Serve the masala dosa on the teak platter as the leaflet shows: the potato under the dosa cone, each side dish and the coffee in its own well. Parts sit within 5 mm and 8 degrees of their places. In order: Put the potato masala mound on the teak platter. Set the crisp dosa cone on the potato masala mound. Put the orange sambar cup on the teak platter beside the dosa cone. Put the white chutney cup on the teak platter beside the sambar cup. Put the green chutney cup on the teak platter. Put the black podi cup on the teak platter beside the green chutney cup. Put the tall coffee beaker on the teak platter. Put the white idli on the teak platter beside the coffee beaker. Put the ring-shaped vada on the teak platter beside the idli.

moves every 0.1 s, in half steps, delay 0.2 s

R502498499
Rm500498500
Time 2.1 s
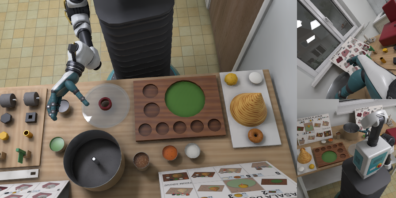C566 R425723341539513409409497460096t515488623i521606624m504606625r487607622l472604602e415742468

Ri498500500m500481499r500489501l500498501
Ri496500500m500456485r500458494l502476507
Ri495500500m502445462r502437467l506446496
Rm502459456r503449447l507439468
Ri498500500m502482469r502476456l505461455
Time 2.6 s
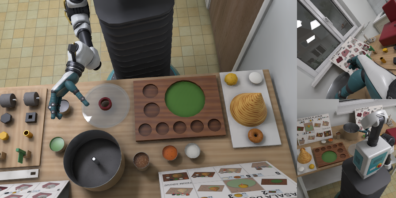C566 R425723341540513409409497460080t515488623i517606624m504562610r488563614l474577609e415742468

Rr501496479l501489465
Rm500499493l500501483
Rr500500498
Rr500501496l501500497 B499500502
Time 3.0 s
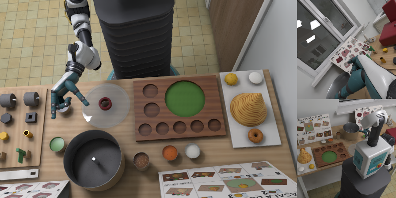C566 R425723341539513409408497460072t515488623i516605624m506544578r490539570l478539563e415742468

B498499509
Rr500500498 B496499518
Rr500500499 B495498527
B493497536
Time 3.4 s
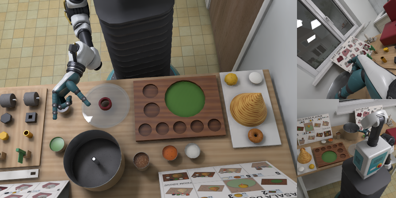C566 R428723340542513410410497457072t515488623i516605624m506543575r490540567l479539560e414742467

B491497544
B488496553
R503496503 B487495559
B487495565
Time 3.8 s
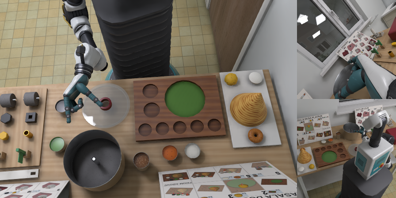C566 R442723338553513416416497446072t515488623i516605624m506543575r490540566l479539560e413742462

B486495570
B484494576
B483493578
B483493582
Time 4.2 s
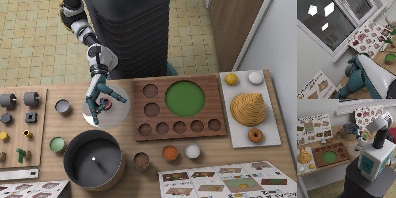C566 R466723340569513429428497430072t515488623i516605624m506543575r490540566l479539560e411742455

B483493583
B483493583
B483493582
B483493581
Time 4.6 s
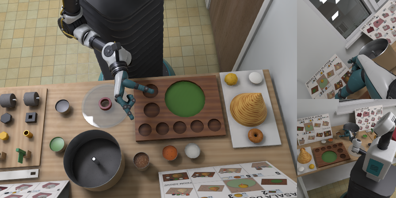C566 R492723347584513448448497415072t515488623i516605624m506543575r490540566l479539560e412742446

B483493580
B485494575
B486495571
B487495565
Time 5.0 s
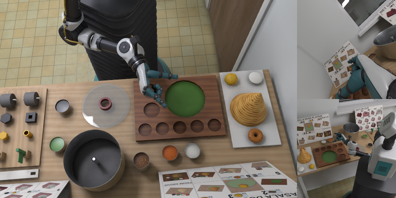C566 R515723360594513469469497405072t515488623i516605624m506543575r490540566l479539560e414743437

B487495559
B489496552
B491497544
B493497535
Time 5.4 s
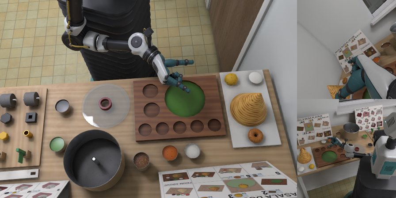C566 R531723374598513486486497401072t515488623i516605624m506543575r490540566l479539560e417743431

B494498527
B496499519
B498500509
hold
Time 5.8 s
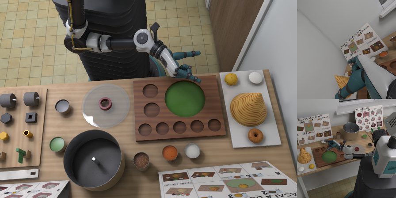C566 R537723381599513495495497400072t515488623i516605624m506543575r490540566l479539560e419743429

hold
hold
R513512503501494504500
R526526506500488510500
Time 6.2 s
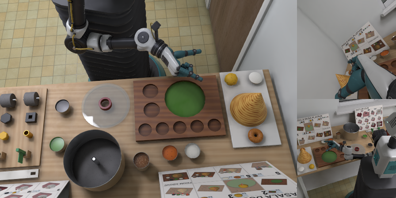C566 R538723382599513495495497400072t515488623i516605624m506543575r490540566l479539560e419743429

R539538509500482516500
R547548509499476523500
R553552508499476529500
R559554507496476534500
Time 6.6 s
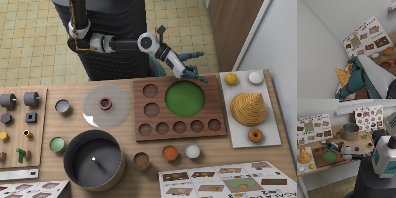C566 R545731383597523507508497400072t515488623i516605624m506543575r490540566l479539560e424744429

R568554511495476538500
R576556517491474541500
R579558522489470542500
R578558525487470540500
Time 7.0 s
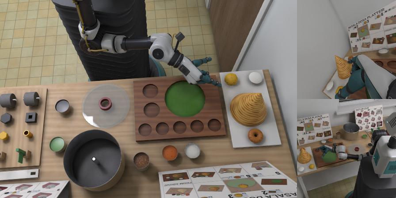C566 R558744385585548522526498403072t515488623i516605624m506543575r490540566l479539560e439745428

R567552523487470534500
R552546521489472525500
R535540517492478516500
R521530511494484510500
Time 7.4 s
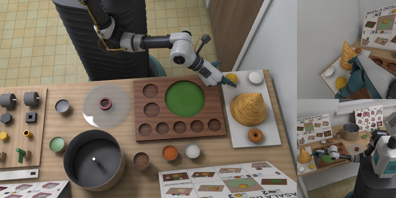C566 R572757390565568534547500411072t515488623i516605624m506543575r490540566l479539560e457743428

R510516506497490505500
hold
hold
hold
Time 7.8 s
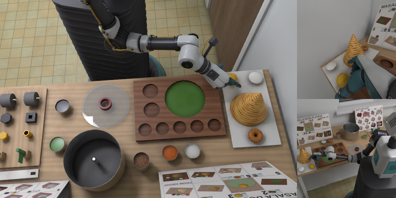C566 R575762391559572537554500416072t515488623i516605624m506543575r490540566l479539560e460742427

hold
hold
R499494504
hold
R499494504
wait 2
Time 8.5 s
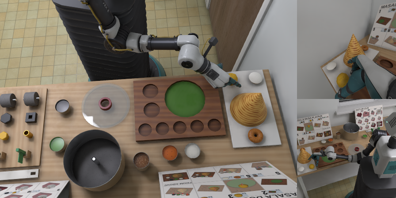C566 R574761392559572537553500415072t515488623i516605624m506543575r490540566l479539560e460742427

R507516503500496500500t500504501i500496501
R514534505500492500500t500512501i500489501
R516544507500490500500t500511501i500492501
R516544507500492500500t500506500i500493500
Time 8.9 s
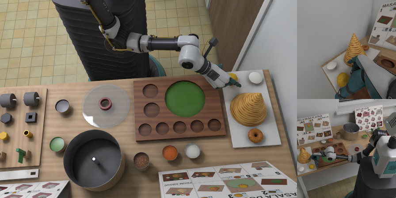C566 R576765392558572539556500417064t515493624i516600625m506543575r490540566l479539560e461742427

R512536507t500505500i500495500
R508526508t500509501i500490501m500500499r500500499l500500499
R503510505t500502500i500498500r500500499
R500502502r500501500
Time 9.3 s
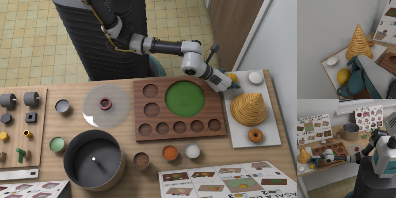C566 R579773393556572541559500419050t515502625i516591625m506543575r490540566l479539560e463741427

Rt500498500r500500501
Rl500500501
Rt500506500i500493500
Rt500510500i500487500
Rt500510499i500487500
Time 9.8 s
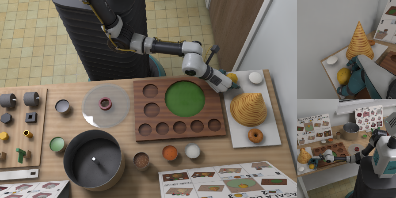C566 R579774393556572541559500419049t515503625i516591625m506543574r490540566l479539559e464741427

Rt500510500i500488500
Rt500510500i500495500
Rt500501500i500498500r500500499
Rt500505499i500493499m500500499r500500498l500500498
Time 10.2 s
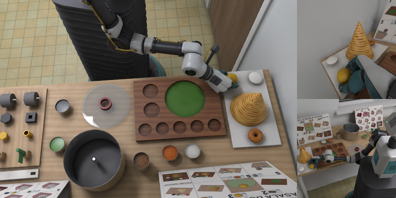C566 R579774393556572541559500419032t515513625i515578626m506543574r490540567l479539560e464741427

Rt501510499i501486498m500500497r500500497l501500497
R499494502t501513499i501486498r500500497
R499482502t501515498i502484497m500500497r500500497l501501497
R494468501t501516498m501500497r500500497
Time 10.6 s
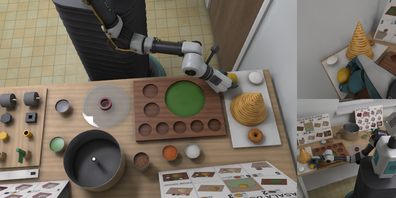C566 R579774393556572541559500419032t515513624i515576625m506544571r490540564l479539557e464741427

R477456491m501500497r500500497l500500498
R456454479498504500500m500500497r500500497l500500498
R436460472500510500500
R428472474500514500500m500500497r500501497l500501498
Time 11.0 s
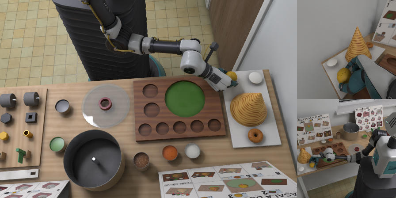C566 R574767391557572540558500418031t515514624i516576625m507544568r490540560l479540555e459742425

R451484485500510500500
R483492496m500500497l500501498
Rm500501498r500501498
R503498503500500500500
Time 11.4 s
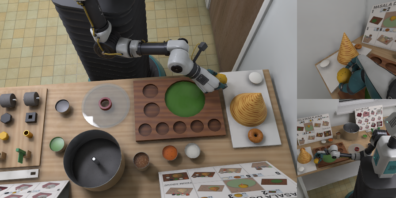C566 R564763387559572536552500414031t515514624i516576625m507544565r490541558l478541552e450743422

R498496500500502500500
R475492491500510500500m500501499r499502499l500501499
R446490482500520500500
R419494472500530500500
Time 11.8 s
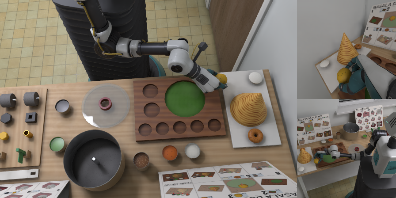C566 R563763386560572534549500413032t515514624i516576625m506545563r490542556l478541551e448743422

R402500466500534500500
R397506465500532500500
R403508465500526500500
R419512470500516500500
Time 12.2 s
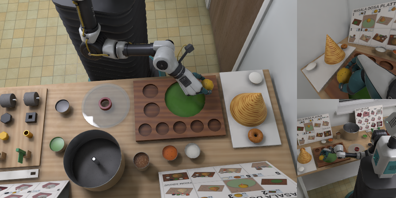C566 R544763379566572520529500404032t515514624i516576625m506545563r490543556l478542551e430743421

R435516476
R453518484
R469518491
R487510497
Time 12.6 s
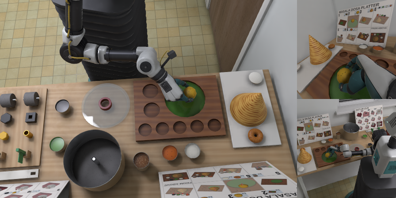C566 R530766373568572516522500402032t515514624i516576625m506545563r490543556l478542551e415738413

R498502500498498500500
R502498501
R500498502500500500500
hold
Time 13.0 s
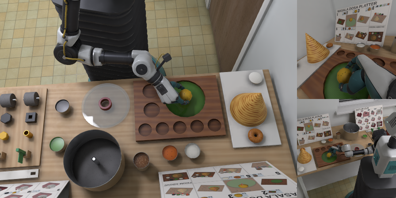C566 R528768373567572516523500403032t515514624i516576625m506545563r490543556l478542551e412736412

hold
R502498501
hold
R502506501
R502520500t503516498i501485497
R502526500
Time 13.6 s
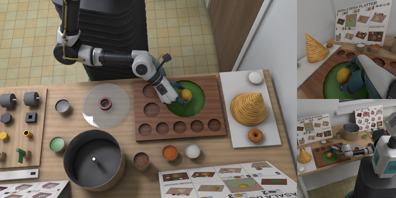C566 R528768373568572516523500403032t515514624i516576625m506545563r490543556l478542551e412737413

R502524501
R503514503
R500506502
hold
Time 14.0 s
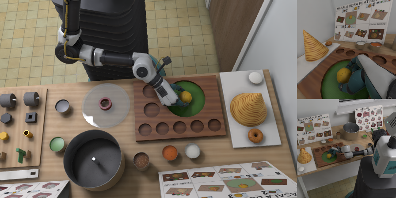C566 R528774372568572516523500403032t517514624i515576625m506545563r490543556l478542551e413738415

R500498502t500516498
hold
Rt500508499i501492499
R502498501t501500500i500499500
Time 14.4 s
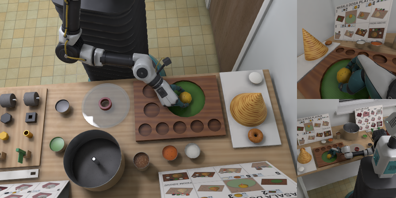C566 R528774373568572516523500403032t516514624i515576625m506545563r490543556l478542551e413738415

R500500502t501498500i500502500
R500500502t501496500i500504500
Rt500493500i500510500m500499503r500499502l500499501
Rt499494500m500499506r501497503l501497503
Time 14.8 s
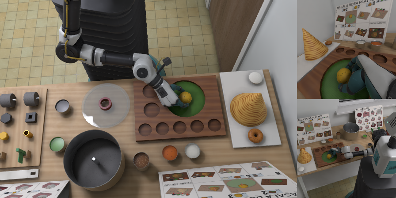C566 R528774373568572516523500403036t517511624i515578625m506545563r490543556l478542551e413738415

R500488500t499498500r500498506l501497505
R494470499i500501500m500500506r500499504
R500450498m500500505l500500505
R518436496500502500500m500499505r500500502
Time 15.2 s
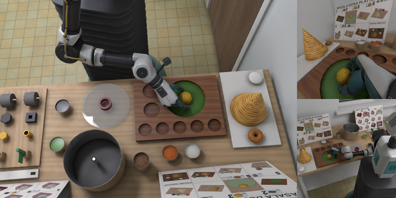C566 R527772372568572516523500403044t516507624i515587625m506544569r490540561l479539555e412737413

R548426495500506500500r500500502
R577416496498512500500r500500502l501500502
R598416496498516500500r500500502
R609424491500520500500r500500502
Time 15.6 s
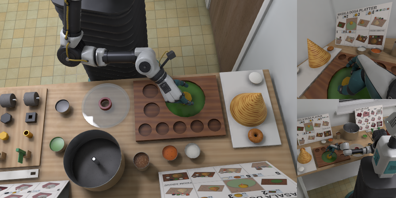C566 R535757371569572513518500402043t516507624i515586625m506543574r490540563l478539559e422739412

R614438486500522500500r500500502
R617444481500526500500
R615450481500526500500
R611452484500524498500
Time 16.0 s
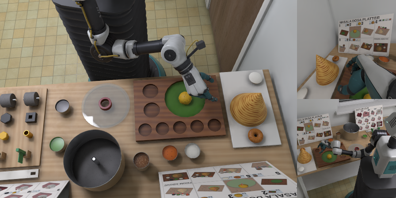C566 R559744367570572502503500400043t516507624i515586625m506543574r490540565l479539560e456741420

R602458486500520498500
R588466490500516498500
R568478492498512499500
R550490492498508499500
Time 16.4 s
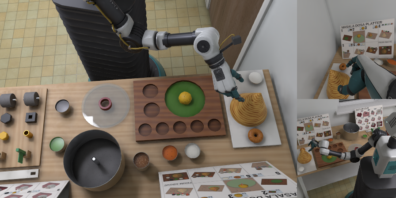C566 R581736363570571492488501401043t516507624i515586625m506543574r490540566l479539560e482732423

R532498497500504498500
hold
hold
hold
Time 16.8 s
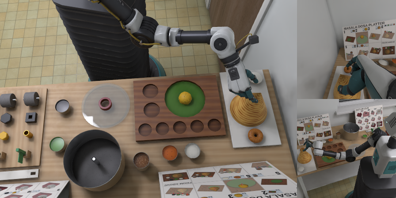C566 R588735361570571489484500401043t516507624i515586625m506543574r490540566l479539560e489727423

hold
R504520501t500503500i500497500
R510542500t500508500i500492500m500500498r500500499l500500498
R514552499t500503500i500497500m500501500r500500501l500500499
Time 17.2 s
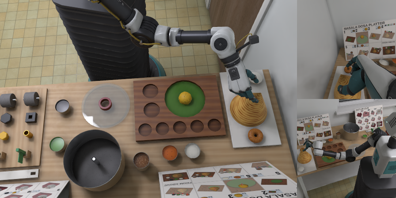C566 R589737361570571489484500401042t516507624i515586625m506543574r490540566l479539560e489727423

R514546499t500499500i500502500m500500501l500500501
R512536499r500500501l500500501
R508526500
hold
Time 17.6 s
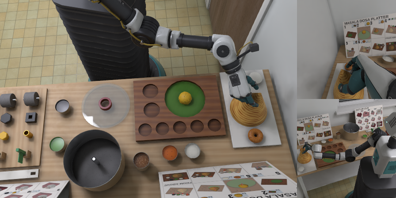C566 R592747360570571489484500401039t516510625i515584625m506543574r490540566l479539560e490726423

R499500502
hold
hold
Rt500505500i500495500
hold
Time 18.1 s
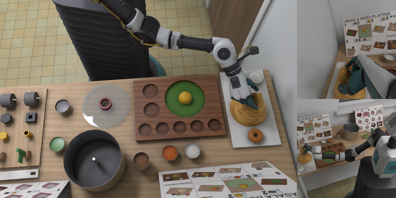C566 R592749360570571489484500401040t516509624i515585625m506543574r490540566l479539560e490726423

Rt500505500i500495500
Rt500504500i500495500
Ri500495500
Rt500503500i500495500
Rt500504500i499500500
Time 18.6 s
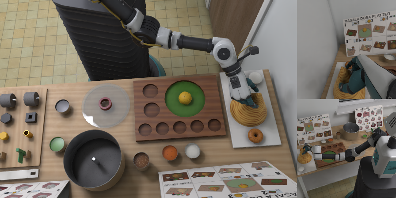C566 R592749360570571489484500401031t515515624i515578625m506543574r490540566l479539560e490726423

Rt500503500i500497500
Rt500508499i501491499m500500498r500500498l500500498
Rt500513498i502485498m500500497r500500497l501500497
Ri502485497m500500497r500500497
Rt500515497i501484497m500500497r500500497l501501497
Rt500516497i501484497m500500497r500500497
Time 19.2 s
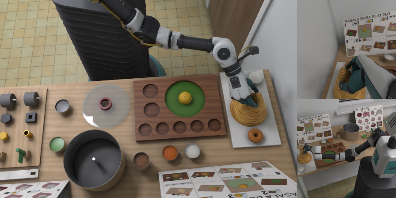C566 R592749360570571489484500401027t516517624i515575626m506543572r490540564l479539557e490726423

Rm500500497r500500497l500500498
R499496502m500500497r500500497l500500498
R498490500
R498482500m500500497r500501497l500501498
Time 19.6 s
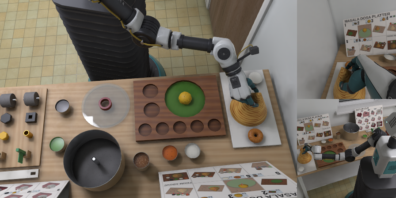C566 R592749360570571489484500401026t515517624i515575625m506543568r490540560l479540554e490726423

R498474500
R499470502t502515498m500500497r500501498l500501498
R499464502
R500464502m500501498r499501499l500501499
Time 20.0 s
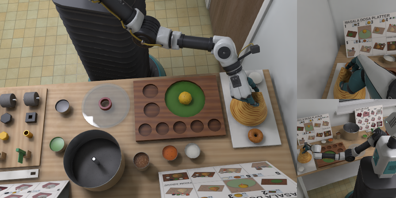C566 R592746360570571489484500401026t515518624i515574625m506543565r490541558l478541552e490726423

R500474502
hold
Rt501515497m500501499r500501499
R499496502
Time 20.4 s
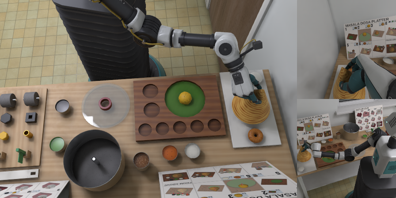C566 R593741360570571489484500401026t515518625i515574625m506544563r490542557l478542551e491725422

R499492502
R497480503
R491468504
R476464504500498500500
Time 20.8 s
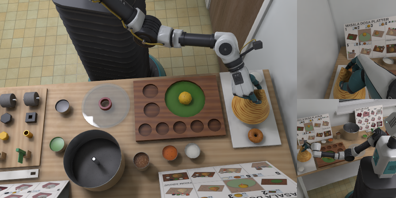C566 R592740360570571489484500401026t515518624i515574625m506545562r490543556l478542551e491725422

R457468502
R434466501
R421466504500498500500
R409470507500496500500
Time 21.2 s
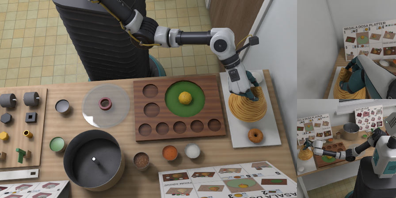C566 R584733360570571490485500401025t515519624i515573625m506545562r490543556l478542551e486729422

R404480510500496500500
R403490517500494500500
R405498522500494500500
R401504525499494502500
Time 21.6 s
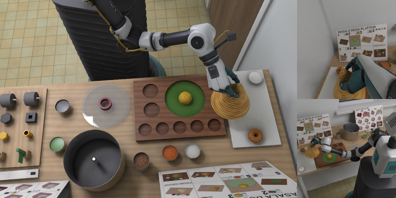C566 R565730362571570492488500401025t516519624i515573625m506545562r490543556l478542551e471737419

R400506528500492502500
R402508529500492500500
R406510528500494500500
R417514524500496500500
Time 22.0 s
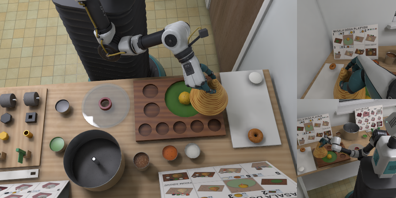C566 R545731368571571495493500400024t516519624i515572625m506545562r490543556l478542551e449742417

R428516519500496500500
R446520517500496500500t500515498i502485497
R466518512
R485512508
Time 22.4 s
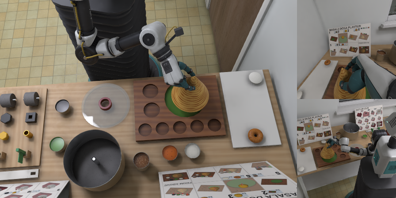C566 R529735372571571497496500400024t515520624i515572625m506545562r490543556l478542551e428741414

Rt501509498i501493498
Rt500506499i500495499
Rt499496502i498505503m500498512r500498510l501497509
Rt499497502i498505503
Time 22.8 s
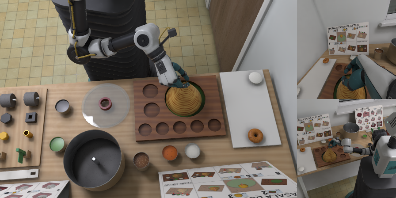C566 R527737373571571497497500400000t516536622i517557622m506545562r490543556l478542551e424741415

Rt499499502i499503502
Ri500497501l500500502
R502498501t500504500
Rt500505500i500495500
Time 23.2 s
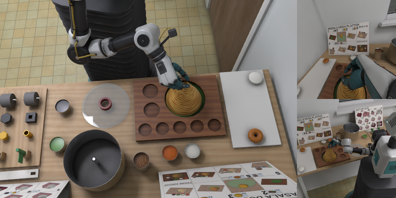C566 R527737372571571497497500400003t515534624i516560625m507543574r490541566l479539560e424741415

Ri501494500
Rt500503501i501494500
Rt500499500i501495499
Rt501506498i501493497m500500499r500500499l500500499
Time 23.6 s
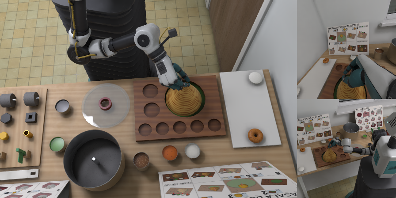C566 R527737372571571497497500400000t515538624i516554626m507543574r490541566l479539560e425740414

Rt500503499i500499499
Rt500490501i499514502m500501500
Rt500475501i498528502m500500501r500500501
Rt500471500i499531500l501500501
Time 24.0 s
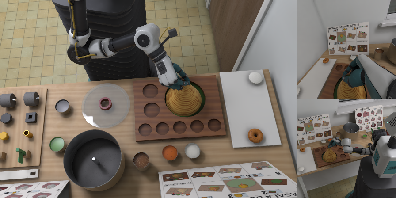C566 R527737372571571497497500400000t515538624i516554625m507543573r490541565l478539559e425740414

hold
hold
hold
hold
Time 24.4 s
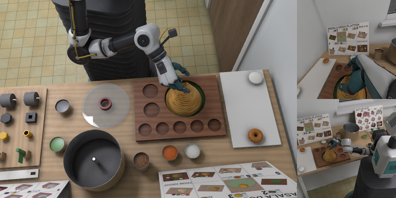C566 R527737372571571497497500400039t515510624i515584625m507543574r490541566l479539560e425740414

hold
hold
R499508504
R493524506500498500500
R489540507
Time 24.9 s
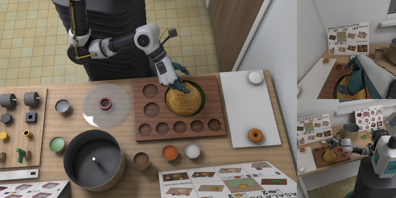C566 R527737372571571497497500400040t515509624i515585625m507543574r490541566l479539560e424741415

R491546506500498500500
R497542505
R505532503
R507520504
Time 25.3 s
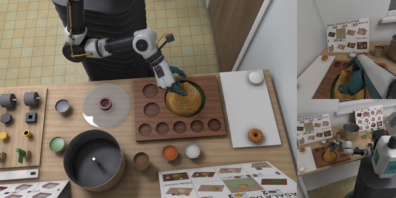C566 R525746373571571498498500400040t515509624i515585625m507543574r490541566l479539560e419740418

R505508503
hold
hold
hold
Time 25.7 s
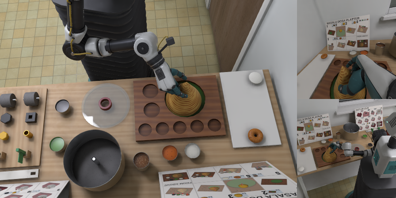C566 R526749373571570498498500400040t515509624i515585625m507543574r490541566l479539560e419741420

Rt500506500i500495500
hold
Ri500495500
Rt500504500i500495500
Rt500503500i500495500
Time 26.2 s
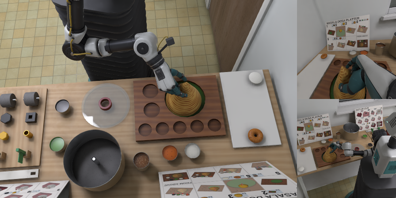C566 R526749373571571498498500400033t515514624i515580625m507543574r490541566l479539560e419741420

Rt500503500i499495500
Rt500504500i499495500
Rt500504500i500501500
Rt501506499i501493499m500500499r500500499l500500499
Rt501513498i502485497m500500497r500500497l500500498
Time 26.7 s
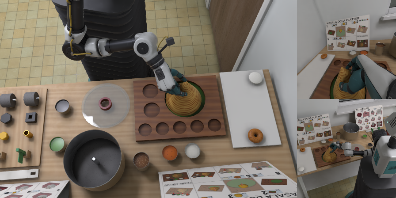C566 R526749373571570498498500400027t515518624i515576626m507543574r490541566l479539560e419741420

Rt501519496i502478495l501500497
Rm500500497r500500497
R503496503t501520496i502479495m500500497r500500497l501501497
R503490503m500500497r500500497
R503480503m500500497r500500497l500500498
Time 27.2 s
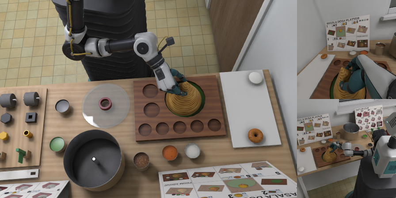C566 R526749373571571498498500400025t515519624i515574625m507543570r490541562l479539556e419741420

R503472503m500500497r500500497l500500498
R503466503
R503464503t501521496m500500497r500501497l500501498
R502470501
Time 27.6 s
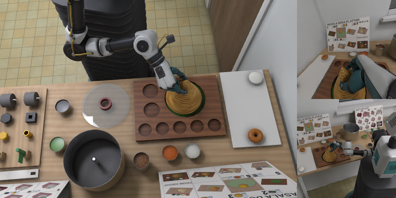C566 R526745374571571498498500400025t515518624i514573625m507543567r490540559l479540554e420741418

hold
Rm500501498r500501499l500501499
hold
hold
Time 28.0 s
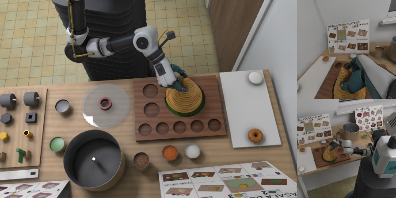C566 R526741373571571498498500400024t514519624i514573625m507544564r490541557l479540552e421741417

R501484504m500501499r499501499l500501499
R503470503
R502458500
R503450495
R504446493
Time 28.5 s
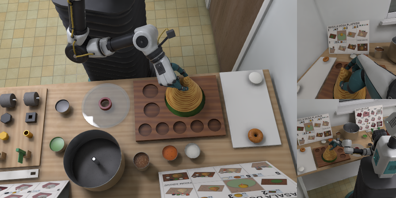C566 R526738374571570499498500400025t514519624i514573625m507545562r490543556l478542551e423740415

R508444492
R510452489
R512462489
R509478494
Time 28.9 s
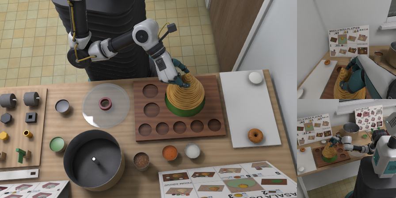C566 R527727371571570498498500400024t514519624i514573625m507545562r490543556l478542551e428737405

hold
R501496504
hold
hold
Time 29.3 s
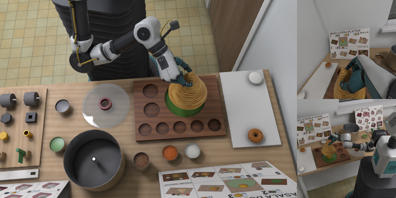C566 R528724370571571499498500400024t514520624i514573625m507545562r490543556l478542551e429736402

hold
R500518508
R499538515
R497552515
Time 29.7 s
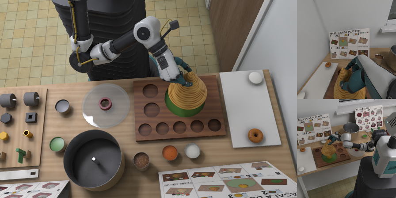C566 R528724370571570498498500400024t514520624i514572625m507545562r490543556l478542551e429737404

R499554513
R498558509500500498500
R499556506
R501554504
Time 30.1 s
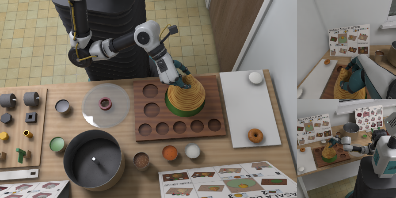C566 R528735372571571499498500400024t514520624i514572625m507545562r490543556l478542551e424740414

R502548501
R502540500
R502530501
R500516502
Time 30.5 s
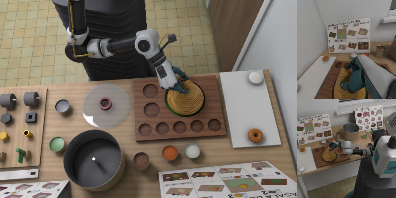C566 R528746372571570498498500400023t514520624i514572625m507545562r490543556l478542551e421741418

R500508502
hold
hold
R501502504
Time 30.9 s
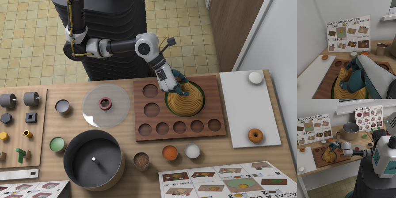C566 R528749372572569498498499400023t516520624i515572625m507545562r490543556l478542551e420741419

R501498504
R501500504502500501500
R501504504
R499506504
hold
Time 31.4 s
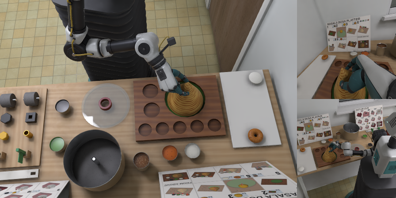C566 R528748373572570499498500400023t515520624i515572625m507545562r490543556l478542551e420741419

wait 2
Rt499514497i502486497
Rt500505499i501495499
Rt500499500i500501500
Rt500497500i500503500
Rt499495500i499504500
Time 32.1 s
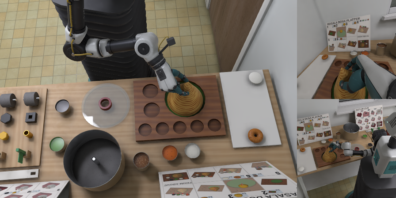C566 R527749373572569499498500400025t516520624i516573625m507545562r490543556l478542551e420741419

Rt499487500i499512500m500499505r500500503l500498504
Rt499487500i499513500m500498507r500499504l500499503
Rt500493500i500508500m500499508r500498507l501498506
Rt500499500i500501500m500500506r500499504l501500503
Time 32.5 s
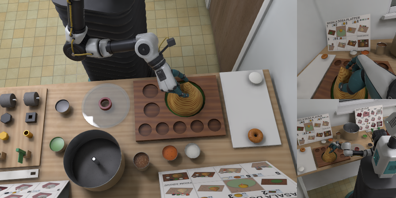C566 R527750373571570499498501400041t515508625i515585625m507544567r490542559l478541553e420741419

Rt500502500i500498500m500500505r500501503l500500503
R500494502r500500502l500500502
R495480503r500500502
R486462501
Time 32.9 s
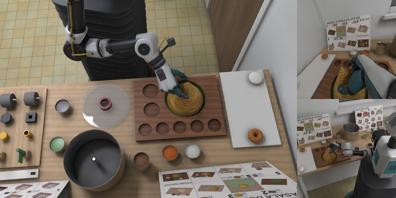C566 R527749373572570499498501400042t515508625i515586625m507543574r490542563l478540557e420741419

R474446488499506504500r500500501l501500501
R467442467499514506500r500499501
R465454436500522508500l501499501
R465474412500530510500r500499501
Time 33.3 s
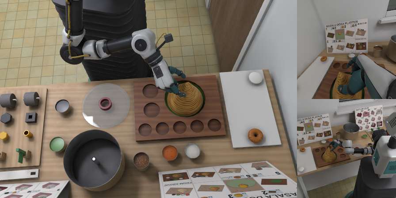C566 R522740370570571496493500400042t515508625i515586625m507543574r490541565l479540559e417736408

R469498396502536510500
R474520391502538510500
R483538393502534508500
R489550394499532506500
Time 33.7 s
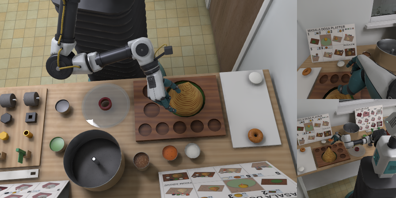C566 R515739348563576481470501404042t515508625i515586625m507543574r490540566l479539560e414719384

R493556399499526504500
R492558405500522500500
R489554420500516498500
R490548439498510499500
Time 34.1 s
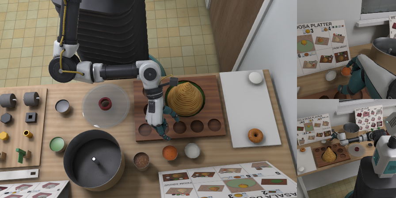C566 R512751326556577470452500412042t515508625i515586625m507543574r490540566l479539560e419719382

R490540459498506499500
R494532475
R497520488498502500500
hold
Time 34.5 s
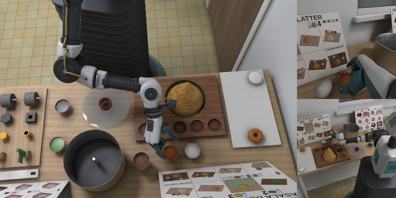C566 R510760315555577467447501415042t515508625i515586625m507543574r490540566l479539560e422721383

hold
hold
Rm500500501
Rt500496500i502505501m499501510
Rt500489501i505513501m498511532
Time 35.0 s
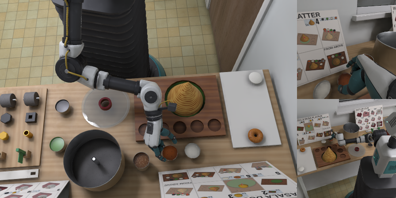C566 R509761315554577466447500415042t515508625i515586625m507543574r490540566l479539560e423722384

Rt500483499i507516499m499540546
Rt500485498i507514498m500553539
Rt500491498m502546518
Rm502529503
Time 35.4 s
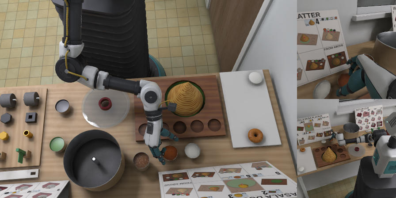C566 R509761315554577466447500415082t515492624i522602625m505577622r490540566l479539560e423723384

hold
Rm500507500
R501504504t500510501i500489501m500495500
R503522505t500507501i500491501m500499500
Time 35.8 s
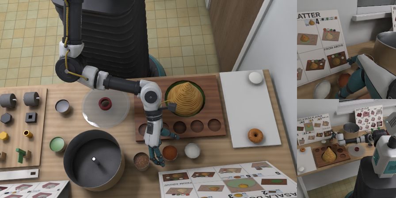C566 R509761315554577466447500415096t515488623i524606624m507606625r490540566l479539560e423723384

R503536505t500507502i500496501m500493500r500500499l500500499
R501542506t500503500i500498500m500496500r501500500l500501500
R501538506t500504500i500497500m500495500r500500501l500500501
R501530504t500501499m500495500r500500501l500500501
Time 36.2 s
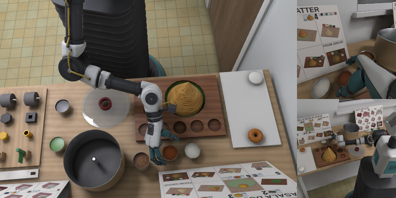C566 R510768315554577466447500415087t515497625i524598626m507599625r490540565l479539559e425727388

R502518501t500501500i500501500m500498500
Rt500509501i500495501m500493500r500501498l500500498
R500500502t500503500i500498500m500498500r500500499l500500499
Rt500509500i500495500m500496500r500500498l500500498
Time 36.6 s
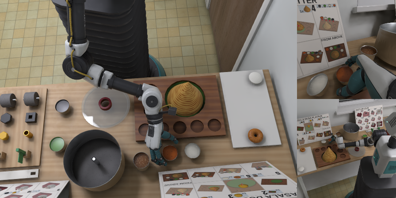C566 R510773315554577466447500415079t515501625i524595626m506595625r490540566l479539560e427729391

Rt500495499i500502499m500502500r500500501l500500501
Rt500506499i500493499m500489500
Rt500509499i500490499m500488500
Ri500488500m500488500
Rt500501500i500498500m500499500
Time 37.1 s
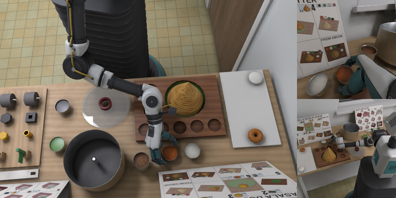C566 R510773315554577466447500415067t515506624i523588625m506587625r490540566l478539560e427729391

Rt500506500i500496500m500497499r500500499l501500499
Rt501513499i500494500m500494499r500500497l501500497
Rt501518498i499491500m500491499
Rr500500497l501500497
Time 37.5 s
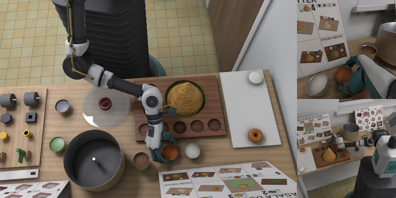C566 R510773315554577466447500415052t515514624i524581625m506580625r490540565l479539559e427729391

R500490502t501517498i499489499m500491499r500500497l501500497
R500476500m500491498
R503460503r500500497l500500498
R509446510500502500500t502518497r500500497l500500498
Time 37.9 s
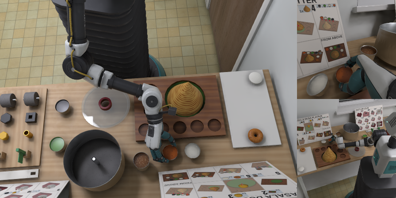C566 R510771315554577466447500415050t515514624i524580626m507579625r490540561l479539555e426728390

R511450512500504500500
R508468508r500501498l500501498
hold
hold
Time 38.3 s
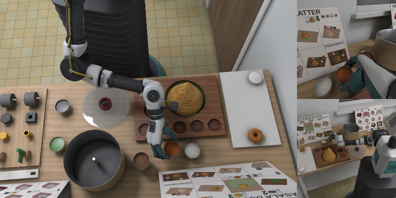C566 R511763317554577465446500416050t515514624i524580626m507579625r490540558l479539553e426726388

R516466515500502500500r499501499l500501499
R534434533500506500500
R564418555500512500500
R588426568500516500500r500501499l500501499
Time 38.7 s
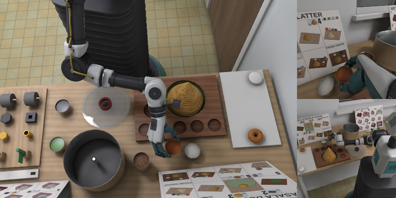C566 R515757319553577464444500417050t515514624i524580626m507579625r490541557l478541551e429727388

R609446571500518500500
R617476569500518500500
R620512564500516500500
R610542556500514500500
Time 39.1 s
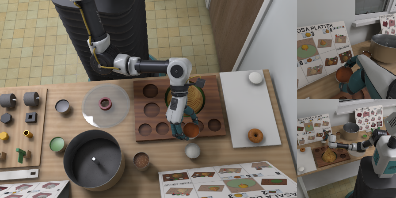C566 R535746333548577458434500425050t515514624i524580626m507579625r490542556l478542551e460735404

R584560544498510500500
R559568531498508499500
R531564519500506498500
R513548511
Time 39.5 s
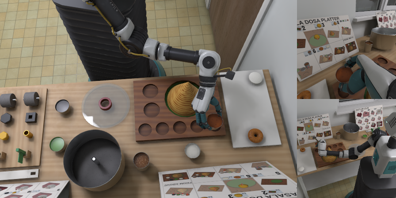C566 R554758341544577453428499431050t515514624i524580626m507579625r490542556l478542551e480731417

R501526506
R499506504
hold
hold
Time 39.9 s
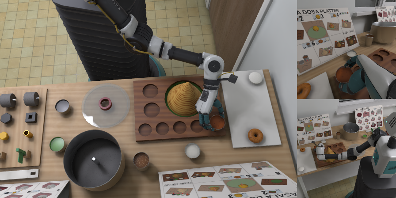C566 R556765343544577453427500432050t515514624i524580626m507579625r490542556l478542551e482730418

hold
hold
R496494501
hold
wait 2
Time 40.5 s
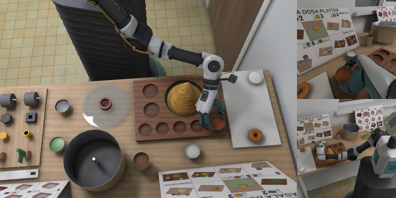C566 R556765343544577453427500431050t515514624i524580626m507579625r490542556l478542551e482730418

R496508507
R493522512
R493526512
R496520507
R497510505
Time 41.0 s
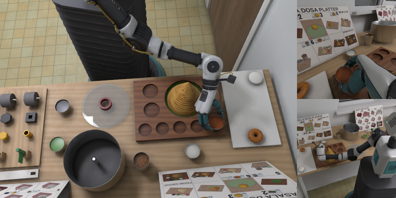C566 R555769344544577453427500431050t515514624i524580626m507579625r490542556l478542551e481731419

hold
hold
hold
Rt500509499i499495499m500496499
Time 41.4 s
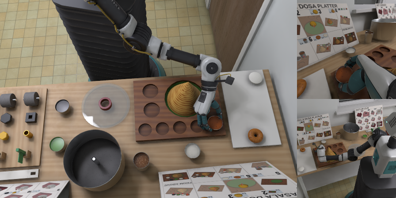C566 R555771344544577453427500431050t516514624i524580626m507579625r490542556l478542551e481731419

R499498502t499500500i499500500m500499500
Rt500498500i500502500m500502500
R497494505t500496500i500504500m500504500
R494478508t500491500i500510500m500511500r500499502l500499501
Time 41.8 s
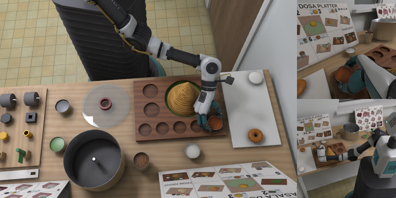C566 R555771344544577453427500431052t516513624i523581625m507579625r490542556l478542551e481731419

R490456509500498500500t499491500i500507500m500510500r500497503l501498505
R485438506502488501500t499494500m500506500r500499506l500499504
R476426495505476505500t499499500r500499504l501498504
R457414467506464509500r500500503l500499504
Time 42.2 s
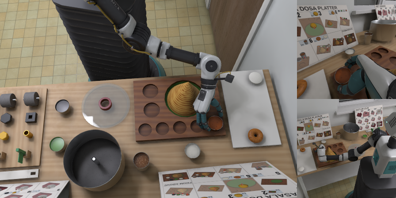C566 R554766345544577454428500430070t516504625i524590626m507589625r490540559l478540553e478733420

R440408438506454507500r500500502l501499504
R430432420500454502500r500500502
R425462415497460497500r500500502
R424496421495464489500r500500502l500500501
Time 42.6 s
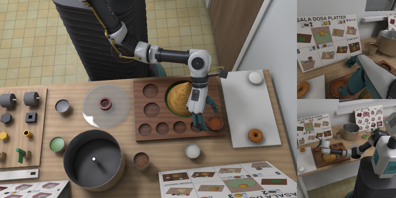C566 R545749337552580470450500413070t515504625i524589626m507590625r490540563l479539558e460734403

R426522431494468483500r500500502
R439542449495474481500
R457548467495480481500
R479548482496486484500
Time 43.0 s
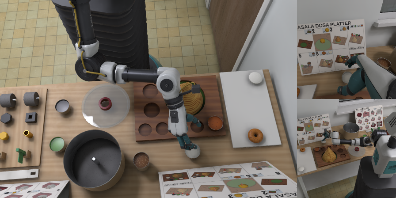C566 R529751321564575482473500404070t515504625i524590626m507590625r490540565l479539559e428723383

R495542489497490488500
R503526495498494492500
R504510499
hold
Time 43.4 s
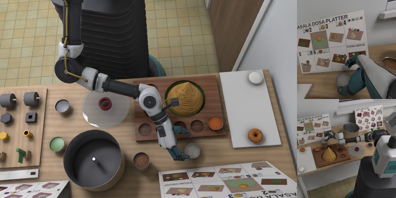C566 R526760317573567487483500401070t515504625i524590626m507590625r490540566l479539559e423722383

R500498502500500500500
hold
hold
hold
hold
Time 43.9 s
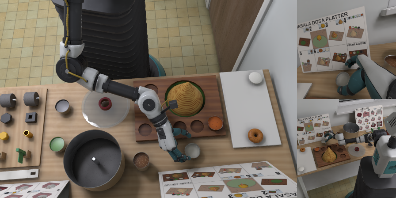C566 R526761317573567488484500401070t515504625i524590626m507590625r490540566l479539559e423722384

R502496501
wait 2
R502500500t500498500i500502500m499502500
R506516499500496500500t500495500i500505500m499505500
R510534498500492500500
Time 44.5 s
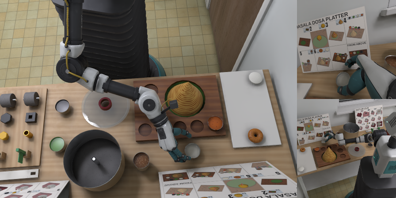C566 R527761317573567488484500401071t515504625i524590626m507590625r490540566l479539559e424723384

R514544499500490500500m500503500
R518542500500492500500
R515534501500494500500
R511522502
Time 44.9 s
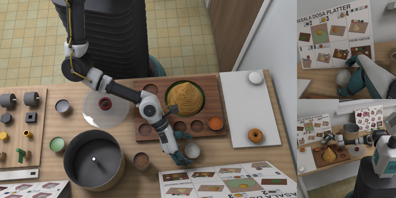C566 R529770316574567492490500401080t515499625i524594626m506594625r490540566l479539559e429727388

R506510501
hold
hold
hold
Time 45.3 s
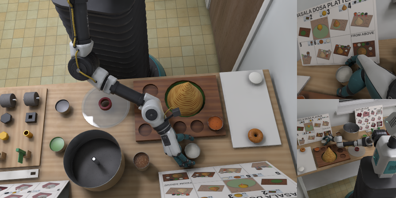C566 R531773316574567493491500400080t515499625i524594626m506594625r490540566l479539559e432729389

hold
Rt500505500i500495500m500494500
Rt500511500i500489500m500488500
Rt500511500i500489500m500488500
Rt500511500i500489500m500488500
Rt500509500i500496500m500495500
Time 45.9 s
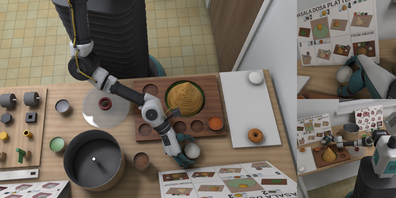C566 R531773316574567493491500400065t515506625i524587626m506586625r490540566l479539559e432729389

Rt500503500i500495500m500495500
Rt500501500i500498500m500498500
Rt501508499i500495499m500495499r500500498l500501498
Rt501516498i499493499m500493498r500500497l501500497
Rt501517498i499493499m500492498l501501497
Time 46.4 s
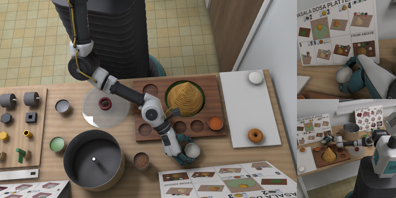C566 R531773316574567493491500400052t515512625i524579625m506579625r490540565l478539558e432729389

R500492502t501518497i499490499m500490498r500500497l501501497
R501478504r500500497
R499462506500496500500l500500498
R502448524500486500500r500500497l500500498
R504444542500478500500
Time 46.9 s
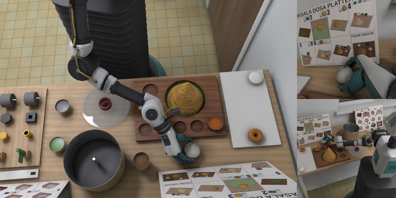C566 R531771317574567493491500400050t515513624i523579625m506578625r490540561l479540555e430727388

R504460536500484500500t501518498r500501497l500501498
hold
R501496504500498500500
Rr500501499l500501498
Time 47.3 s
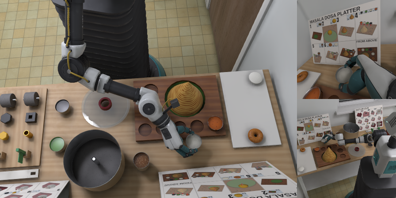C566 R532762323574567501502500400050t515513624i524579625m506578625r490540558l479541553e424723384

hold
R499496506
R505486532500492500500r499501499
R514480558500486500500
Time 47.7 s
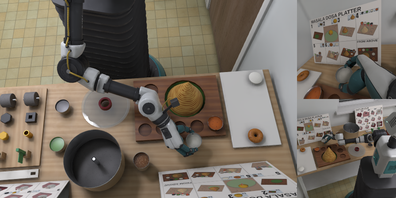C566 R532762323574567502502500400050t515513624i524578625m506577625r490541557l478542551e424723384

R524490575500480500500
R526506576500478500500
R523520556500480500500
R516526533500484500500
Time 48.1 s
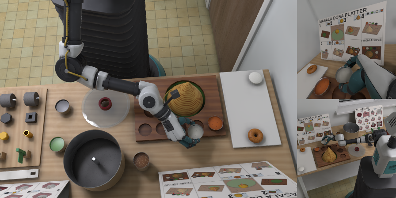C566 R535761335574567510513500401050t515513624i524578625m506577625r490542556l478542551e423726388

R508518517500490500500
R503504505
hold
hold
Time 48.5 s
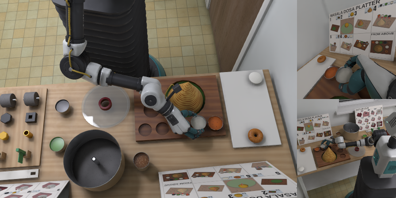C566 R538765341572567517523500403050t515513624i524578625m506577625r490542556l478542551e424728391

R497510505
R497522505
R499526502
R502518501
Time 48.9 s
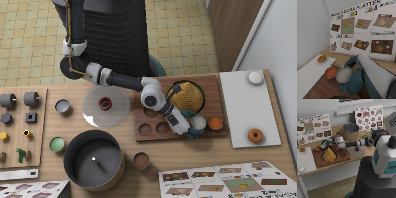C566 R538767341572567517522500403050t515513624i524578625m506577625r490542556l478542551e424729392

R500510502
hold
hold
R500498502
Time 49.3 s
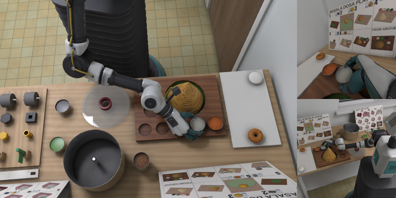C566 R538771341573567517523500403050t515513624i524578625m506577625r490542556l478542551e426731394

Rt501514498i500494499m500493498r500501500
Rt500505500i500498500m500498500
R500500502t500499500i500501500m500501500r500499500
Rt500497500i500503500m500503500r500499500
R499496502t500496500i500505500m500506500
R492482502t500491500i500510500m500513500r500499504l500498504
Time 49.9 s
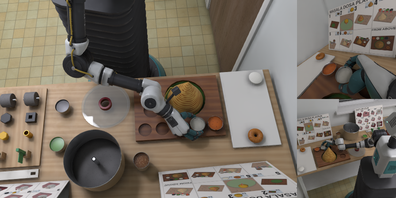C566 R538771341573567517523500403053t515511624i524579625m507578625r490542556l478542551e426731394

R486464501500502500500t500494500m499513500l500499503
R474452504499510502500i500505500m500506500r500499507l501498506
R463452507499522504500t501500500l501499502
R439456519499534506500m500498500r500500504l500500502
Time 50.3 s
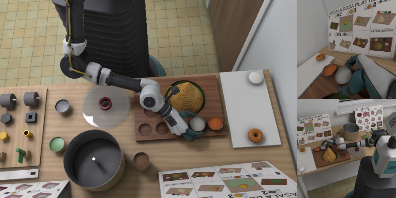C566 R536767341573567515521500402071t514503624i524589625m506591625r490541560l478541554e421727390

R419462531501542504500t500501500r500500502l500500502
R412476537500540500500r500500502
R418488534499534496500
R434498524499524494500r500500501l500500502
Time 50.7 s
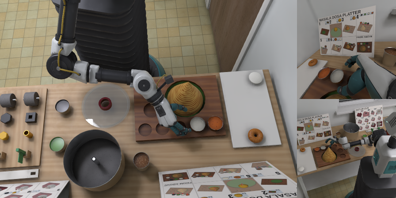C566 R522759345572569497496500400071t515504624i524589625m506590625r490540565l478540557e408721389

R454504513499516496500
R477504505500510498500
hold
hold
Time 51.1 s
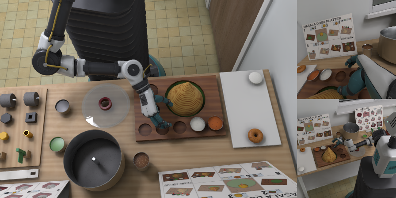C566 R509758349573567485480500402070t515504624i524589625m506590625r490540566l478540559e400718390

hold
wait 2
R502500501
hold
hold
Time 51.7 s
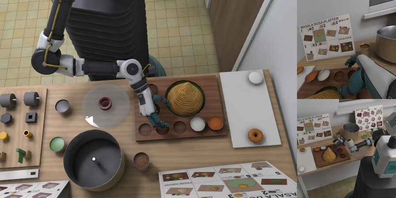C566 R508759349573567484479500402070t515504624i524589625m506590625r490540566l478540559e400718391

R503498503
hold
hold
B500501498
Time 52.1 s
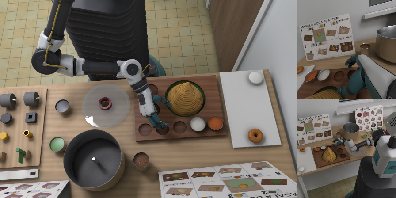C566 R508759349573567484479500402070t515504624i524589625m506590625r490540566l478540559e401718391

B500504490
B501508478
B502513465
B503517454
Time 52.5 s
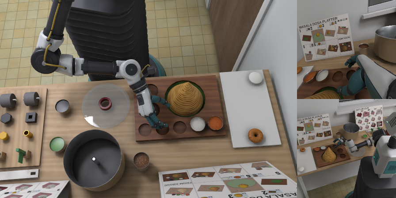C566 R505759348572567482476500403070t515504624i524589625m506590625r490540566l478540559e398719394

B504520445
B505523436
B505526430
B506527426
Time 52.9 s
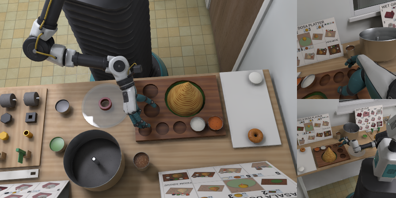C566 R486759349568567471461500408070t515504624i524589625m506590625r490540566l478540559e388719411

B506528422
B506529420
B506529421
B506528424
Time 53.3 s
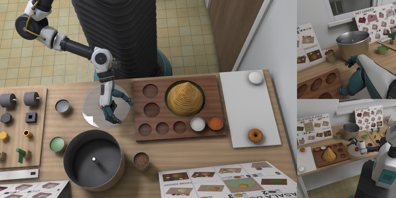C566 R460759354560567456441500419070t515504624i524589625m506590625r490540566l478540559e379719436

B505526430
B505524434
B504520443
B504517452
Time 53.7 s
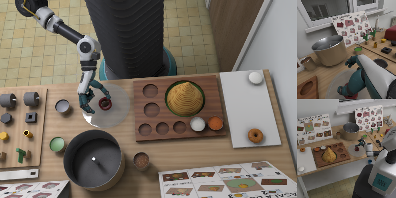C566 R438759364550567444426500433070t515504624i524589625m506590625r490540566l478540559e376718462

B503513464
B502509475
B500505487
hold
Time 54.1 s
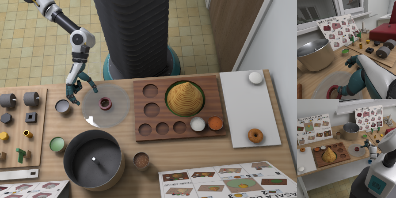C566 R427759371543567439418500442070t515504624i524589625m506590625r490540566l478540559e376718475

hold
hold
hold
R502496497t500499500i500501500m500501500
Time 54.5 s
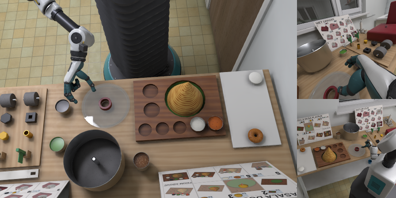C566 R426759372542567439418500443070t515504624i524589625m506590625r490540566l478540559e376718476

R491496477502508501500t500495500i500505500m500505500
R476498453502518501500
R458500422502530501500
R446502401503538502500
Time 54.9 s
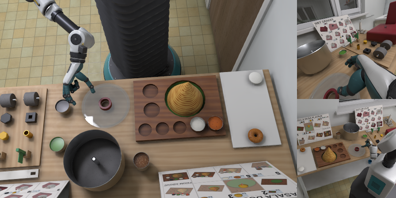C566 R423759367539567437415500448078t515501624i524593625m506593625r490540566l478540559e378720473

R437500393502538501500
R431496394500534500500
R437496403499524502500
R449500414497514501500
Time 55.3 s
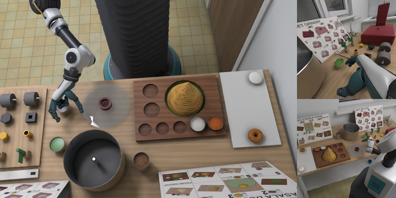C566 R409760345522568430404500471080t515499624i524594625m506594625r490540566l478540559e389725459

R465508433
R477512456
R490508479497502501500
hold
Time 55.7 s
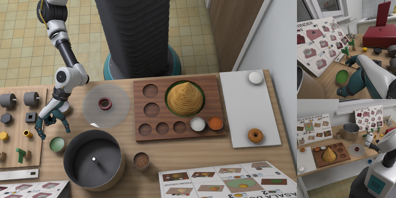C566 R400761330517567428403500477080t515499624i524594625m506594625r490540566l478540559e397725449

R502496501
R501496503500500500500
hold
hold
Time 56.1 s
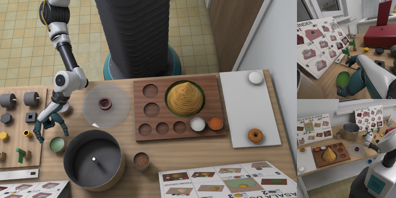C566 R400762330517567428403500477080t515499624i524594625m506594625r490540566l478540559e398726448

hold
hold
hold
R499494502
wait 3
R502512497
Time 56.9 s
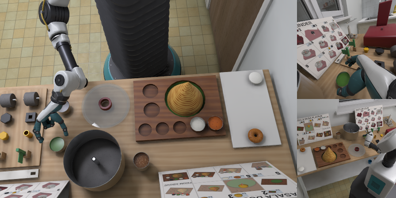C566 R399762330517567428403500477080t515499624i524594625m506594625r490540566l478540559e397725448

R504526491
R505538489
R505540489
R504536491
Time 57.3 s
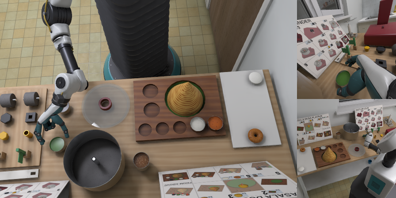C566 R399767328517567428403500477080t515499624i524594625m506594625r490540566l478540559e401727447

R503524492
R502510497
hold
hold
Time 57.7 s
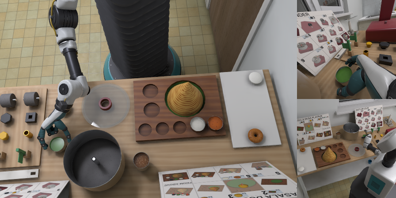C566 R400773326517567428403500477080t515499624i524594625m506594625r490540566l478540559e407729445

R501496503
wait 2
Rt500512500i500488500m500488500
hold
Rt500511500i500489500m500488500
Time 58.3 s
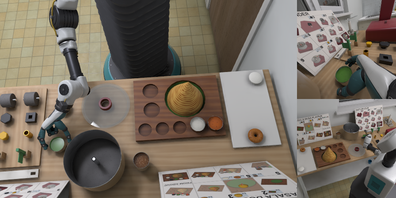C566 R400773326517567428403500477075t515501624i524592626m506592625r490540566l478540559e407729445

Ri500499500m500498500
Rt500504500i500498500m500498500l501500500
Rt501510499i499494499m500495499r500500497l501500498
Rt501516498i499490499m500491498
Rr500500497l501500497
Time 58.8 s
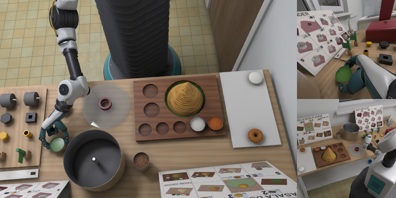C566 R400773326517567428403500477054t515512624i524582626m506582625r490540566l479540559e407729445

R502490501t501517498i499489499m500491499r500500497
R503476502l501500498
R511464509500498500500r500500497l500500498
R523456520500494500500r500500497l500500498
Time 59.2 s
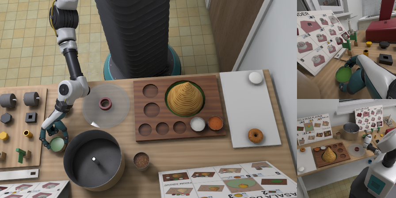C566 R400772326517567428403500477051t514514624i524580625m506579625r490540562l479540556e406728445

R537456532500490500500
R547460541500486500500t502518497r500501497l500501498
R542472535500488500500
R524486518
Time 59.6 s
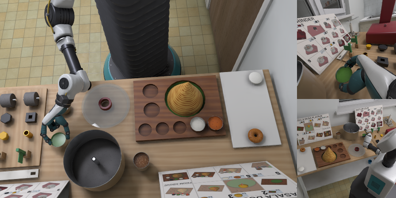C566 R405764330521567429404500472051t514514624i524580625m506579625r490540559l479540554e399728451

R508496506500498500500r500501499l500501498
hold
R500496500
R513490509500496500500r499501499
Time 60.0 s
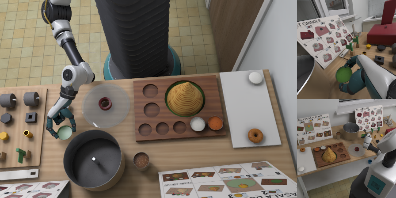C566 R410762334524567430405500468050t515514624i524580625m506579625r490541557l478541552e398728452

R535478523500488500500
R563470539500482500500
R589464550500476500500
R609468553500472500500
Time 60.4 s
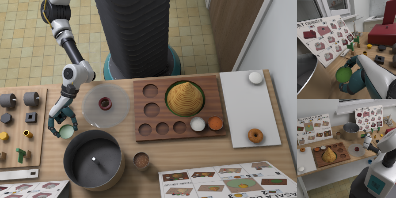C566 R414760337527567431407500463050t515514624i524580625m506579625r490542556l478542551e396728455

R624474549500470500500
R627486537500470500500
R628490520500468500500
R629496509500466500500
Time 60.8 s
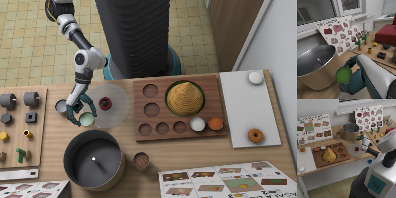C566 R438754347540567438416500446050t515514624i524580625m506579625r490542556l478542551e406736462

R629502497498466499500
R629508490498464499500
R627508486500464500500
R626510483500462500500
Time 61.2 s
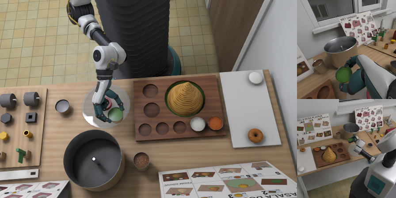C566 R465755348554567449431500428050t515514624i524580625m506579625r490542556l478542551e427742462

R626512483500460500500
R625518485501458498500
R621522487501460498500
R609522488500464500500
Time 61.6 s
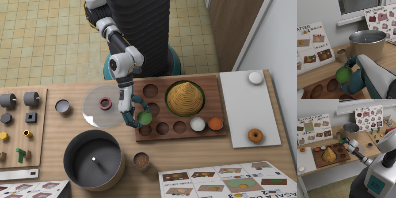C566 R493758345566567466454500411050t515514624i524580625m506579625r490542556l478542551e445740456

R594520488500470500500
R572516490500476500500
R552516494501482498500
R531512497500490500500
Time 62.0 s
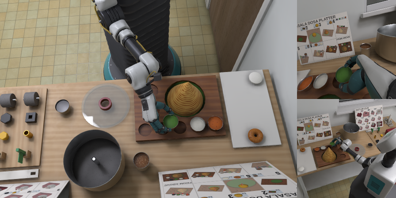C566 R515763342572567483477500403050t515514624i524580625m506579625r490542556l478542551e457734448

R513506499500496500500
hold
hold
hold
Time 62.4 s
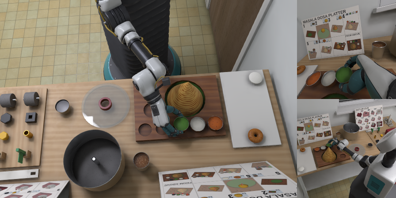C566 R521765341573567488484500401050t515514624i524580625m506579625r490542556l478542551e459732446

hold
R498508503
R495520504
R495524504
R496520502
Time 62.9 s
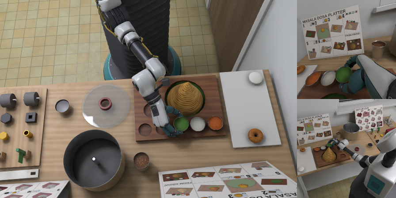C566 R521767341573567488484500401050t515514624i524580625m506579625r490542556l478542551e459732446

hold
R501500503
hold
hold
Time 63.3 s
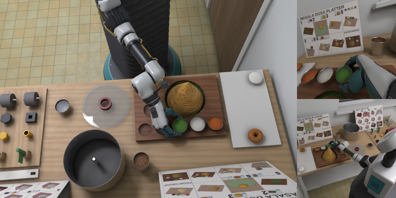C566 R520771341573567488484500401050t515514624i524580625m506579625r490542556l478542551e459732446

hold
R501498503t501513499i500493500m500494499r500501500
Rt500504500i500498500m500498500r500501500
Rt500499500i500501500m500501500r500499500
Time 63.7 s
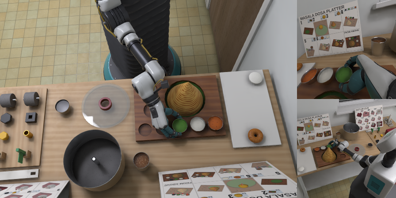C566 R520771341573567488483500401051t515514624i524580625m506579625r490542556l478542551e459732446

R498496503t500497500i499503500m500503500r500499500
R489480505t500496500i500505500m500505500
R474462507500502500500t500491500i500510500m500511500r500499504l500499504
R441456516499512502500t500493500i500507500m500508500l500499503
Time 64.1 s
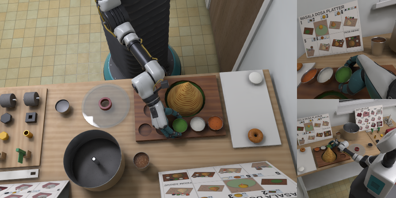C566 R519770341573567488483500401057t515510624i524583626m506582625r490542556l478542551e458733446

R410464524501524503500i500503500r500499507l501498506
R388472531501536503500t500499500l500500503
R378474532501544503500r500500504l500500503
R374478534501548503500r500500502l500500502
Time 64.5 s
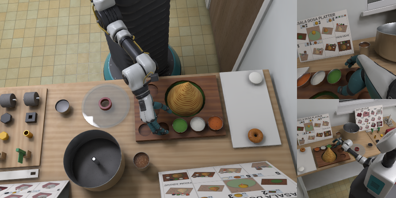C566 R502763345569568477468500405071t515504624i524590626m506590625r490540563l478540556e447739454

R377480533501550503500r500500502
R376484538502552501500
R375486539502554501500l501500501
R376490538500554500500
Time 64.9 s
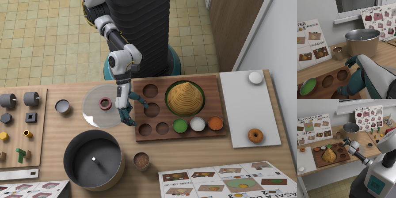C566 R475759352556570455437500422071t514504624i524589626m506590625r490540565l478540558e433743465

R376492538499554502500
R374494538499554502500l500499501
R370494536500554500500
R375494532498550499500
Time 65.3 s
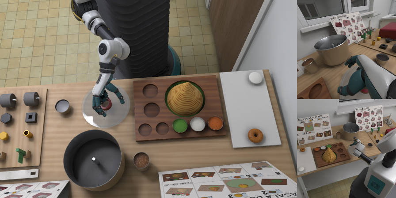C566 R448758359535570437413500451071t514504624i524589626m506590625r490540566l479539559e418742471

R380494533497548501500
R385500532497542501500
R390506528497538501500
R401506526497532501500
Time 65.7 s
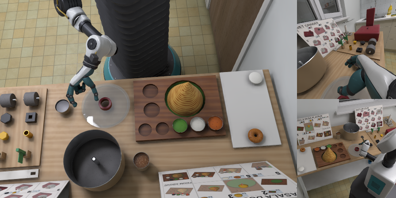C566 R422757366513568428402500482071t514504624i524589626m506590625r490540566l478539560e400736473

R417506524499524502500
R440508518499516502500
R457510510500512500500
R481506504500508500500
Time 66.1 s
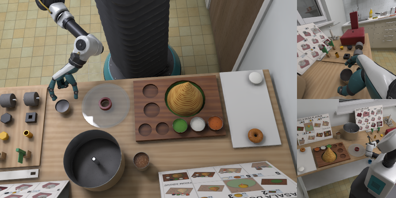C566 R404759371500567426400500500071t514504624i524589626m506590625r490540566l478539560e386727473

R494502501
hold
R503498499
R504500498t501496500i500505500m500505500
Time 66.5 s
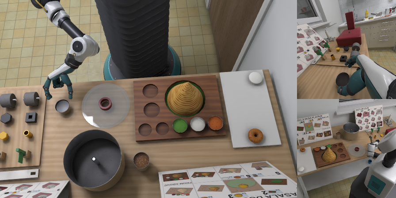C566 R401760371498567426400500504071t514504624i524589626m506590625r490540566l478539560e384726472

R502516494500496500500
R499534487500492500500
R498544482500490500500t500498500
R500544478500490500500
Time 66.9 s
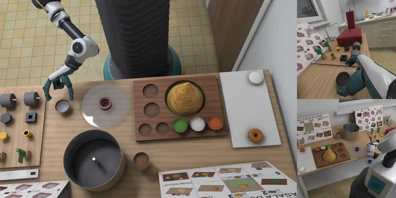C566 R400764370499567426400500501079t515500625i524594626m506594625r490540566l478539560e386727473

R501538484
R502528489
R503512492
hold
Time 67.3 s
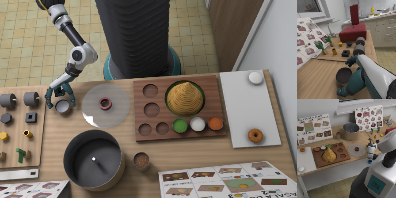C566 R400772366503567426400500497080t515499624i524594626m506594625r490540566l478539560e390730473

hold
hold
Rt500511500i500489500m500488500
hold
Rt500511500i500490500m500488500
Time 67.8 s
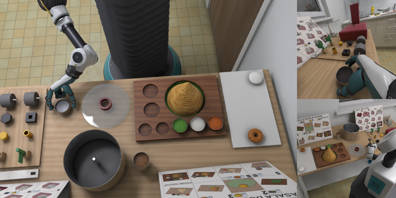C566 R400773366503567426400500497076t515501625i524592626m506592625r490540566l478539560e390730473

Rt500510500i500490500m500495500
Rt500503500i500496500m500495500
Rt500497500i500495500m500495500
Rt500504499i499498499m500497499l500500499
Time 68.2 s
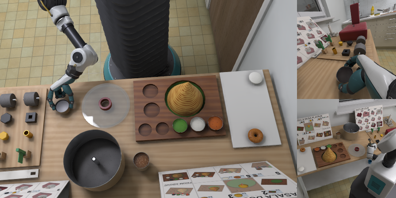C566 R400773366503567426400500497053t515512625i524580626m506581625r490540566l478539560e390730473

Rt501513499i499495499m500496499r500500497l501501498
Rt501520498i499495499m500495499l501501497
Rt501517498i500494499m500494499r500500497
R504490501t501518497i500490499m500491498r500500497l501500498
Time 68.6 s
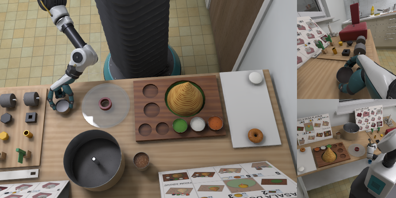C566 R400773366503567426400500497050t515513624i523579625m506579625r490540564l479539558e390730473

R507478500m500490498l500500498
R519464501499498502500r500500497l500500498
R538458501499494502500i499490499r500500497l500500498
R558458500500490500500
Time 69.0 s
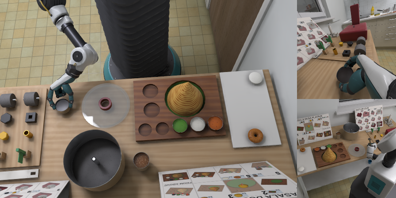C566 R401770366503567426400500496049t515514624i524578625m507579625r490540561l479540555e389729472

R572466500500488500500r500501497l500501498
R563476499500490500500
R533488501
Rr500501499l500501498
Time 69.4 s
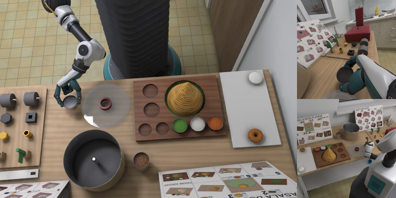C566 R414763366508567426401500489049t515514624i524578625m507578625r490541558l478540553e396734473

hold
hold
Rt502518498r499501499
hold
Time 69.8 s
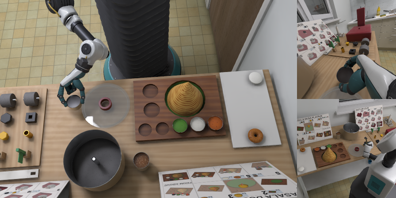C566 R415763366509567426401500488049t515514624i524578625m507578625r490542557l478541551e397734473

R504498501
hold
hold
hold
R531490497500494500500
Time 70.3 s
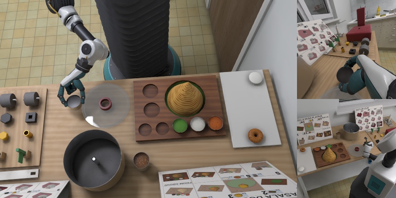C566 R415763366509567426401500488049t515514624i524578625m507578625r489542556l478541551e397734473

R566482491500488500500
R599480484500482500500
R617484479500478500500
R629488473500474500500
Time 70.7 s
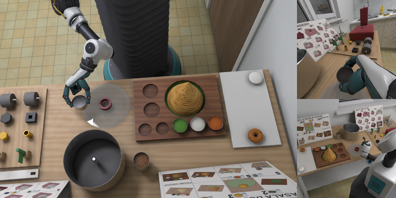C566 R426761364514567427402500481049t515514624i524578625m507578625r489542556l478541551e407739473

R632492468500470500500
R634496462500466500500
R639502458498464499500
R635506456498460499500
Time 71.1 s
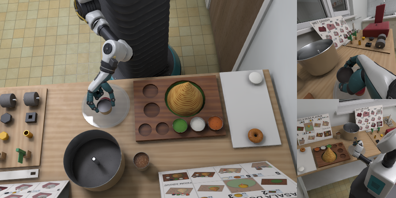C566 R454760357529567432408500461049t515514624i524578625m507578625r489542556l478541551e430744470

R630512457500456500500
R621512458500452500500
R616510459498452499500
R602510462498458499500
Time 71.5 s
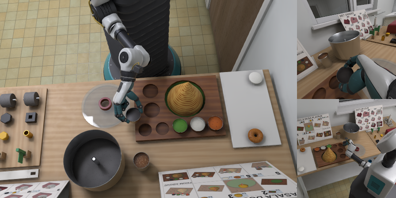C566 R482762347547567443424500436049t515514624i524578625m507578625r489542556l478541551e446742463

R584510467500464500500
R560510478501472498500
R542510487501480498500
R519506496
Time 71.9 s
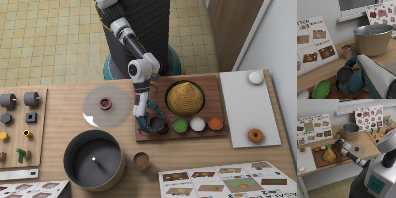C566 R501765340561567458443500418049t515514624i524578625m507578625r489542556l478541551e454738455

R504500501498496499500
R499496502
R499496502500500500500
R501496503
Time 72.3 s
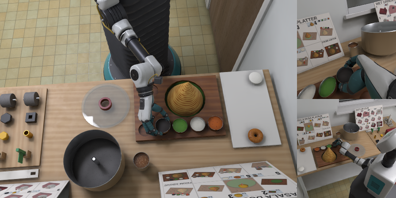C566 R504766340563567461447500415049t515514624i524578625m507578625r489542556l478541551e455737454

hold
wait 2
R498496503
hold
hold
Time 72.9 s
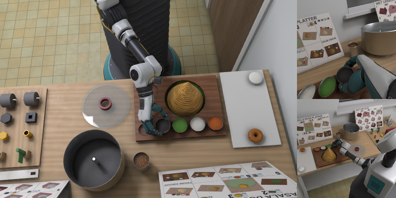C566 R504766340563567461447500415049t515514624i524578625m507578625r489542556l478541551e455737454

R501494503
hold
hold
R499508504
R498520506
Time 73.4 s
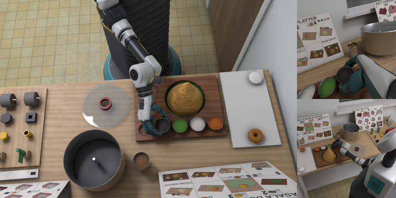C566 R504766340563567461447500415049t515514624i524578625m507578625r489542556l478541551e455737454

R498524506
R499518504t503518497i499491499m499491498r500501500
R501508506
hold
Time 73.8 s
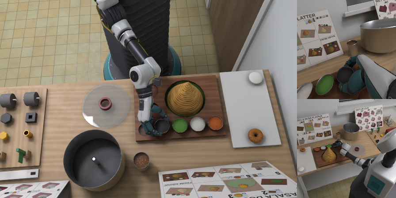C566 R503771340563567461447500415049t515514624i524578625m506578625r489543556l478541551e455737454

hold
hold
R501500503t500513498i499493499m500493498
R501502503t500505500i500498500m500498500
Rt500499500i500501500m500501500
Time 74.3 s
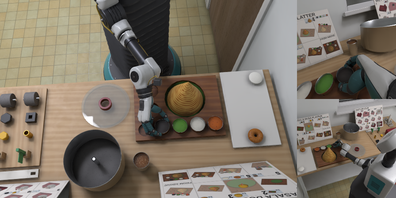C566 R504771340563567460447500415049t517514624i524578625m506578625r490543556l478541551e455737454

R498498503t500497500i500503500m500503500
R493480507t500495500i500505500m499505500
R484458513500502500500t499490500i500511500m499512500r500498503l500499504
R460436521500512500500i500509500m500510500r500499503l500499503
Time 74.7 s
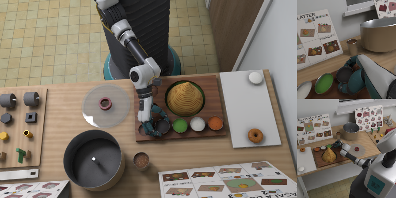C566 R503770341563567461447500415056t516510624i524582625m506581625r490543556l478541551e454738455

R431428528502522501500t499496500i500505500m500505500r500498506l501498506
R408428530502532501500t499500500r500499503l501500503
R396430529501540503500i500499500m500499500l500500503
R396432529502542504500r500500502l500500502
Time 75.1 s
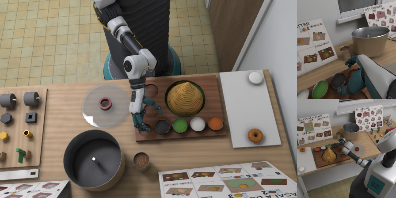C566 R490757345557567453436500423072t515503624i524590626m506590625r490541562l478540556e448741460

R401432530503540502500t500501500
R411440525502532501500r500500502
R425450519501526503500r500500502l501500501
R442460514501518503500r500500502
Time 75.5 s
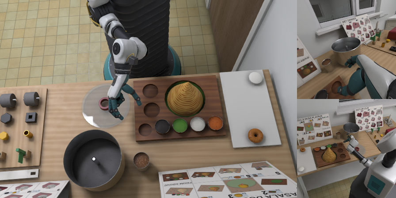C566 R469744351541569440418501443070t515504624i524589626m506589625r490541563l478540558e439742462

R460470509502514501500l501500501
R479482506r500499501
hold
hold
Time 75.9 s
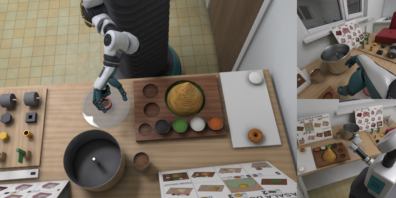C566 R459738353535570437412501452070t515504624i524589626m506589625r490541565l479540559e434742460

hold
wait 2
B505504505
B514510513
B524517522
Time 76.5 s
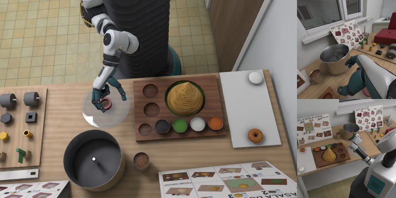C566 R459738353535570437412500452070t515504624i524589626m506589625r490540566l479539559e435742460

B533524530
B540529536
B544532540
B544533541
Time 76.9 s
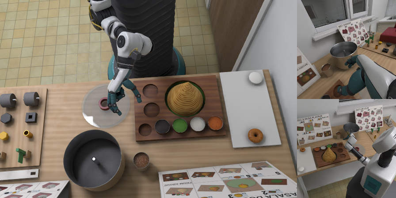C566 R483738348539570440416500446070t515504624i524589626m506589625r490540566l479539559e456742451

B542532539
B538529536
B532524530
B524517522
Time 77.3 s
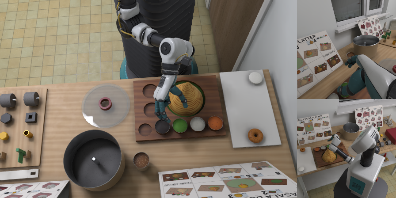C566 R525739343546570445423500436070t515504624i524589626m506589625r490540566l479539559e483742443

B514510513
R491496502499500499500
hold
hold
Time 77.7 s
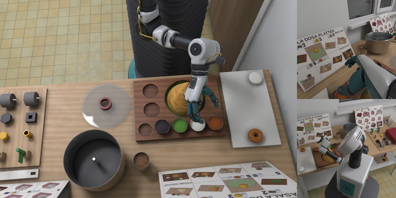C566 R546739342549570448427500432070t515504624i524589626m506589625r490540566l479539559e493742440

hold
hold
hold
R504496502
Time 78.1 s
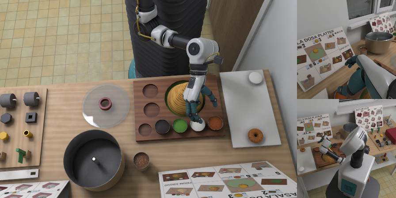C566 R544738343549569447427500432070t515504624i524589626m506589625r490540566l479539559e493742440

hold
hold
hold
R481500491501508501500
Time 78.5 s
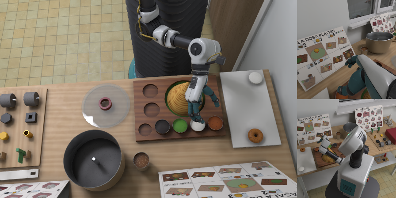C566 R545738343549569447427500432070t515504624i524589626m506589625r490540566l479539559e494742440

R459502475503518503500
R432500461504532504500
R414498453506544503500
R402494454506552503500
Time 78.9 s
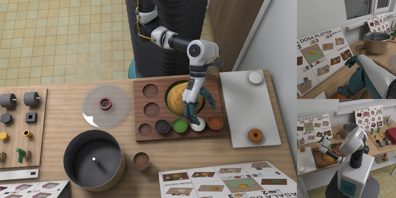C566 R538739339543571444421500439070t515504624i524589626m506589625r490540566l479539559e490740435

R395494455507556505500
R389496455507558505500
R388502451504558502500
R392518449501558501500
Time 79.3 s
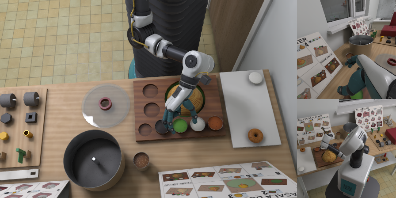C566 R516739329519574436404500472070t515504624i524589626m506589625r490540566l479539559e484733423

R402534449500554500500
R424546455499546501500
R452550465499536501500
R478546479499526501500
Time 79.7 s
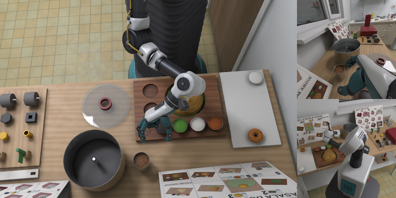C566 R493745318493575434401501512070t515504624i524589626m506589625r490540566l479539559e484727413

R493532490499516501500
R500516497500508500500
R500502500
hold
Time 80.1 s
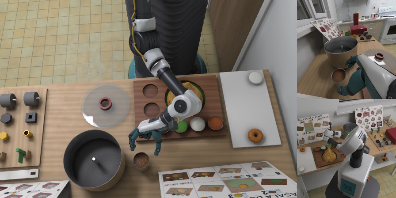C566 R487754313481574436404500529070t515504624i524589626m506589625r490540566l479539559e491724410

hold
R493510490t500494500i500506500m500506500
R487524480
R486534475
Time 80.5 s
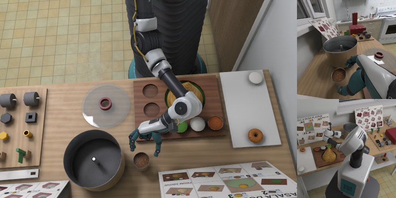C566 R487754313481575436404500529070t515504624i524590626m506589625r490540566l479539559e492724409

R488536478
R494530484
R496522493
R499510499
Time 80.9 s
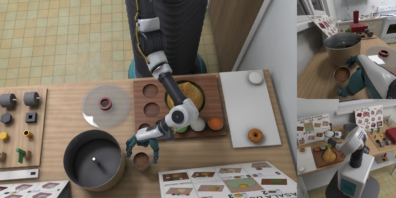C566 R484762307481575436404500529082t515498624i524595626m506595625r490540566l479539559e496721407

hold
hold
R501496504
hold
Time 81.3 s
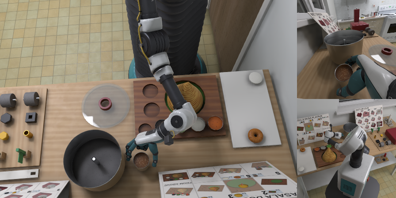C566 R484765306481575436404500529082t515498624i524595626m506595625r490540566l479539559e497720406

hold
hold
R501494504
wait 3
Rt500512500i500489500m500488500
hold
Rt500511500i500490500m500488500
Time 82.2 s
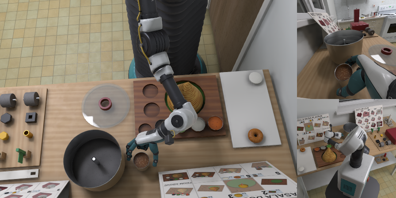C566 R484764306481575436404500529077t515500625i524593626m506593625r490540566l479539559e497720406

Rt500510500i500490500m500494500
Rt500503500i500496500m500495500
Rt500503500i500500499m500495500
Ri499498500m500499500
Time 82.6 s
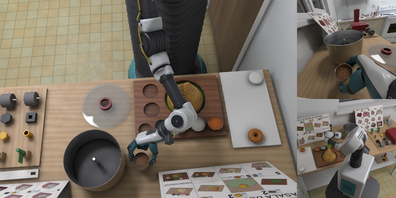C566 R484765306481575436404500529054t515512625i524582626m506580625r490540566l479539559e497720406

Rt500511499i499494499m500496499r500501498l500500498
Rt501518497i499490499m500493498r500500497
Rt501520497i499490499m500491498r500500497l500500497
R498486504t501521497i499488499m500489498r500500497
R498470504r500500497l501501498
R499452511t502521497r500500497l501501498
R503440521499498501500r500500497l501501498
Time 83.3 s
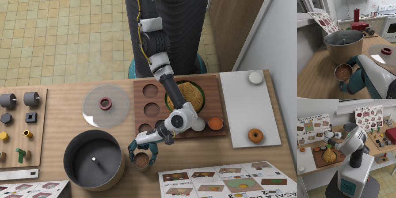C566 R484764306481575436404500529051t514514624i523580625m506579625r490540562l479540556e496721406

R503448521499496501500
R501470513r500501497l500500498
hold
R501496501l500500498
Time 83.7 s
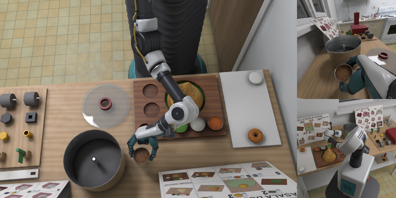C566 R485754309482574435404500527050t514514624i524580625m506579625r490540559l479541554e491723408

hold
R504484513500496500500r500501499l500501499
R504464529500492500500
R505450547500486500500
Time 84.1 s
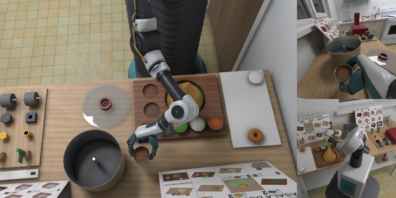C566 R485754309482574436404500527050t514514624i524580625m506579625r490541557l479541552e490723409

R504450561500478500500t503522497r499502499
R502460574500470500500
R499482585500464500500
R498510591500460500500
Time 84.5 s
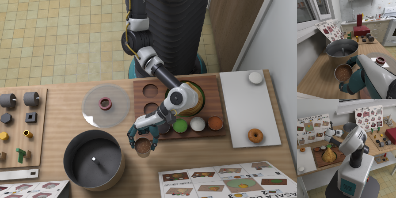C566 R487745319490574434401500514050t515514625i524580625m506579625r490543556l478542551e474727416

R499536585500460500500
R500552568500466500500
R499552541501476499500
R500542521501484499500
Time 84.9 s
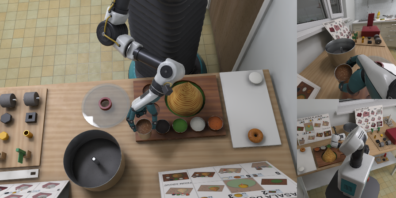C566 R487749336509574433401500487050t515514625i524580625m506579625r490543556l478542551e451726429

R501520507
R501506504
hold
hold
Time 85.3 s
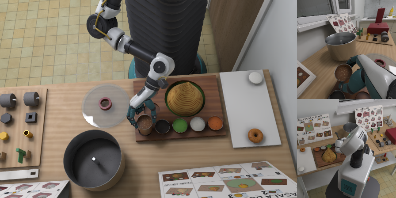C566 R487757340516574435403500477050t515514625i524580625m506579625r490543556l478542551e447726433

hold
hold
R504496499
hold
hold
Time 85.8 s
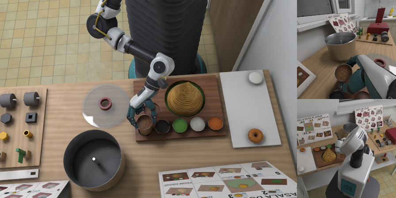C566 R487757340515574435403500477050t515514625i524580625m506579625r490543556l478542551e448726433

hold
R497510503
R493522504
R491524505
R496516504
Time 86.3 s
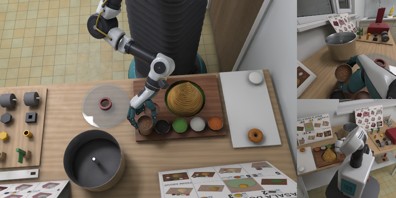C566 R487759340515574435403500477050t515514625i524580625m506579625r490543556l478542551e448726434

R500508503
hold
hold
hold
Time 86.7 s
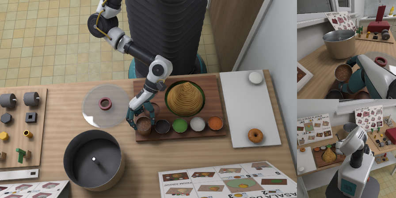C566 R486762341516574435403501477050t515514625i524580625m506578625r490543556l478542551e448727435

R501498501t501511498i500494499m500495499
Rt499500500i500500501m500499500
R501498501t500498500i500502500m500502500
R501494501t500496500i500504500m500504500
R500478506t500491500i500511500m500511500r500499502l500499501
R500456508500496500500t500489500i500510500m500511500r501496503l500500503
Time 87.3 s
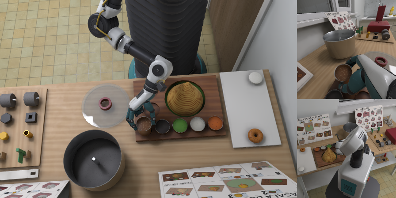C566 R486762341515574435403500477054t515511625i524581626m506580625r490543556l478542551e448727435

R512436511501484501500t500493500r500499505l500499503
R525426513501472501500t500498500r500499503l501498506
R557430516504460502500r500501505
R591440517506450503500r500499505l500500503
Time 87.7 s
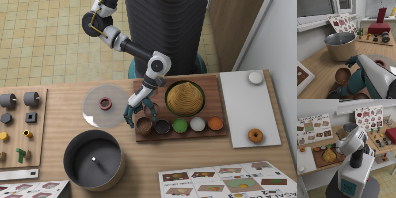C566 R487753342520575436404500470075t515501625i524591626m506591625r490541560l478541554e438716429

R611456518504446502500l500500502
R612472517503446503500r500500502
R614484518503444503500r500500501
R615488517501444501500r500500501
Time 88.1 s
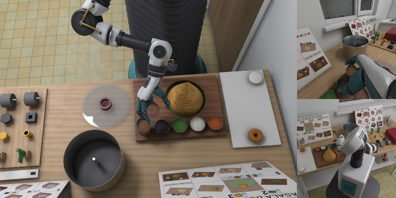C566 R505742346539577449421500439075t515502625i524592626m506591625r490540565l478539559e441717428

R617490518501444501500
R616490524501446501500
R620494528500446500500
R626500532499444499500
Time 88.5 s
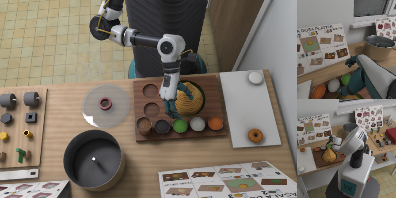C566 R530740350554578469451500413075t515502625i524592626m506591625r490540566l478539559e458731433

R629508535499444499500
R631514543500444497500
R623516553500444497500
R615516558500444497500
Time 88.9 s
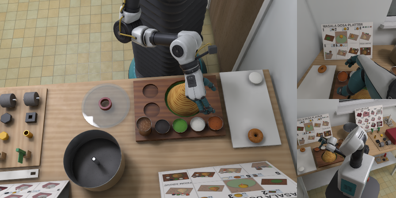C566 R556741357562578492489499401075t515502625i524592626m506591625r490540566l478539559e481740438

R607520568502446496500
R604528579503446494500
R597540583503448494500
R587548581503450494500
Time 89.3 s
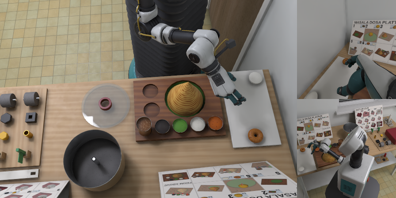C566 R580745371562577518528500404075t515502625i524592626m506591625r490540566l478539559e498742443

R569552570503456497500
R551554556503464497500
R535550539503472497500
R522542524503480497500
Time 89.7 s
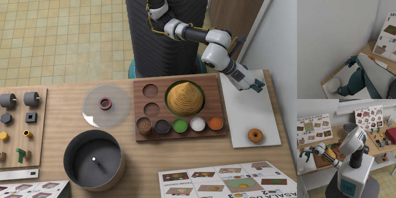C566 R597754386554575539558500419075t515502625i524592626m506591625r490540566l478539559e508742448

R509528513501488499500
hold
hold
hold
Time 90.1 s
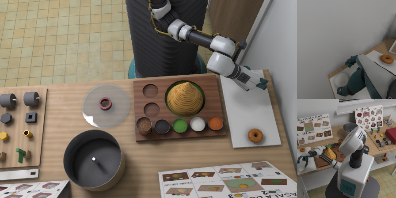C566 R601762391550573547568500427075t515502625i524592626m506591625r490540566l478539559e509741447

hold
hold
hold
R500498503
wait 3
Ri499501500m500498500
Rt500496500i497505500m499483494
Rt500491499i494510499m499464479
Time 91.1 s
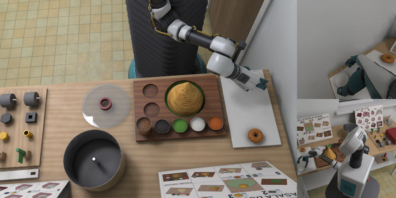C566 R601762391550573546568500427075t515502625i524592626m506591625r490540566l478539559e509741447

Rt500488498i493512498m500457458
Rt500490498m501471457
Rt500494499
hold
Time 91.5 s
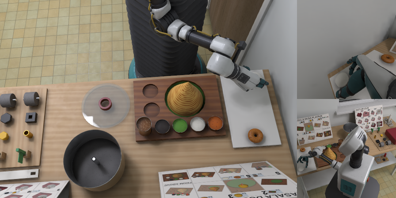C566 R601762391550573546568500427070t515491623i516605624m505545586r490540566l478539559e509741447

Rm500500497
R500498503t500504501i499498501
R505510506500496500500t500510502i499489502
R514526512500492500500t500509501i499489501
R518538516500490500500t500507500i500496500
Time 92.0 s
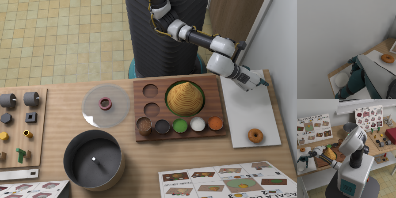C566 R601763391550573546568500427069t515490624i515604624m506544575r490540566l478539559e509741447

R519542518500492500500t500504500
R515536513500494500500t500501500i500502499
R511528512t500507501i500492501m500500499r500500499
R504516507t500502500i500498500r500500501
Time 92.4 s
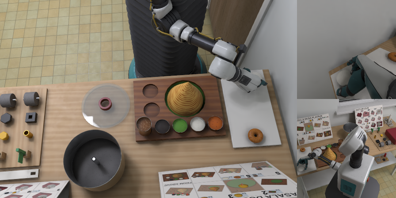C566 R604771394547573550573500431056t515499624i515597625m506544575r490540566l478539559e512741447

R501506504t500508500i500493501m500500499r500500499
Rt500498500i500502500m500500501r500500501
Rt500497500m500500501
R500496503t500501500i500501500
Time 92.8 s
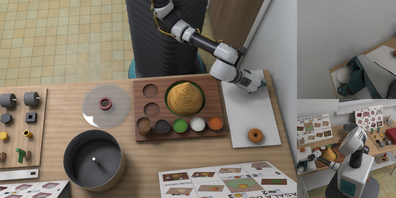C566 R605775395547573550573500432047t515505625i515591626m506544574r490540566l478539559e512741447

Rt500510499i500491499
Rt500510500
Rt500510500i500491500
Rt500505500i500493500
Rm500500499r500500499
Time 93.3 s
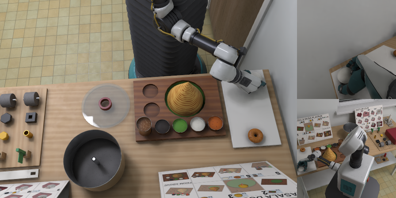C566 R605774395547573550573500432038t515511624i515584625m506544575r490540567l478539559e512741448

Rt500508499i501491499m500500497r500500497l501500498
Rt501514499i502487499
Rm500500497r500500497l501501497
R497484500t501516498i501485498m500500497r500500497
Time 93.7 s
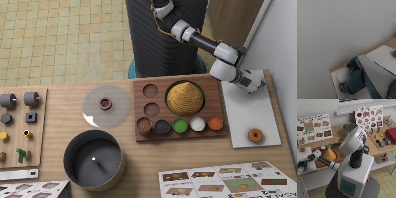C566 R605774395547573550573500432034t515513624i515581625m506544573r490540565l479539558e512741448

R493466498499502501500m500500497r500500497l501500498
R481450491499510501500m500500497r500500497l500500498
R467444481500518500500m500500497r500500497l500500498
R470458482500516500500
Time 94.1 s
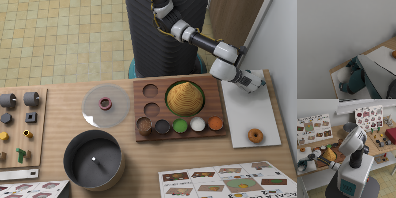C566 R604770394547573549572500431033t515514625i515580625m506544569r490540561l479540555e511741448

R485478492m500500497r500501497l500501498
hold
Rm500500497l500501498
hold
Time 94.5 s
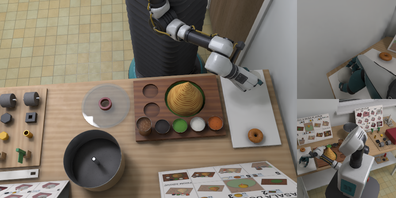C566 R599764391551573545566500425033t515514625i515580625m506544566r490540558l479541553e508742448

Rm500501498r500501499l500501499
R494490497500504500500
R473472482500514500500
R449452465500528500500r499501499
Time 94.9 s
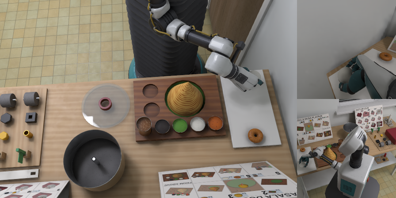C566 R599764391551573545566500425033t515514625i515580625m506544563r490541557l478542551e507742448

R429436451500540500500
R416432444500550500500
R405436437500554500500
R398444436500558500500
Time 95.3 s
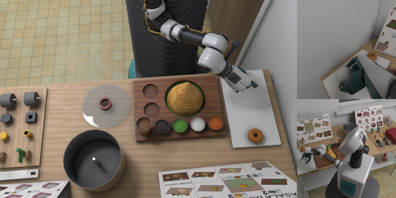C566 R588754382560573532548500412033t515514625i515580625m506545563r490542556l478542551e497743447

R394456434500558500500
R391464434500558500500
R388474437499558501500
R384482443499560501500
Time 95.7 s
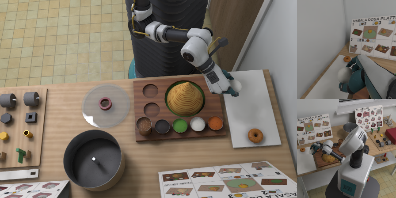C566 R566743367568573506508501400033t515514625i515580625m506545563r490542556l478542551e478741442

R378494454500560500500
R371502468500560500500
R367510488499558501500
R367516505499556501500
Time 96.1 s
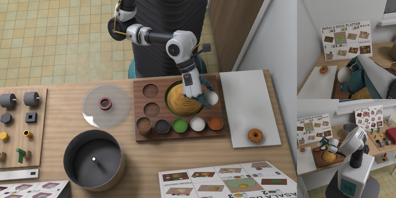C566 R541741355565573478467501406033t515514625i515580625m506545563r490542556l478542551e457733437

R370524518500554500500
R376534524501550501500
R383550525500546503500
R397566523500542503500
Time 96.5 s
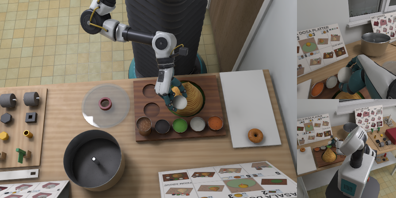C566 R513745356552573454433501426033t515514625i515580625m506545563r490542556l478542551e434716436

R427576518501534501500t502515498r500501500
R460576512501528501500
R485566508500520500500
R498548507500512500500
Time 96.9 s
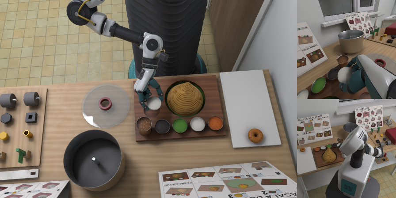C566 R494759360537573443416500446033t515514625i515580625m506545563r490543556l478542551e433720447

R501524504
R501506501
hold
hold
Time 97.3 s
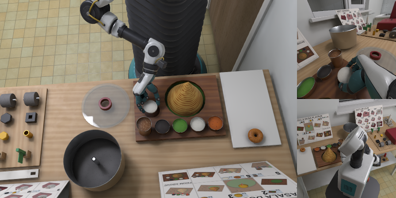C566 R492767361533573440412500453033t516514625i515580625m506545563r490543556l478542551e439726453

hold
hold
R506496500
R507496499
hold
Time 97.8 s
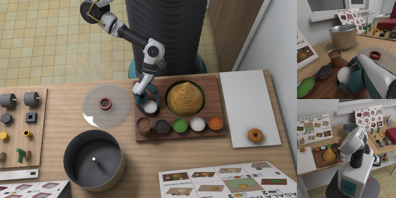C566 R492767361533573440412500453033t516514625i515580625m506545563r490543556l478542551e439727453

hold
R504512502
R506524503
R507526505
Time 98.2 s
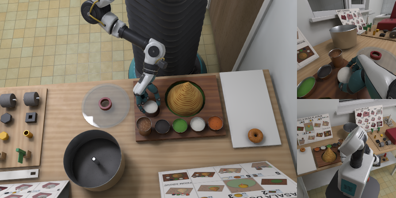C566 R493767361533573440412500453033t516514625i515580625m506545563r490543556l478542551e440727454

R506518503
R504510502
hold
hold
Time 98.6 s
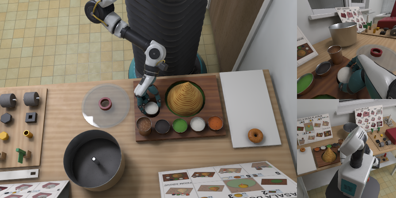C566 R493773361533573440412500453033t516514625i515580625m506545563r490543556l478542551e443730457

R501502499t499508499i500493499
Rt499500500i500500501
Rt500498500i500502500
R501498501t500496500i500505500
R498482504t499493500i500510500m500499503r500499502l500499501
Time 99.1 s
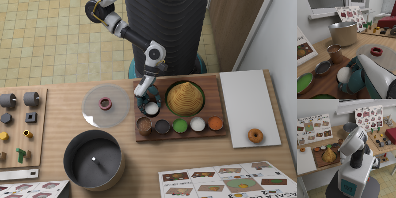C566 R493773361533573440412500452035t517512625i515580625m506545563r490543556l478542551e443730457

R497458508501500501500t498492500i500511500m500499507r500500504l501498505
R507432507504494504500t498495500i500506500m500498507r500499503l500499503
R524418500508486506500t499499500i500501500m500499507r500498506l501498505
R555416480512480508500i500498500m500500505r500498505l500499504
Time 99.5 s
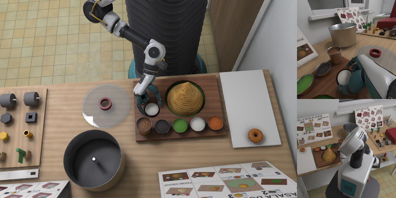C566 R493767363533574441412500452047t516505625i515590625m506544567r490542559l478540554e438726454

R580424463515478511500
R597438455514480512500m500501502r500500502
R603452455512484511500r500500502l501500501
R611464459511490509500l501500501
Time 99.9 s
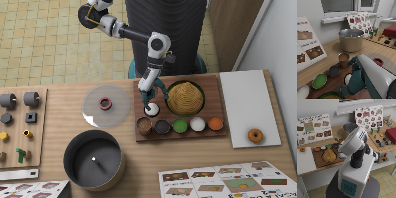C566 R504752358536580452420500440046t515505625i515588625m506543573r490540564l478539558e447729441

R618472460508494509500
R626482466505498506500
R633490471
R631500475
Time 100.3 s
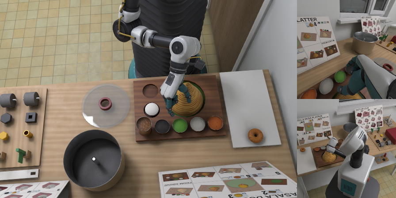C566 R527745349533586461424500435046t515505625i515588625m506544574r490540566l479539559e487740437

R626508478494496497500
R624516479492492494500
R620522483491488490500
R617528483488482487500
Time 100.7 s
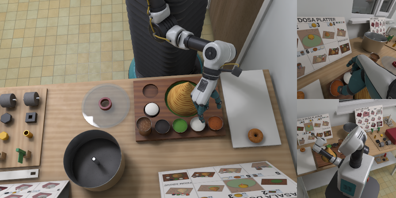C566 R555746343534585461425500434046t515505625i515588625m506544574r490540566l479539559e515737438

R611532480487476485500
R596536478487474485500
R575536481489474485500
R552538486492478488500
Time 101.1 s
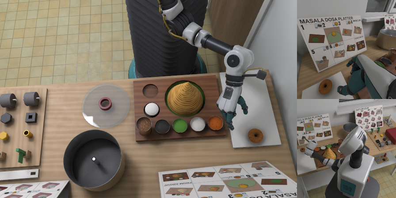C566 R580753338546579460435500424046t515505625i515588625m506544574r490540566l479539559e525732437

R530534489495484491500
R513524494496490493500
R501512499
hold
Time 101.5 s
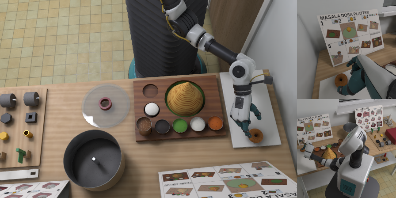C566 R591760335557574464446500416046t515505625i515588625m506544574r490540566l479539559e526731436

hold
hold
hold
hold
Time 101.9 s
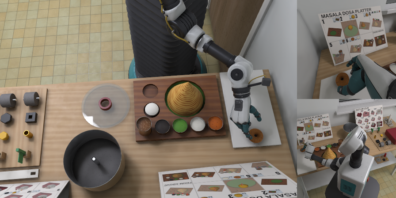C566 R591761335558573464447500415046t515505625i515588625m506544574r490540566l479539559e525732436

R496496504
hold
R497494503
hold
hold
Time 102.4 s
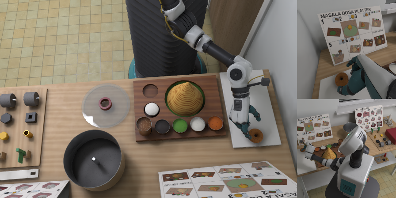C566 R590761335558573464447500415046t515505625i515588625m506544574r490540566l479539559e525732436

R509514495t500495500i500505500
R516532488
R519540485
R516538488
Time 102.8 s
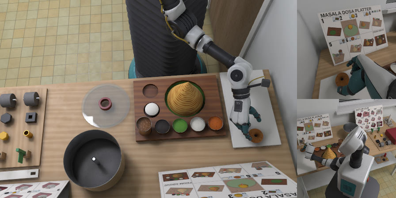C566 R592765333558573464447500415051t515502625i515592625m506544574r490540566l479539559e526730434

R513532491
R510524496
R506512500
hold
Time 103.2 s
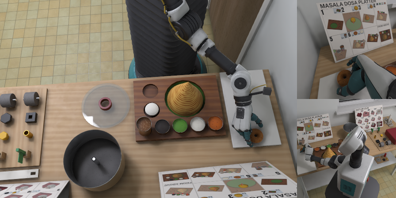C566 R595772330558573464447500415053t515500625i515593625m506544574r490540566l479539559e529727430

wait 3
Rt500504500i500494500
Rt500510500i500488500
Rt500510500i500488500
Rt500510500i500488500
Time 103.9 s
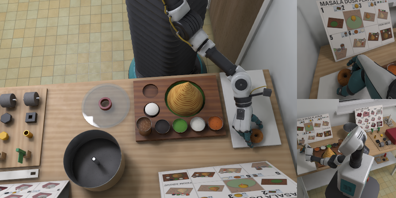C566 R595773331558573464447500415049t515502625i515590625m506544574r490540566l479539559e530726430

Rt500509500i500495500
Rt500509500i500495500
Rt500501500
Rt500504499i501490499m500500498r500500498l500500498
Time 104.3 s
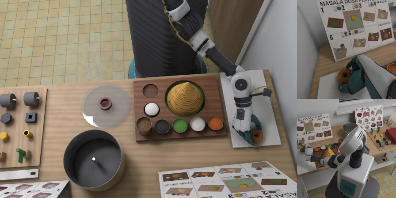C566 R595773331558573464447500415034t515512625i515579625m506544574r490540566l479539559e530726430

Rt501510499i502484498m500500497r500500497
Rt501513499m500500497l501500497
R500494503t500516498i501485497m500500497r500500497
R497480503t500517498m500500497r500500497l501501498
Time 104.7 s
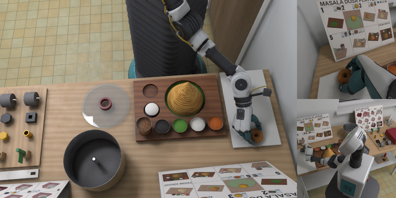C566 R595773331558573464447500415033t515512625i515576625m506544572r490540564l479539558e530726430

R493462504m500500497l500500498
R477448502500498500500m500500497r500500497l500500498
R466446504500496500500
R471462504t502516498m500500497r500501497l500501498
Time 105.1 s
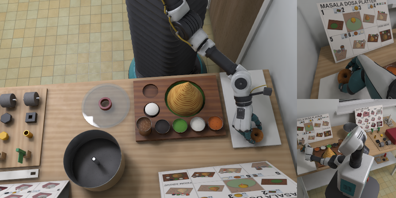C566 R594769331558573464447500415032t515512625i515576625m506544568r490540561l479540555e527729432

hold
Rm500500497r500501498l500501498
hold
hold
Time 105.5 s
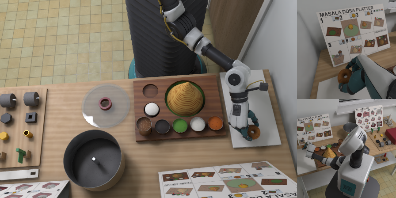C566 R589763331559573465449500414032t515513625i515576625m506544565r490541558l479541553e524731433

Rt501516498i502485497m500501499r500501499l500501499
R483486502
R455474501500498500500
R421462502500496500500r499501499
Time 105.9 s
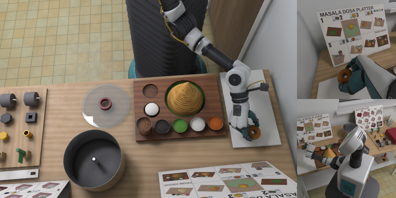C566 R589763331559573465449500414032t515513625i515576625m506544563r490542557l478541551e524731433

R395456506
R378454511
R370458521500502500500
R368464530500504500500
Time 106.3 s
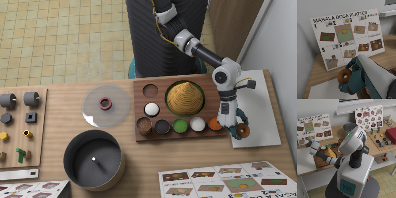C566 R571755331559573466450500413033t515513625i515576625m506545563r490542556l478542551e506738434

R368468536500508500500
R369472540500512500500
R372480546500516500500
R374490558501518501500
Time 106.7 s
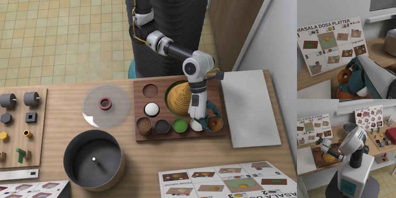C566 R544749338558573463447500416033t515513625i515576625m506545563r490543556l478542551e475738435

R380502571501520501500
R393516584500522500500
R403532593500522500500
R413546598500524500500
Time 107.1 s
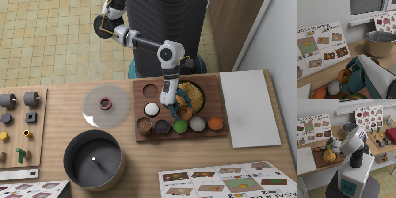C566 R518748351553573457436500423032t515513625i515576625m506545563r490543556l478542551e442724439

R419554598500524500500
R430552593500522500500
R448548580499516501500
R463544563500514500500
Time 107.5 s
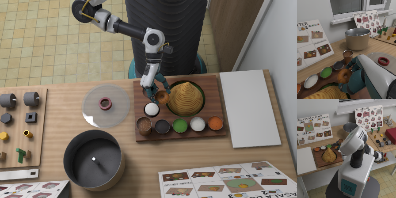C566 R500758371545573449425500434032t515513625i515576625m506545563r490543556l478542551e430719458

R477538546501510501500
R489526529501506501500
R496512514
hold
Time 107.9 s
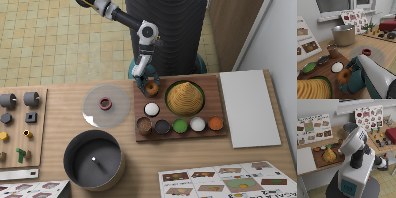C566 R492766383540573445419500442032t515513625i515576625m506545563r490543556l478542551e433722474

hold
hold
R503498500
hold
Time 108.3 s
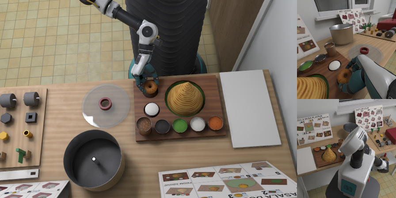C566 R492767384540573445419500442032t515513625i515576625m506545563r490543556l478542551e433722475

R507500499
hold
hold
hold
R499508493
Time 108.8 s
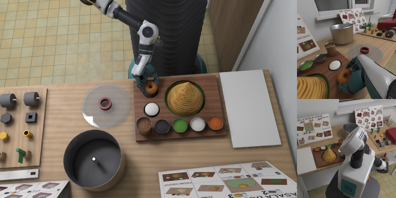C566 R492768384539573445419500442032t515513625i515576625m506545563r490543556l478542551e434722475

R496518490
R496522493
R500518500
R501510501
hold
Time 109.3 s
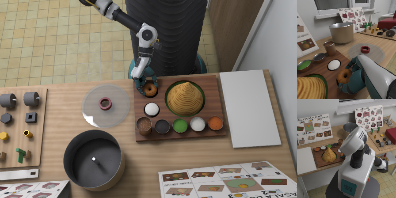C566 R491772382540573445419500442032t515513625i515576625m506545563r490543556l478542551e434723474

hold
R504500499t500508499i500492499
R504502499t500501500i499500500
Rt500498500i500502500
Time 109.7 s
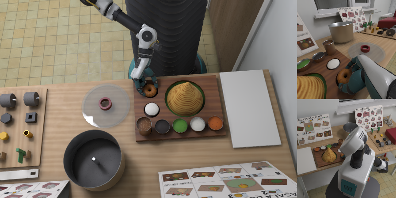C566 R491772382539573444419500442033t515512625i515576625m506545563r490543556l478542551e434723474

R503498500t500496500i500505500
R498484504t500490500i500512500m500499503r500499502l500499501
R497464508499502499500t500489500i500514500m500499507r501497503l500500503
R501438507494514497500t500495500i500508500m500498507r500498506l500499504
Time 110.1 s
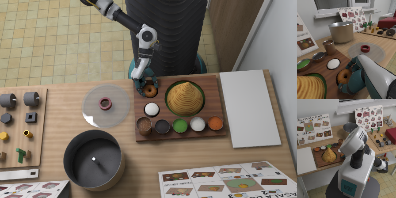C566 R491772382539573445419500442039t515508625i515581625m506545563r490542556l478542551e433722474

R506422503490526495500t500501500i500502500m500500506r500499504l501497504
R510418499489530494500i500499500m500500505r500500503l501498505
R511428498489526494500r500500502
R509442498490520495500i500499500r500500502
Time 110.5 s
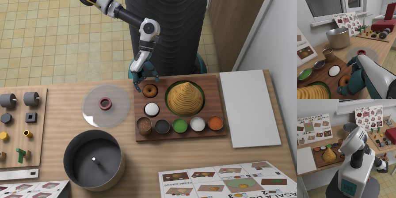C566 R490757383533569435411500454047t515504625i515589625m506543572r490540562l478539556e436724475

R504456499492516497500m500500501r500500502l500500502
R503474500r500500502
Rr500500502
Rr500500502
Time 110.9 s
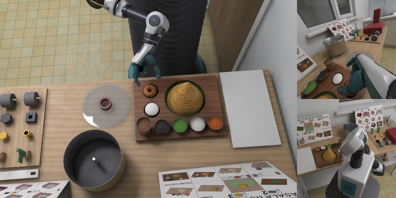C566 R491748382527564428406500465046t515505625i515588625m506543574r490540564l478539559e442729475

hold
hold
hold
hold
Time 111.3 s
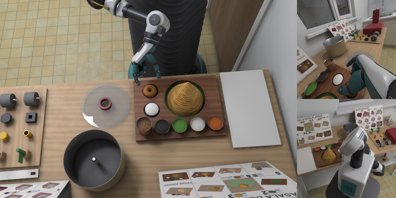C566 R491748382527564428406500465046t515505625i515588625m506543574r490540566l478539560e442729475

R503498500
hold
hold
hold
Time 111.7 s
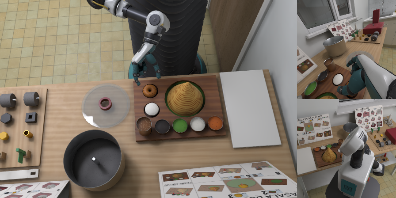C566 R491748382527564428406500465046t515505625i515588625m506543574r490540566l478539560e442729475

done
